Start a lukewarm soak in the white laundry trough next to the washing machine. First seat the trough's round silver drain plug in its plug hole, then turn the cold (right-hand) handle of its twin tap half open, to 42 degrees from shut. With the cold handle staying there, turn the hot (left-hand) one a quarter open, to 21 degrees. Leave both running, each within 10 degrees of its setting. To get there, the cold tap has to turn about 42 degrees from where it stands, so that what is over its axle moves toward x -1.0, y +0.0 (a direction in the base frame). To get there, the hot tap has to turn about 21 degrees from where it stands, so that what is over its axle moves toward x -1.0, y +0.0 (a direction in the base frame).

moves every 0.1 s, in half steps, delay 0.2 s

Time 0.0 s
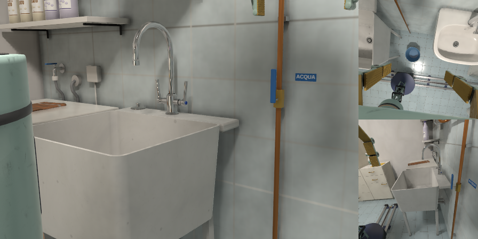C510 R562481453500600500577500437176e491312411

hold
R500504500
R500512500e500512500
R500524500e500526500
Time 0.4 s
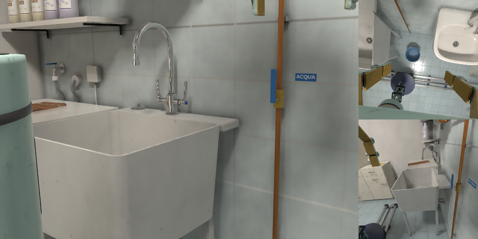C510 R562482453500600500577500437176e491312412

R500536500e499538498
R500546500e500544500
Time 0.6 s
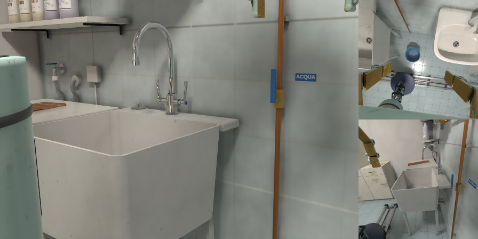C510 R562484453500600500577500437176e491314412

R500554500e504548502
R500552500e504546502
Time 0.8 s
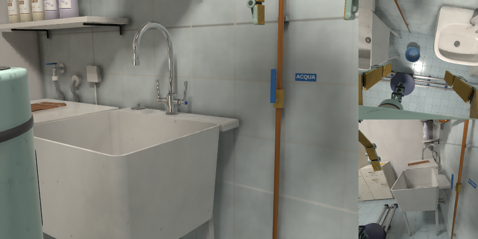C510 R562489453500600500577500437176e491319412

R500546500e501544502
R500544500e500542500
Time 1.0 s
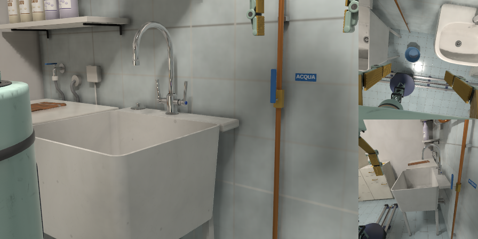C510 R562495453500600500577500437176e492324412

R500542500e500542500
R500542500e500542500
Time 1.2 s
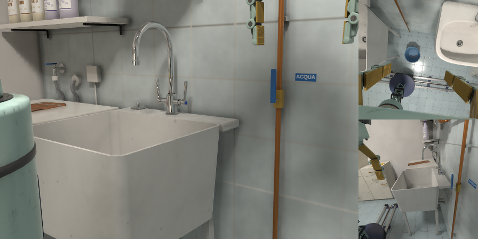C510 R562501453500600500577500437176e492329412

R498542501e500542500
R500540500e497540499
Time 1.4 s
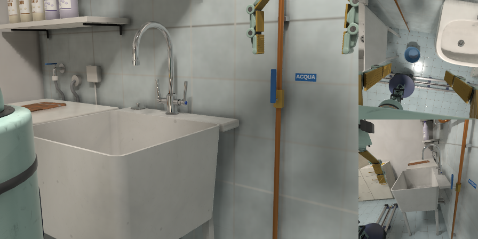C510 R562504453500600500577500437176e492333412

R500540500e497540499
R500538500e499540498
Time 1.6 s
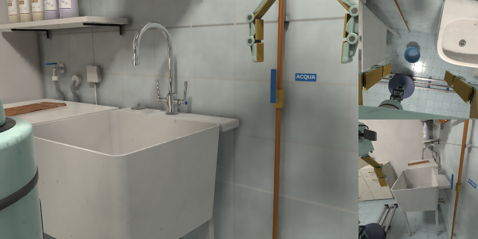C510 R562508453500600500577500437176e492338412

R500540500e499540498
R500540500e500542500
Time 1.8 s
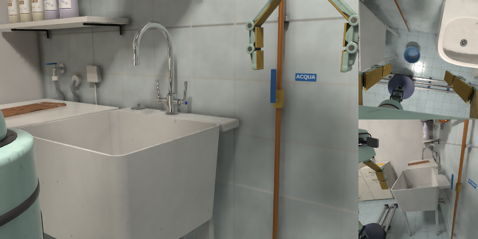C510 R562512453500600500577500437176e492342412

R500542500e500542500
R500544500e500542500
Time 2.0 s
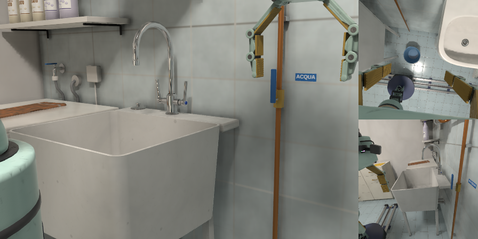C510 R562517453500600500577500437176e492346412

R500540500e499542498
R500532500e493538497
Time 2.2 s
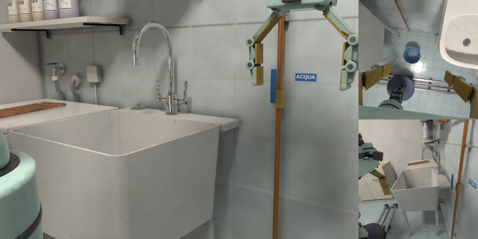C510 R562521453500600500577500437176e492351412

R500520500e492528495
hold
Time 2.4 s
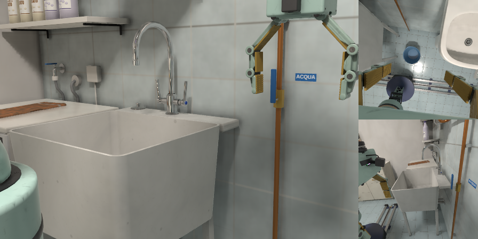C510 R562526453500600500577500437176e491355412

R500502500
hold
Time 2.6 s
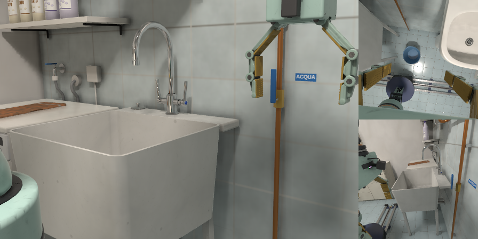C510 R562526453500600500577500437176e490357411

hold
hold
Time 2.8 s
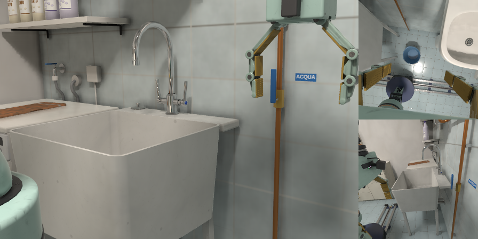C510 R562526453500600500577500437176e491357411

R489502512500498500500
R474504526498496501492
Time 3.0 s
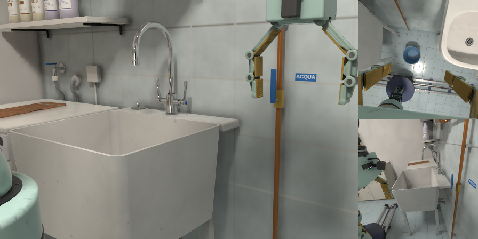C510 R561526453500600500577500437176e491357411

R454506547498492501500
R439508561498490501484
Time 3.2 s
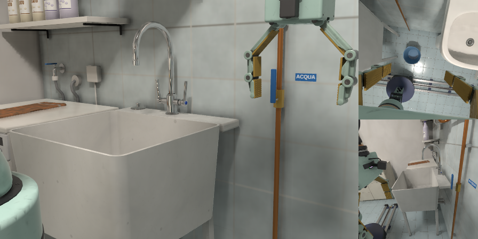C510 R559526456500600500578500438176e490357413

R428510573498488501500
R422510579498486501493
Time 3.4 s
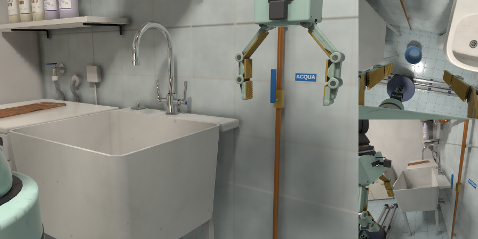C510 R553527462500600499580500441160e487356417

R419510581498486501500
R417510582498486501493
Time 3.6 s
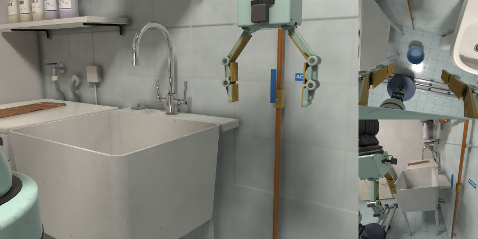C510 R542528472500600497584498446153e483357422

R419510581499484503500
R419510581501484502492
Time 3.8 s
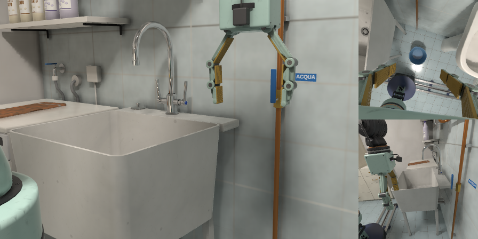C510 R534530481501600495587497450146e479357427

R419510581501486502500
R417510582501486502493
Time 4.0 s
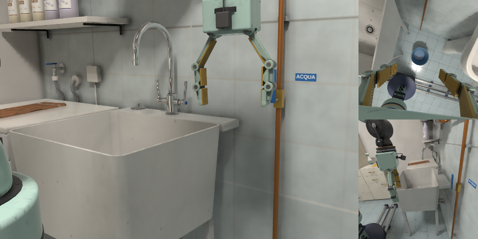C510 R528530487502600495589496454139e475357433

R420510583504486502500
R419510581506486501492
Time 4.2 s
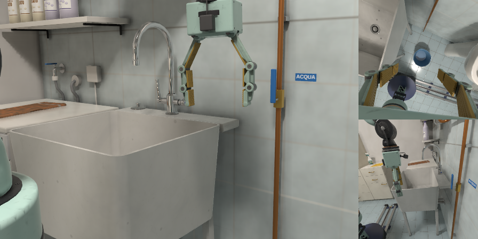C510 R517532498503600494592495460132e470358438

R420510583506486501500
R420510583503488501493
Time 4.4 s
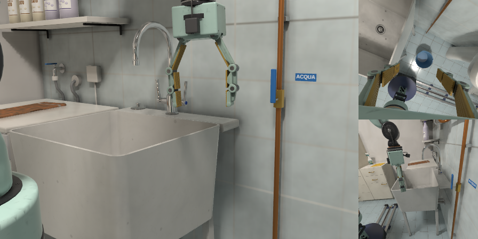C510 R510532505504600495593495464125e466359443

R420510583503488501500
R419510581506488501492
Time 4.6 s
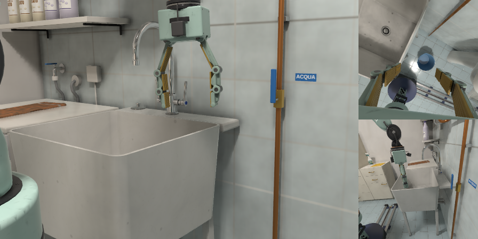C510 R500534516505600495595494469118e461361448

R419510581507488500500
R419510581507488500493
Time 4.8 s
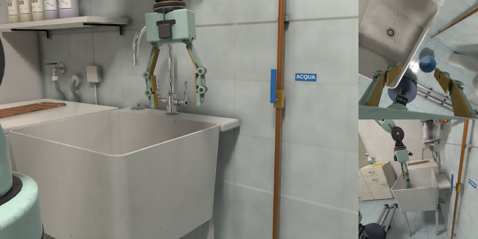C510 R493534522506600495596493472110e457362453

R420510583507488500500
R420510583507490500492
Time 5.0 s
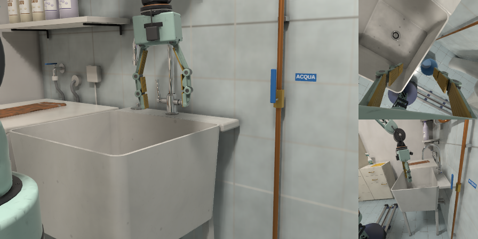C510 R482536533507600497597492477103e452364458

R420510583507490500500
R420510583510490501493
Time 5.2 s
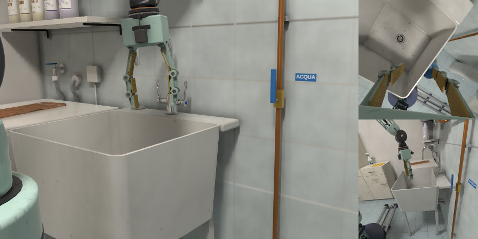C510 R476536539508600499598492480096e447366463

R420508583510490501500
R420510583510492501492
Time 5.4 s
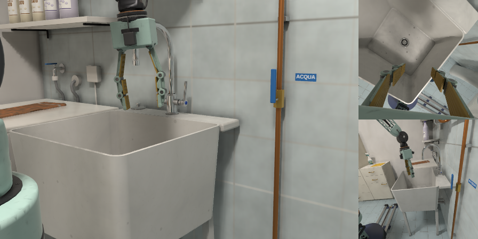C510 R467538548509600501598491483089e442369467

R420512585510492501500
R420510583512492500492
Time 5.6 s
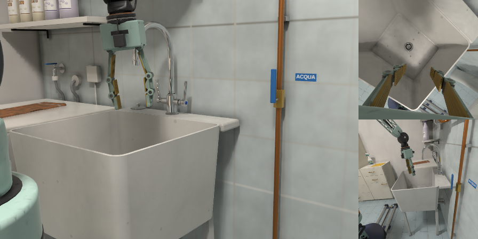C510 R457539559510599504599491487081e437371471

R424510585512494500500
R429508589513496501492
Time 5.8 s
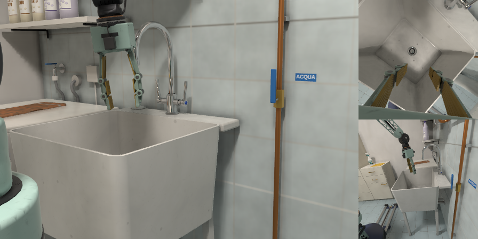C510 R448540568510599507599490489073e432374475

R436508596513496501500
R445508602514498500493
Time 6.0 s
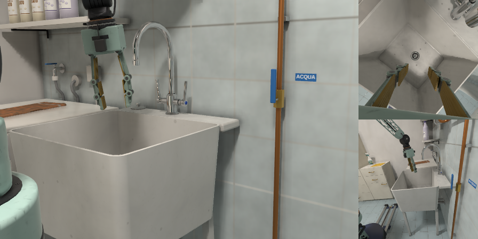C510 R442541574511599509599490490066e428377480

R458510608517500501500
R472508611518502502500
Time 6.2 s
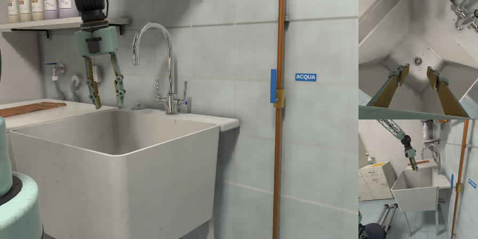C510 R435542588511598513599490490059e424382484

R488506615520506501500
R501506616520508501497
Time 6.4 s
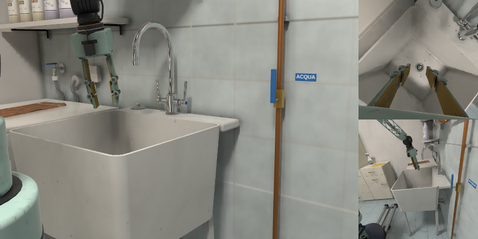C510 R433542597511598517599491489059e422387489

R514504617520508501500
R526502617522508500500
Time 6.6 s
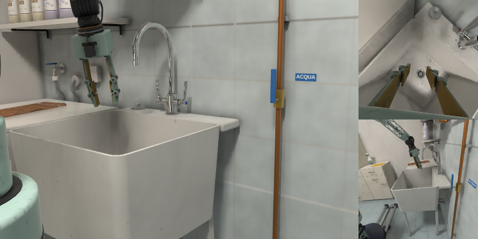C510 R432543609511597521599492486056e422393494

R538502614522510500500
R546502611522510500496
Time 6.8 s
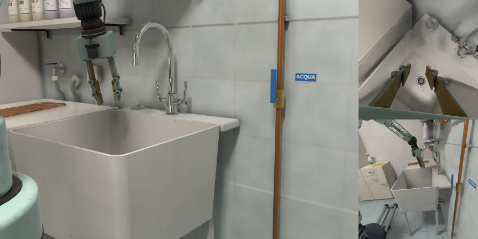C510 R434543621512596526598493482056e422399499

R550502611522510500500
R547502610523510499500
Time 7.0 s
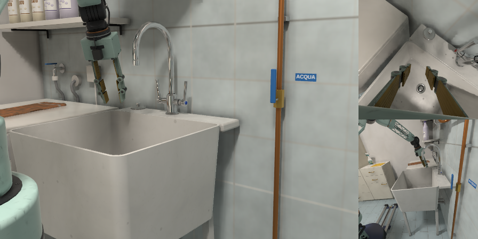C510 R438544632513595530597494478052e424405504

R546502608523510499500
R546502601523510499500
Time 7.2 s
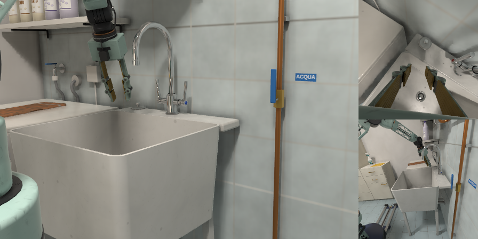C510 R443544646514592536596496473052e427412509

R541500585521508499500
R533500566518506498503
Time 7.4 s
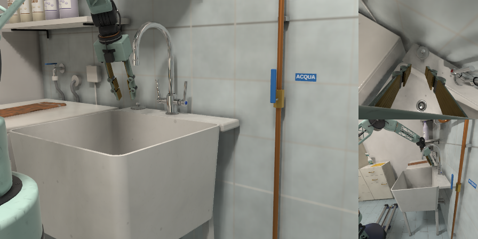C510 R447544657515590540595498470052e428420513

R523498542515504497503
R515498524511502498503
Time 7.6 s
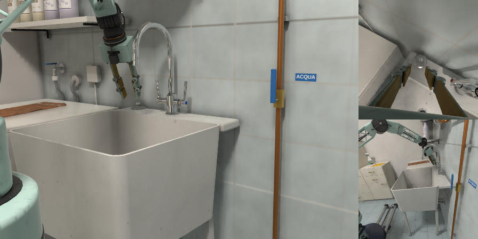C510 R449544662515589543595499468052e430425516

R508498509509502499495
hold
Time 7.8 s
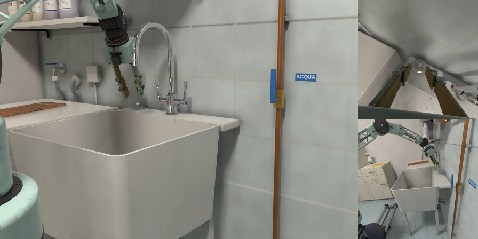C510 R451544665516587546595500467052e430427516

hold
hold
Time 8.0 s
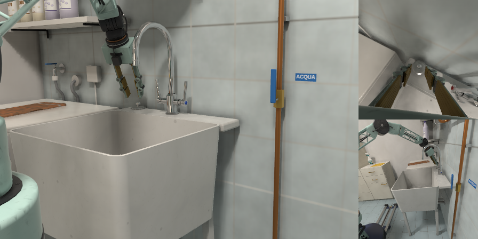C510 R451544665516587547594500467050e430426516

hold
hold
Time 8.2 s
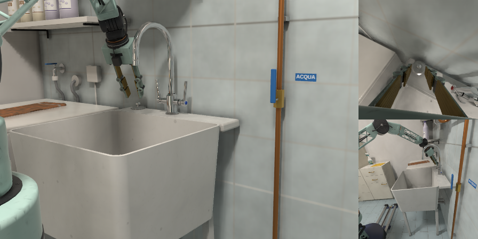C510 R451544664516587547594500467050e430425516

R507512510500500500495
R510526520500500500488
R515542526
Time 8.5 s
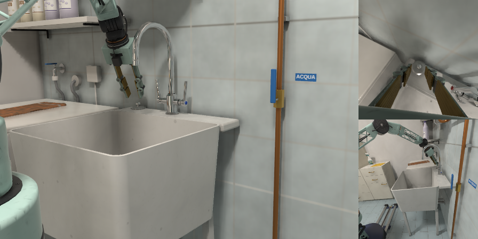C510 R452545665516586548594500467049e430426516

R515542526
R512532523
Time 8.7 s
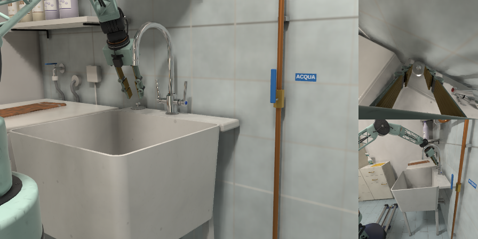C510 R453548667516587547594500467038e431432519

R509520513
R503506505
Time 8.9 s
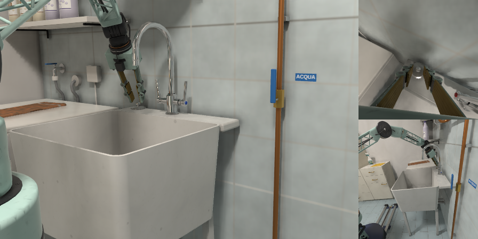C510 R454552670516587547594500467038e432437521

R501502502502500499503
hold
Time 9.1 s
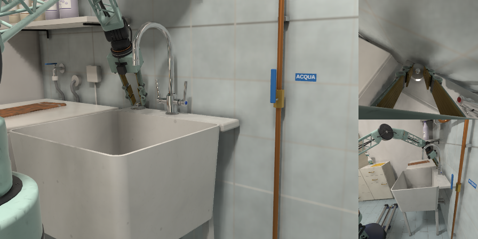C510 R455554671516587547594500467038e432438521

hold
R501498502500500500495
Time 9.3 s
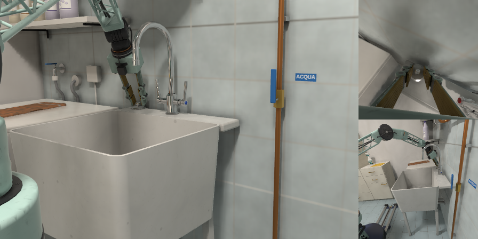C510 R455554671517587547594500467041e432438521

R501500502500500500460
hold
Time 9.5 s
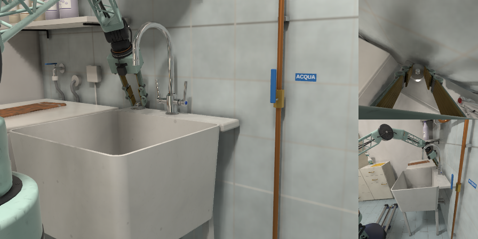C510 R455554671517587547594500467041e432438521

hold
hold
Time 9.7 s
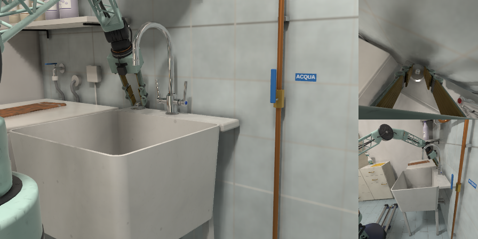C510 R455554671517587547594500467036e432439521

hold
hold
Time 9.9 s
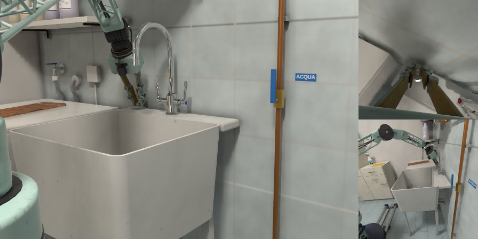C510 R455554671517587547594500467020e432439521

R499496498
R497484492502498499500
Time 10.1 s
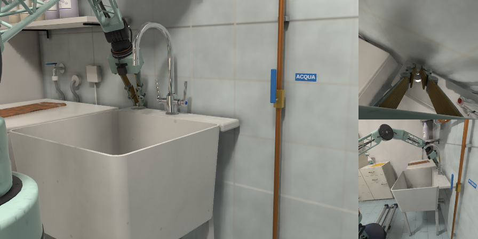C510 R455554671517587547594500467019e432439521

R495468484503496501500
R486456464503494501500
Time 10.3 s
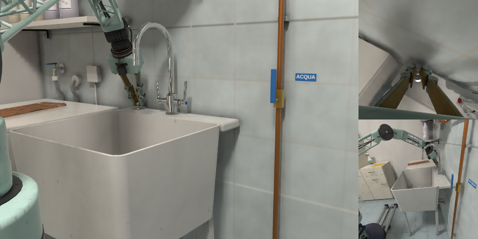C510 R455553671517586548594500467019e432437521

R480456444502490499500
R469476420497488499500
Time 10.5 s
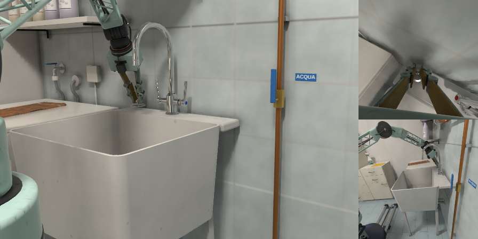C510 R453549668516585550595500469019e432429517

R463502402493488500500
R460520397491488501500
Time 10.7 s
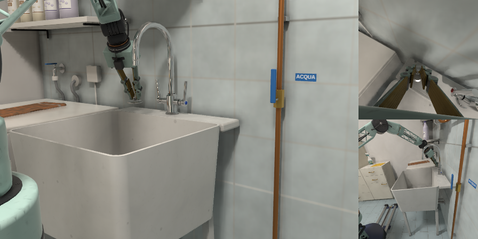C510 R450545660514584552597500474019e431418512

R460518395491488501500
R463520395488488500500
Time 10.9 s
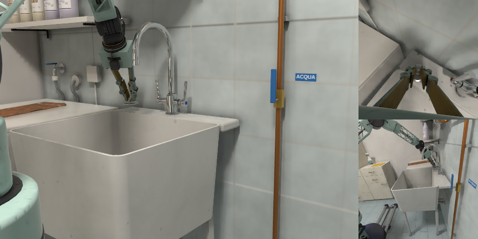C510 R446547649512584552598499478019e429410507

R464528397491486501500
R470536398491488501500
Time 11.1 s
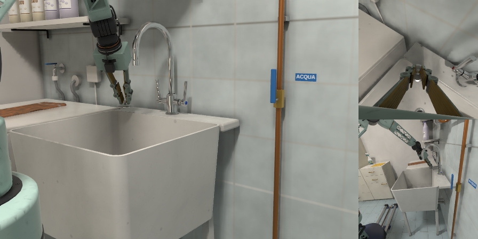C510 R442549638510585552598499483019e428403502

R480546399491490501500
R489558402491490501500
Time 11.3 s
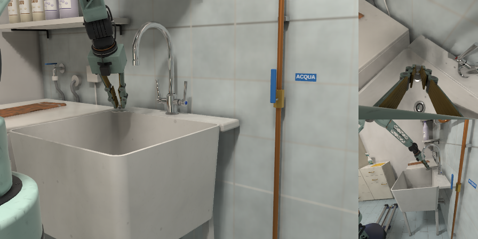C510 R439552627508585552599499487019e428398498

R500566407494490502500
R508576416494492502500
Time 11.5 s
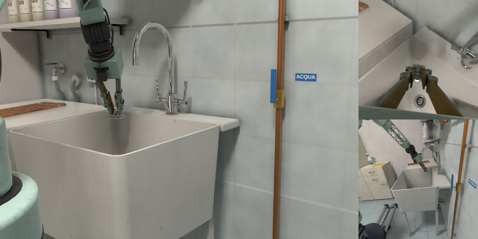C510 R437559614505586550600499492019e428395496

R513584420
R516588425494496502500
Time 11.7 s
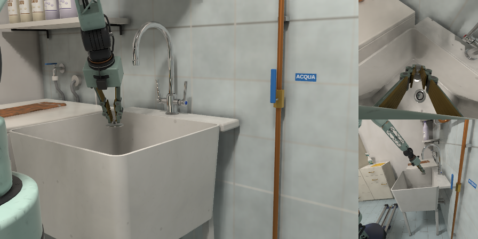C510 R438565607504587550600499495019e430395496

R521590429
R520590432496496500500
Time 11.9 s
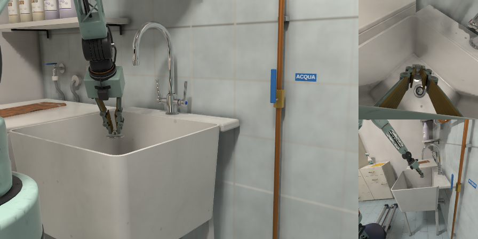C510 R441576597503587549600499496019e432398498

R524592437496496500500
R525594443
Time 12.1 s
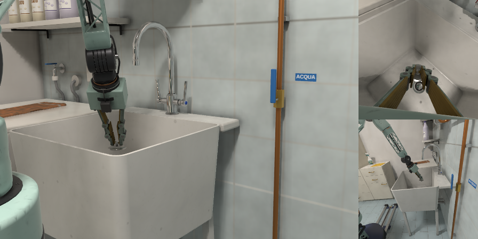C510 R442583592502587549600499497019e435402501

R521600455498498501500
R518602469502498499500
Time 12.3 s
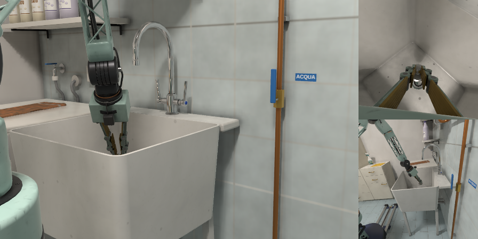C510 R446596585501588547600500498019e439408505

R517598479503498501500
R513582487503498501500
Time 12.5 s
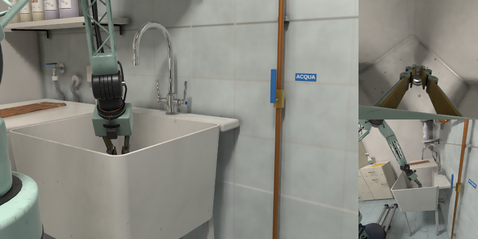C510 R448607582501588548600500499019e442416510

R509562492503498501500
R506538494502498499500
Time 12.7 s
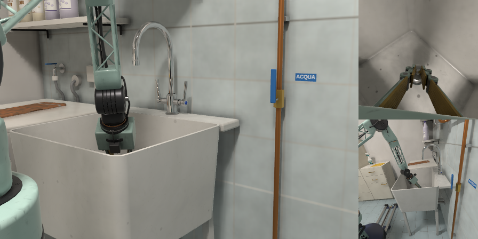C510 R449615581500587549600500500019e444424514

R505520497
hold
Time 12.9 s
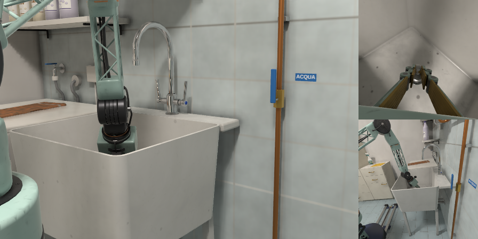C510 R449619580500587550600500501019e446429515

hold
hold
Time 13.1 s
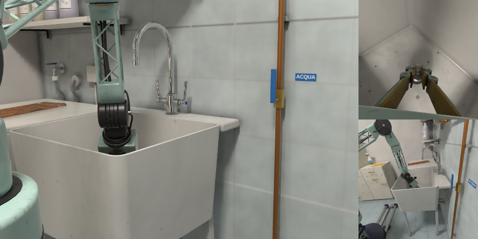C510 R450619580500587550600500501019e446430516

R500500500
R500502500
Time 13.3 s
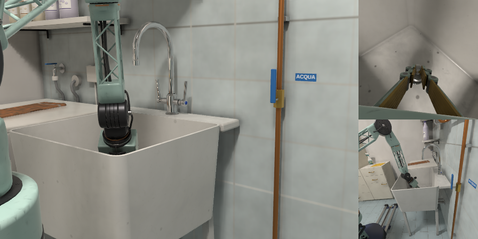C510 R450619580500587549600500501019e446430516

R500514500
R498530501
R498544501503500501500
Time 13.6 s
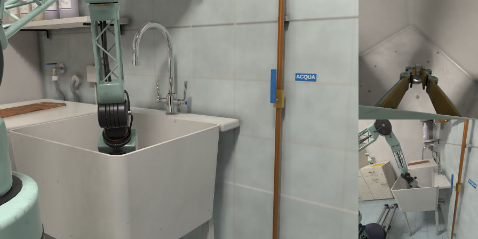C510 R450619580500587549600500501019e446430516

R497548499
R499540498
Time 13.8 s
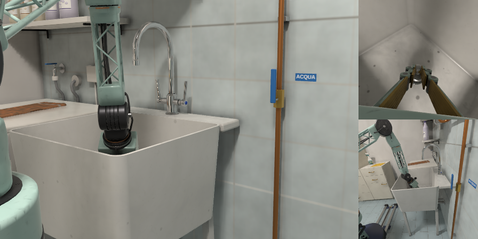C510 R449623580500587549600500501019e446435518

R499530498
R500518500
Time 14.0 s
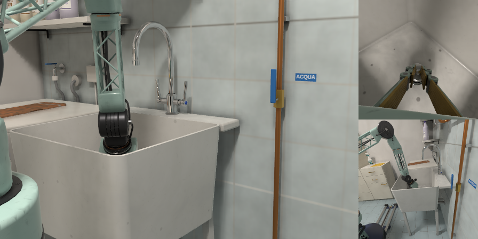C510 R449628580499587550600500501019e446439520

R500512500
R500506500
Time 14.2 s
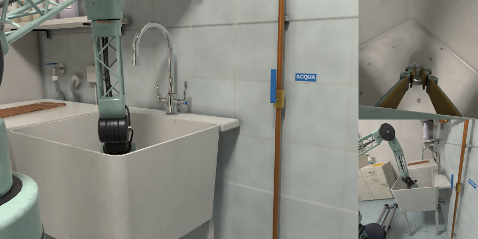C510 R449631580499586550600500501019e447441521

R500506500500500500520
hold
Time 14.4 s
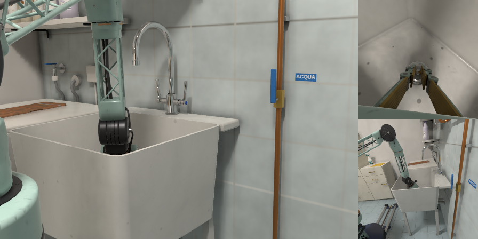C510 R449632580499586551600500501019e447442521

hold
hold
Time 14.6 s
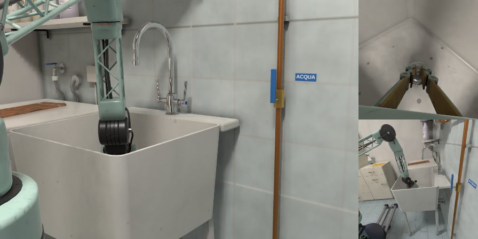C510 R449632580499586551600500501019e447442521

hold
hold
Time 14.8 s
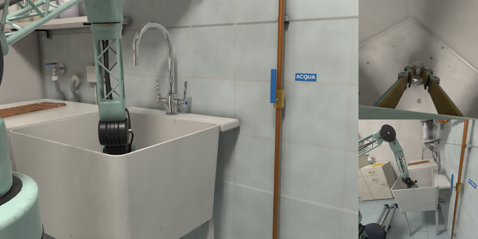C510 R449632580499586550600500501039e447442521

R500498500
R499486498
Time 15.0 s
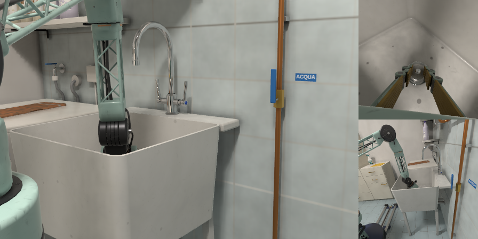C510 R449632580499586550600500501039e447442521

R501466497500502500500
R504442495500504500500
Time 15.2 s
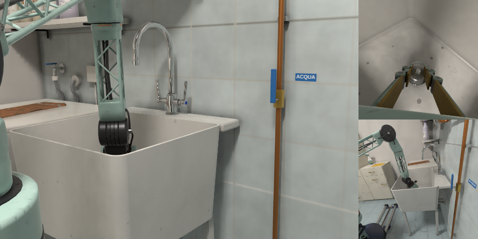C510 R449631580499586551600500501039e447441521

R510424493500506500500
R523410495501510502500
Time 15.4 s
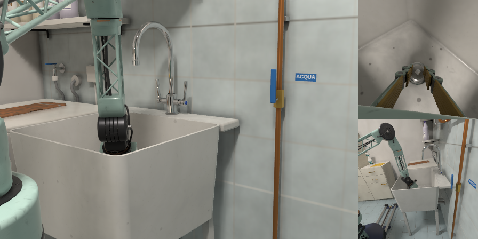C510 R449626580500586551600500500039e446436519

R537404498503512501500
R545402499503512501500
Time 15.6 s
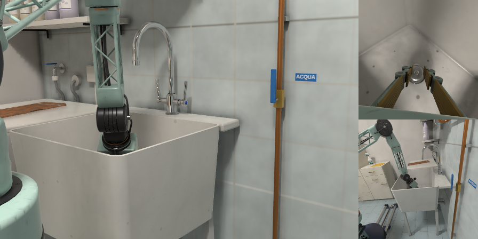C510 R451616579502586551600500496039e446427515

R547402498503512501500
R548402497504514500500
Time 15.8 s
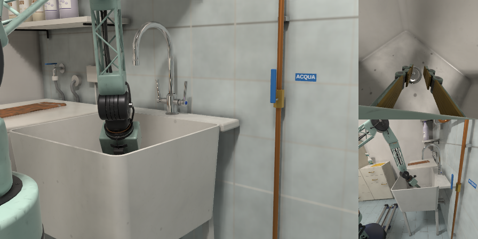C510 R456606579504585553600501492039e448419510

R549402499506514498500
R549402499506514498500
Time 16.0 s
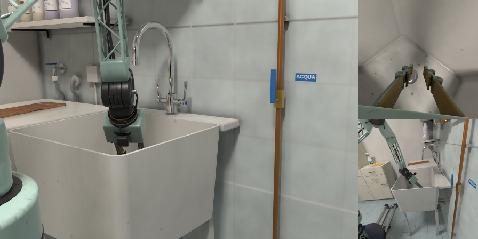C510 R461595578506584554599501487039e450410504

R548404500507514500500
R548402505507512500500
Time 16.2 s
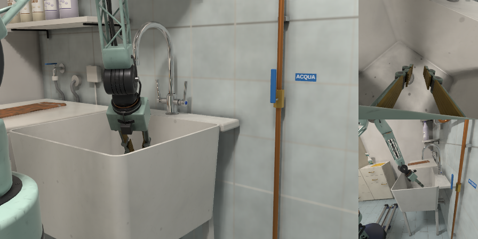C510 R468582578509582556598502481039e451402498

R550404508507512500500
R549406516509514499500
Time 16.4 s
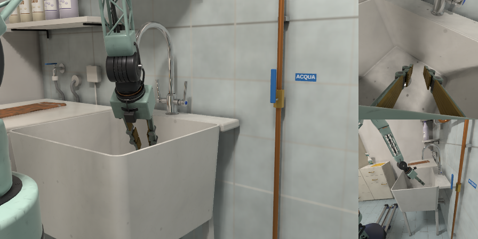C510 R471575578511581558597503478039e452395492

R550406522511514498500
R551408531512512500500
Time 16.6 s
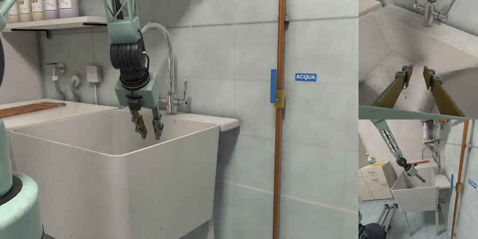C510 R477564580514579559596504473039e453388486

R550410537512512500500
R548414545513512499500
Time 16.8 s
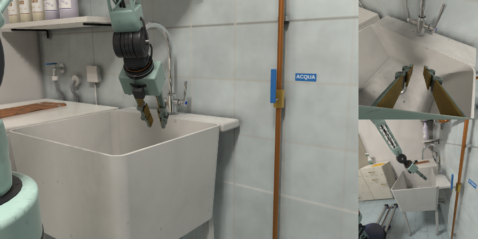C510 R483552584517576562595505468039e454383481

R546416549513512499500
R549416554515510497500
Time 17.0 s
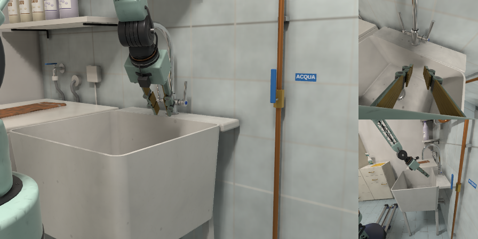C510 R487545587519575564594506465039e454380477

R548418555516510499500
R546430556514510500500
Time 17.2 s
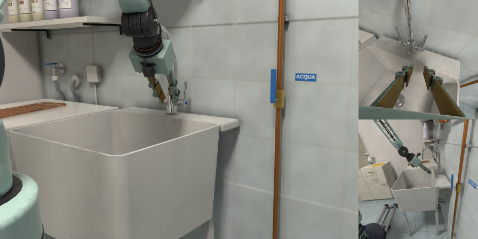C510 R492536593521571567592508462039e454377475

R542444561513508499500
R533468558511506498500
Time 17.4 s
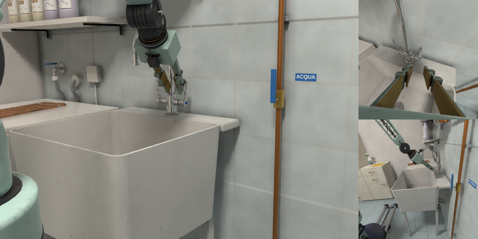C510 R497529599523569569591510459039e455376473

R522488548509504499500
R512500533
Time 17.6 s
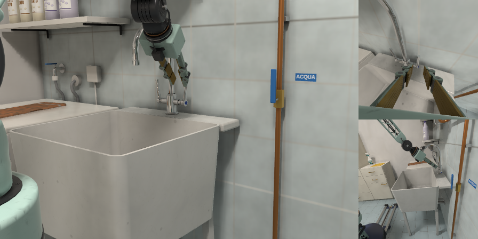C510 R501524605525567570590511458039e456377474

R506502517504502500500
R503500508
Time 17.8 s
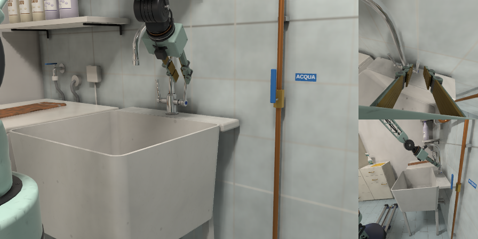C510 R502524609525566571590512457039e456379476

hold
R500502500
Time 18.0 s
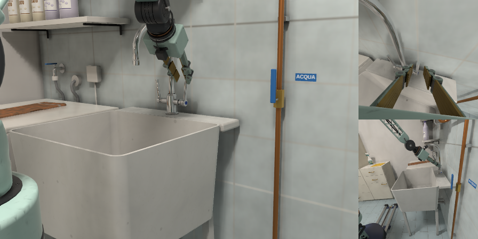C510 R503524610526565572589513457039e456380477

hold
R501502502
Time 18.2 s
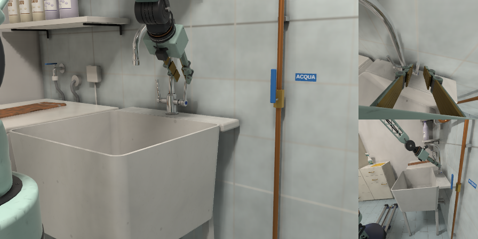C510 R503524610526565572589513457039e456380477

R503508508
R506516517500500500503
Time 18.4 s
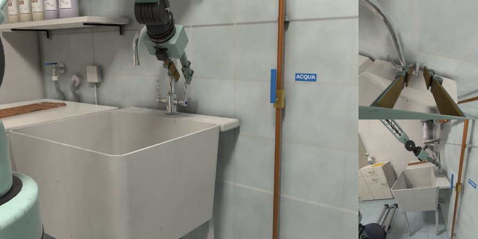C510 R503525610526565572589513457039e456380477

R509528528500500500503
R510532534500500500497
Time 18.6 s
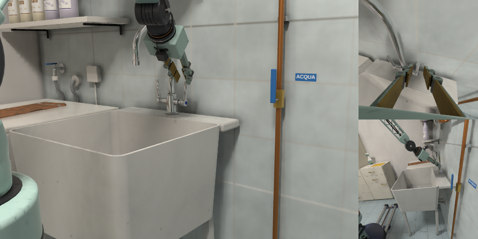C510 R503527613526565572589513457039e457382478

R513530535
R510524527502500499500
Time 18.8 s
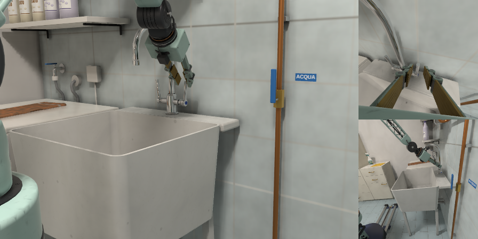C510 R504530616526565572589513457038e458385482

R506514517
R502508511
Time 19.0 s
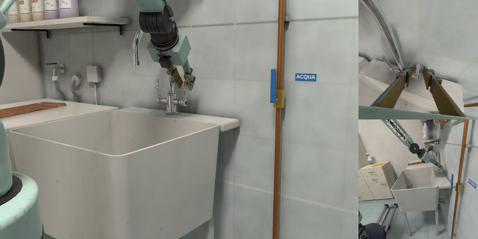C510 R506532619526565572589512457036e459388485

hold
R501502502
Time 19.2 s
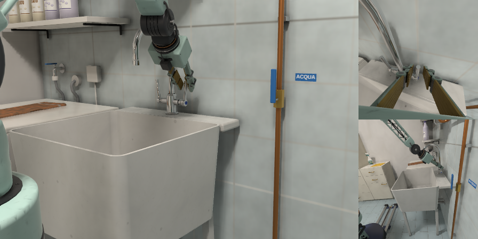C510 R506533620526565572589512457036e459390486

R500500500500500500464
hold
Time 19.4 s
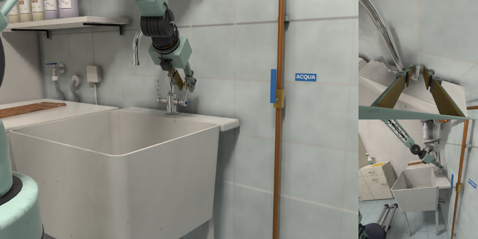C510 R506533620526564572589512457036e459390486

hold
hold
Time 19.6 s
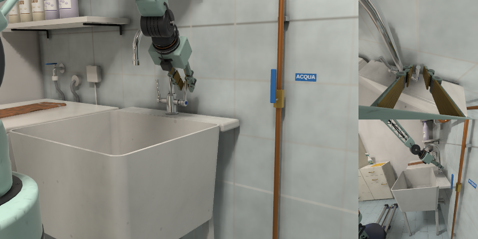C510 R506534620526565572589512457025e459390486

hold
hold
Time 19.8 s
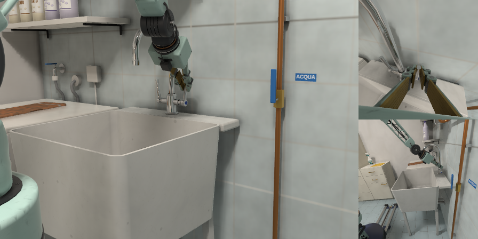C510 R506533620526565572589512457012e459390486

R502500499502500499500
R498500497508500495500
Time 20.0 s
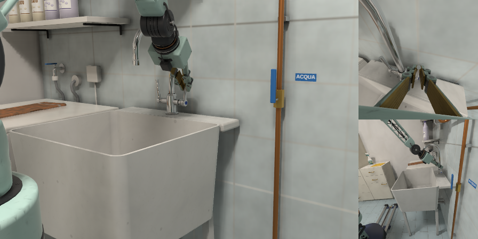C510 R506533620526565572589512457012e459390486

R495502492514500489500
R490504488516498485500
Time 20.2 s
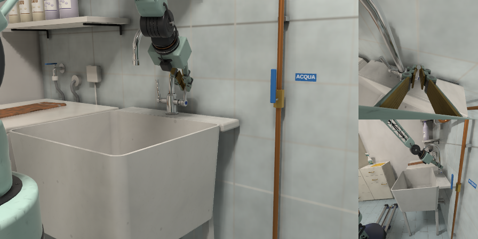C510 R506534620527561574589512457013e459390486

R487506484512498485500
R487508484514498484500
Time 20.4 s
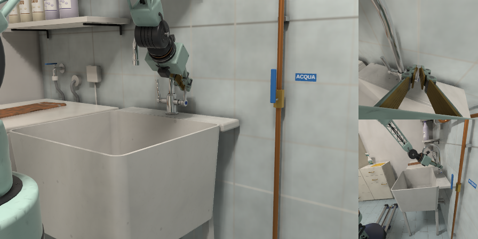C510 R505534619532550580590509458013e458392489

R486510483516500485500
R487512484515500483500
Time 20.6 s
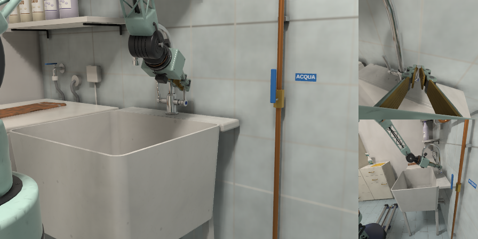C510 R503534617535540584591506459013e457396492

R489514486515500483500
R490516488515498483500
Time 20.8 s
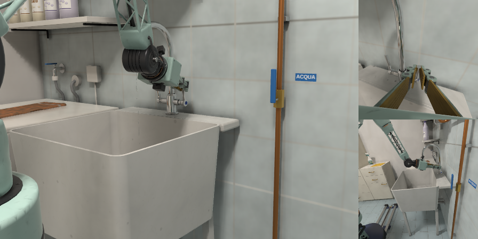C510 R501535615540526588591502458013e456401496

R491518489517498482500
R492520488517500482500
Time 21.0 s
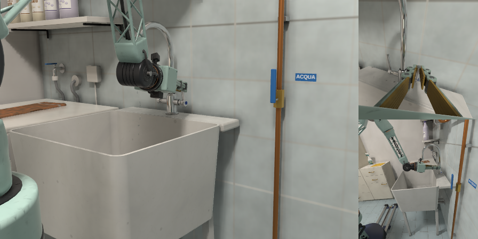C510 R500536614540517590591500459013e457409502

R492522488517502482500
R495520492513500487500
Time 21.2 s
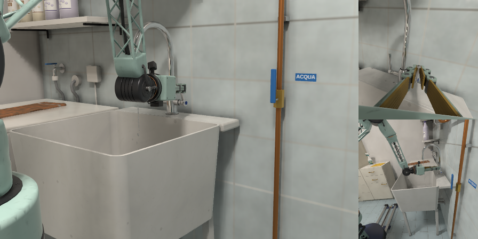C510 R499537612541505591591496459013e457418507

R497518495508500490500
R499514498501500494500
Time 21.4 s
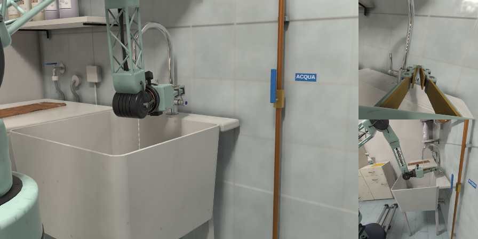C510 R498538611541495591591494459012e458426512

hold
hold
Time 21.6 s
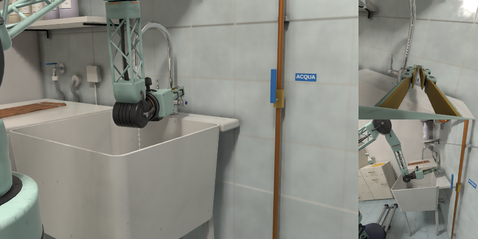C510 R498539610541491591591492459012e458430513

hold
hold
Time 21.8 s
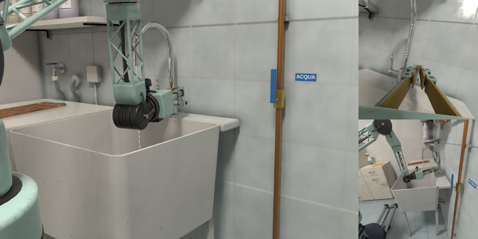C510 R498539610541492591591492459012e458429513

hold
R501506502496502500525
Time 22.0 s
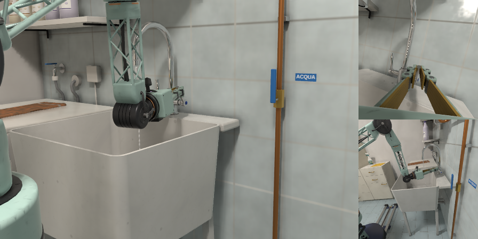C510 R498539610541492591591492459012e458429513

R500504500
R500500500
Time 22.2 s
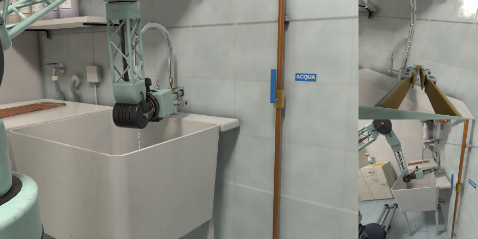C510 R498539610541493591591492459014e458429513

R499496498
R492500488
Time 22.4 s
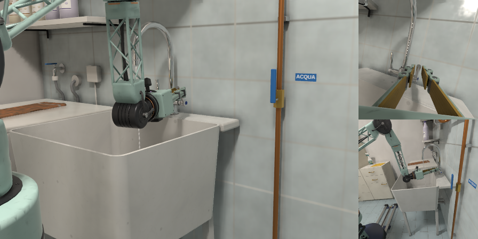C510 R498539610541493591590492458037e458429513

R486502471
R473502448497500499500
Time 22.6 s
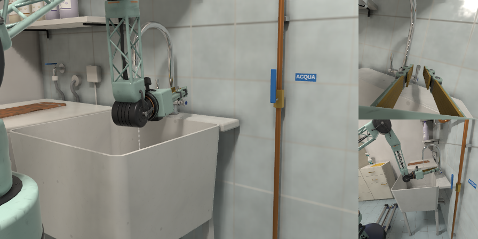C510 R498539609541494591590492458038e457428513

R463502431494502499500
R449494421486508493500
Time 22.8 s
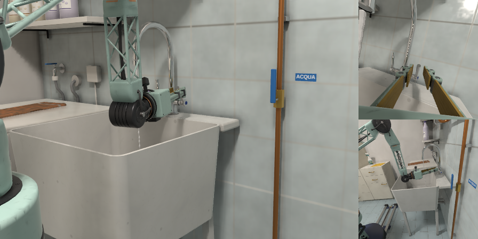C510 R495539604541495591591491458038e456426512

R440488418476514489500
R431482416471516488500
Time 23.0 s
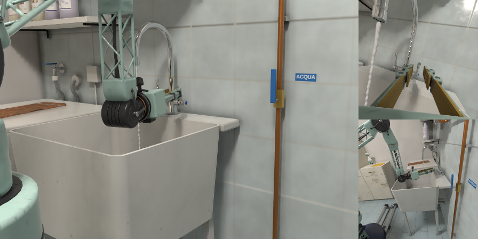C510 R490539596543498590590487458038e452422511

R431484419468516487500
R424484427469516485500
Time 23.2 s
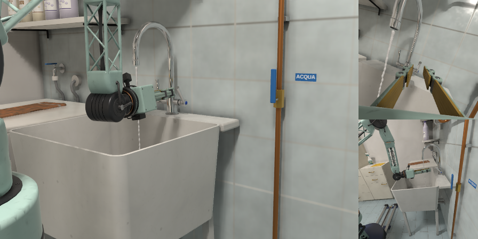C510 R483537587546506588587479456038e443414508

R415482438470516486500
R403484468474516486500
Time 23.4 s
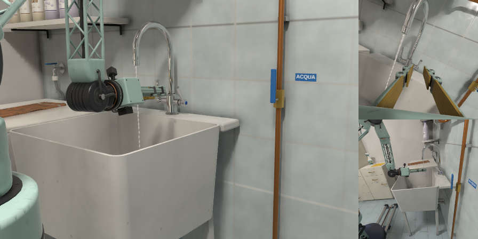C510 R475535578551513585584469455038e432406505

R398486497478516488500
R399492535485516491500
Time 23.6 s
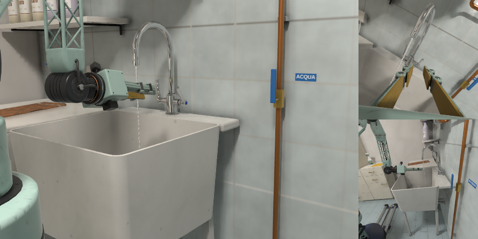C510 R465533574555517582580461455038e419400501

R404490555491516497500
R411494569494514502500
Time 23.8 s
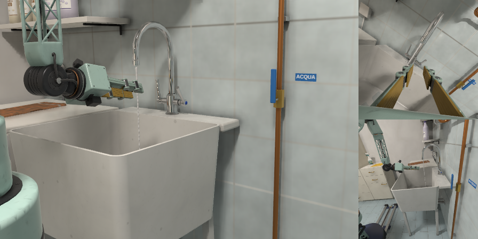C510 R455532577559520578576455453038e406398498

R421492577496514505500
R443492589498518511500
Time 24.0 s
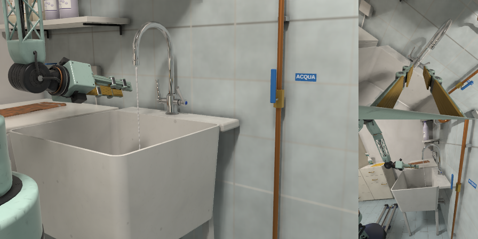C510 R445532584564521574573454450038e396398497

R471492599498524516500
R509492599499526520500
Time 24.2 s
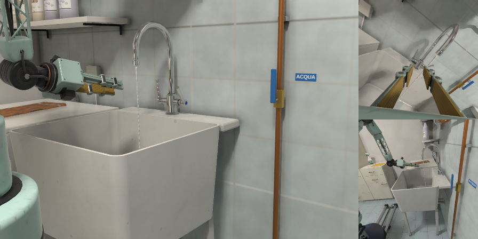C510 R439531593568523569571455445038e390400497

R539492596501524523500
R563490590504522524500
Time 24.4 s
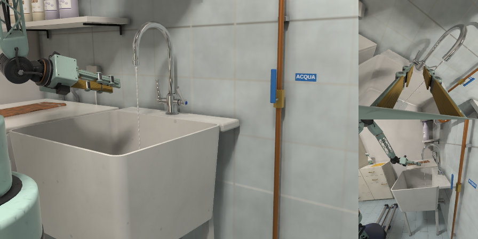C510 R439530603574528561567459438038e389402498

R573490586506518524500
R578492583506516524500
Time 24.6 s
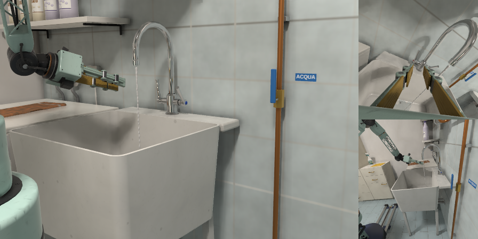C510 R445529613578534553563465431038e393405501

R579492582507514526500
R578494580507512526500
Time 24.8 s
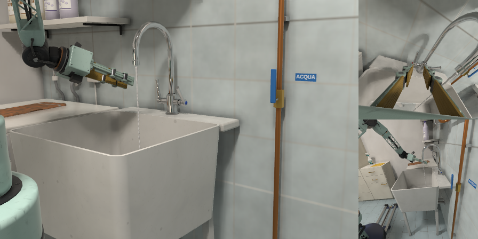C510 R454528624578541546559473424038e399407504

R578496576509510525500
R570506564509504518500
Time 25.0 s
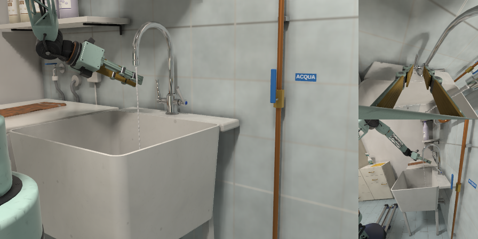C510 R460528630577546543557479421038e405410506

R563514550507500510500
R553522535
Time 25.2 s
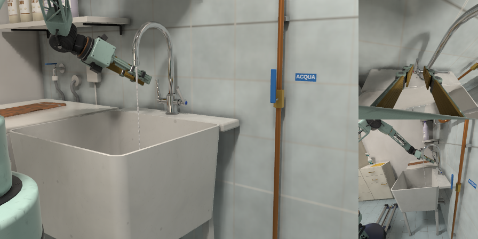C510 R467529638575551541555485418038e410413509

R545524526504496500500
R531518515504496500500
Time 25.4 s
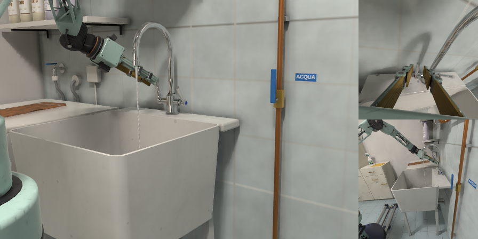C510 R472531642574553541555486418038e414417511

R519510507
R508504502
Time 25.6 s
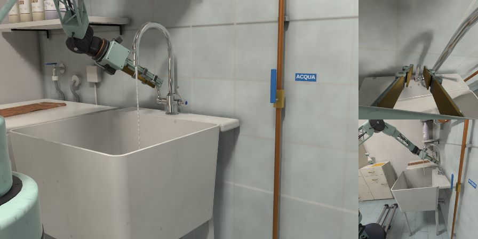C510 R476533644574552542556487418038e416419513

R506502501
hold
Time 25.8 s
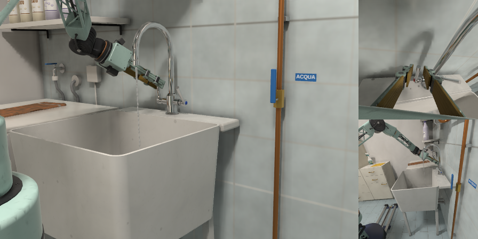C510 R477533644574552543556488418038e417419513

hold
hold
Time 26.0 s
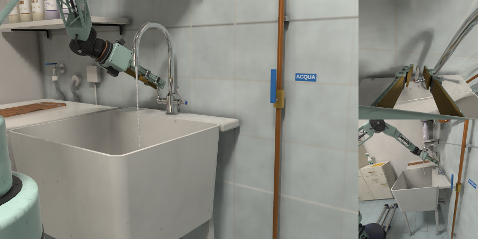C510 R477534644574552543557488418038e417419513

R500500500500500500462
hold
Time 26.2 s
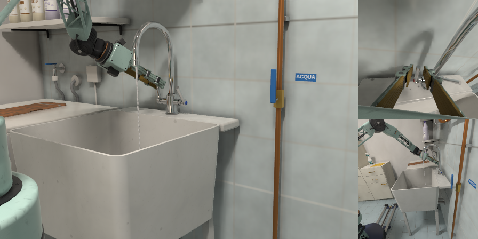C510 R477534644574552543557488418038e417419513

hold
hold
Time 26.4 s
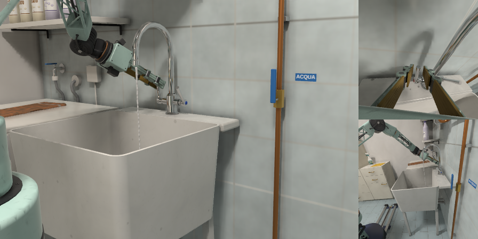C510 R477534644574552543557488418023e417419513

hold
hold
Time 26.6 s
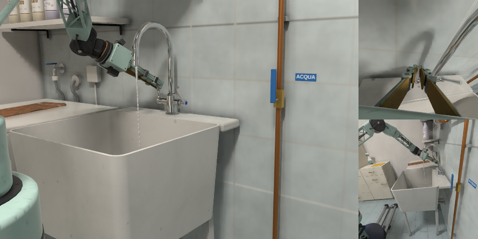C510 R477534644574552544557488419012e417419513

hold
hold
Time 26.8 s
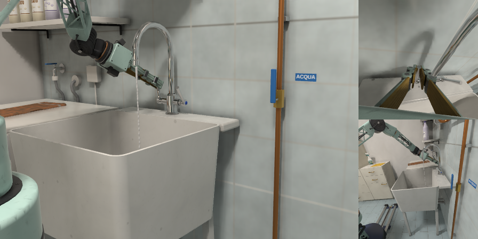C510 R477534644574552544557488419012e417419513

hold
hold
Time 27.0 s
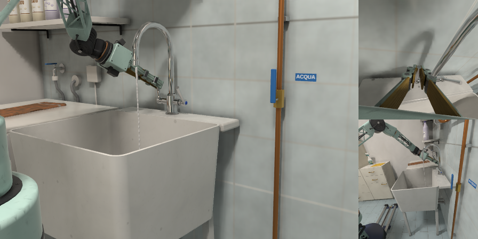C510 R477534644574552544557488419012e417419513

R497500492506500494500
R494502487513502487500
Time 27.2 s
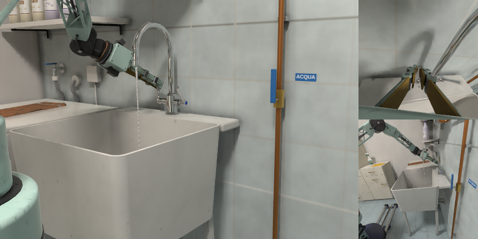C510 R477534644574551544557488419012e417419513

R491504482520502483500
R490506480518506484500
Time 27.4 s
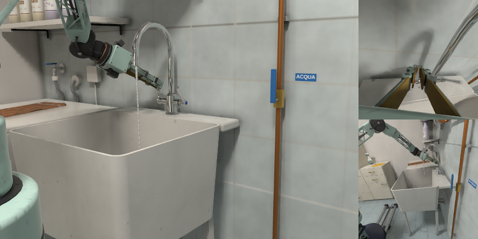C510 R476534644576543549558490419012e415420513

R490508478521506484500
R489508479521506484500
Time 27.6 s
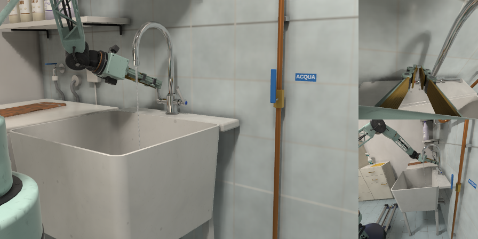C510 R475534642579532553557494418012e413423515

R491510482517504489500
R493508485510506493500
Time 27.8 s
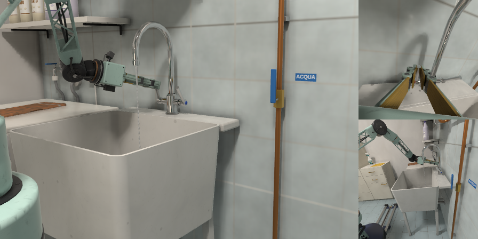C510 R473535640581519555557497418012e410429517

R496506491504504500500
hold
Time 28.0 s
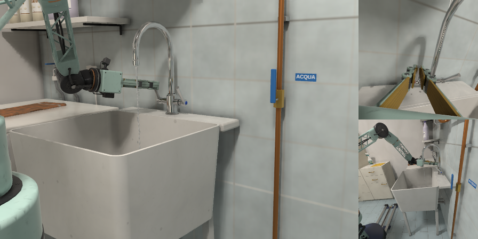C510 R473535639583513555555499417012e409432519

hold
hold
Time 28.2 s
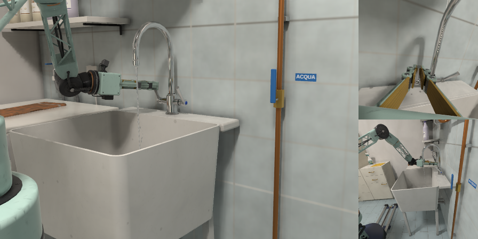C510 R472535639583512555555500417012e408433519

hold
hold
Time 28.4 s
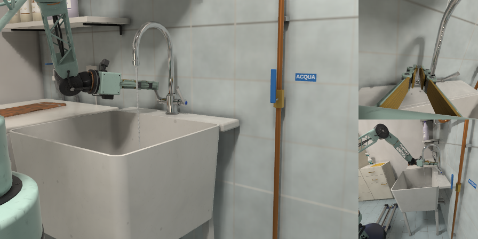C510 R472535639583513555555500417012e409433519

R500502496500500500528
R499502498
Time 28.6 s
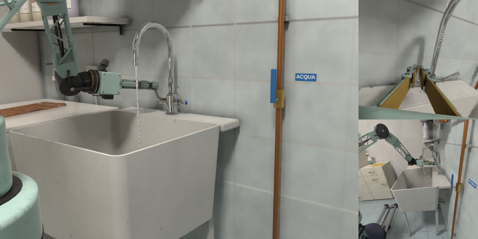C510 R472535639583513555555500417012e409433519

R499502498498502501500
R497498499
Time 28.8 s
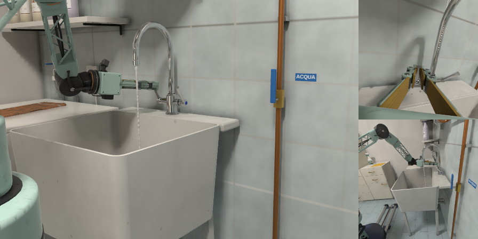C510 R472536639583513555555500417021e408433519

R488496493
R475494483
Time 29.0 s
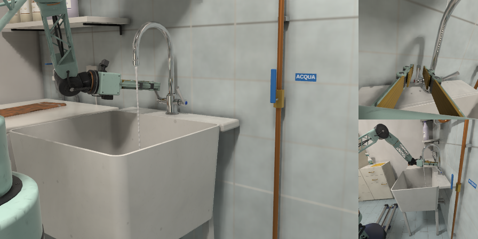C510 R472536639583513554555500416040e408433519

R454492470
R437488458500500500512
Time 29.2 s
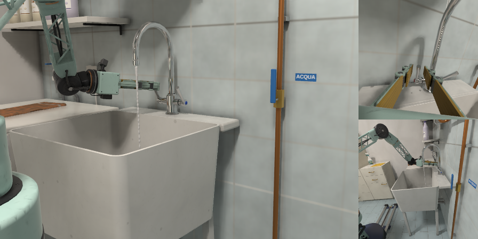C510 R470535637583513554555500416040e407431518

R422478450
R418470446500502500523
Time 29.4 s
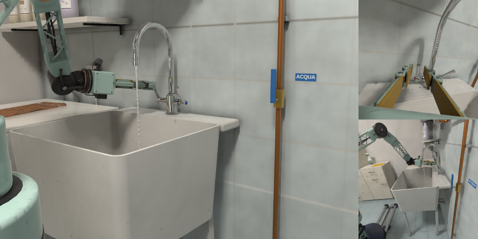C510 R461533632582513555556500417041e402428516

R419470448
R424472452500504500510
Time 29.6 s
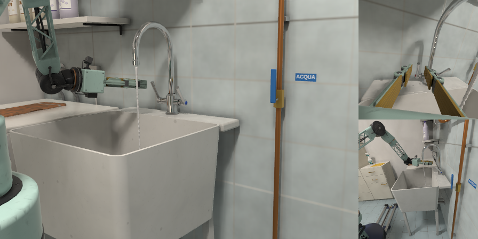C510 R455531627582513556556500417059e397423513

R439478461
R455482472
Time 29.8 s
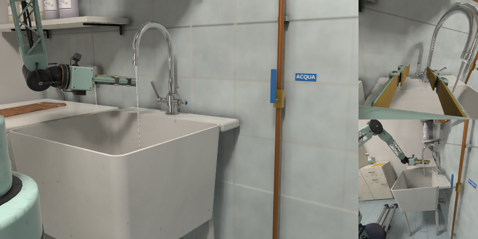C510 R446528622582513556556500417069e391419510

R474488481
R486494490
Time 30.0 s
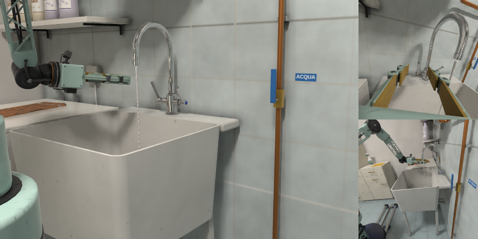C510 R441526618582513555556500417069e387417507

R495498496
R497500499500502500504
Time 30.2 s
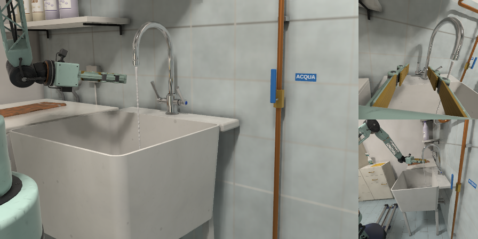C510 R440525617582513555555500417069e386416507

R498500501
hold
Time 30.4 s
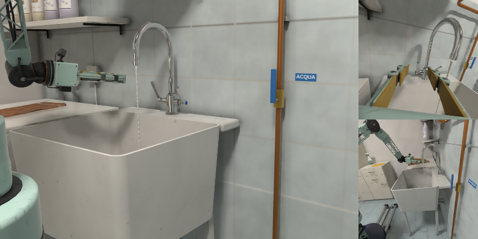C510 R439525617583513554555500416069e386416507

hold
R500500500500500500497
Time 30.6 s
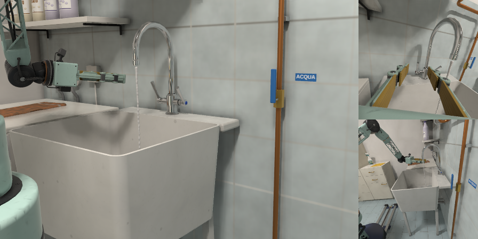C510 R439525617583513554555500416073e386416507

hold
hold
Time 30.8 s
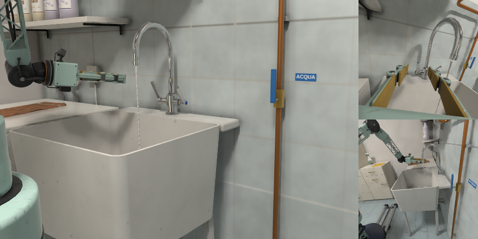C510 R439525617583513554555500416073e386416507

hold
hold
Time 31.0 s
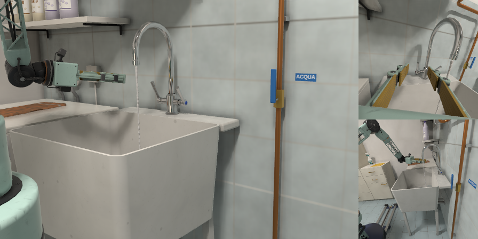C510 R439525617583513554555500416070e386416507

hold
hold
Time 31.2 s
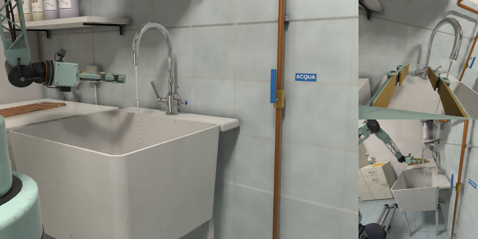C510 R439525617583513554555500416070e386416507

hold
hold
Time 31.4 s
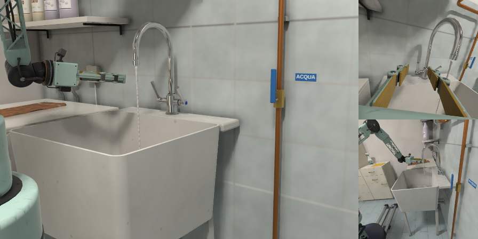C510 R439525617583513554555500416070e386416507

hold
hold
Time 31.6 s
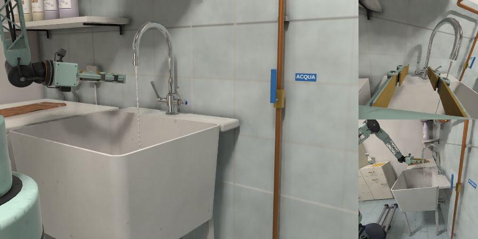C510 R439525617583513554555500416070e386416507

hold
hold
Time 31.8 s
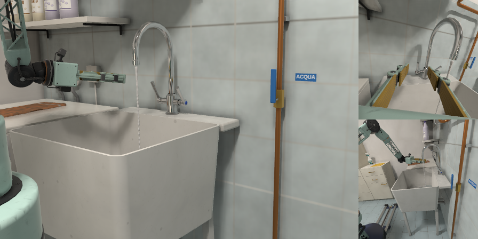C510 R439525617583513554555500416070e386416507

hold
hold
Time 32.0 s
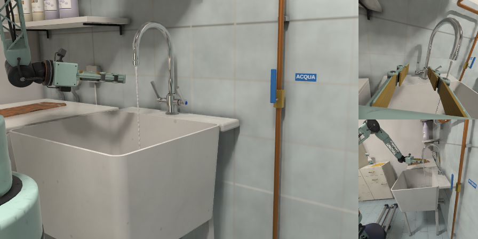C510 R439525617583513554555500416070e386416507

hold
hold
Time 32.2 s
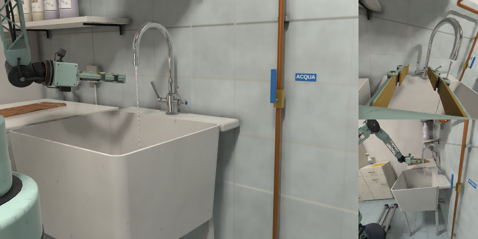C510 R439525617583513554555500416070e386416507

hold
hold
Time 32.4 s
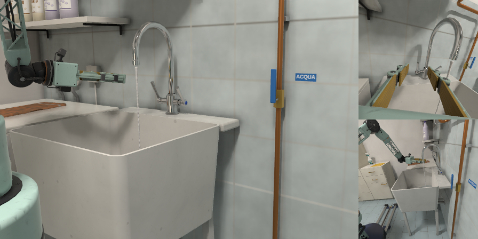C510 R439525617583513554555500416070e386416507

hold
hold
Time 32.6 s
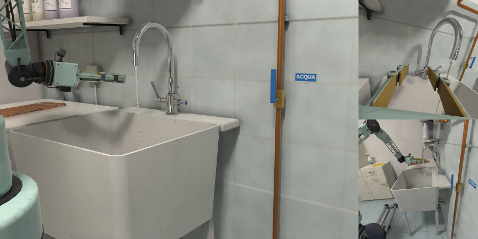C510 R439525617583513554555500416070e386416507

done
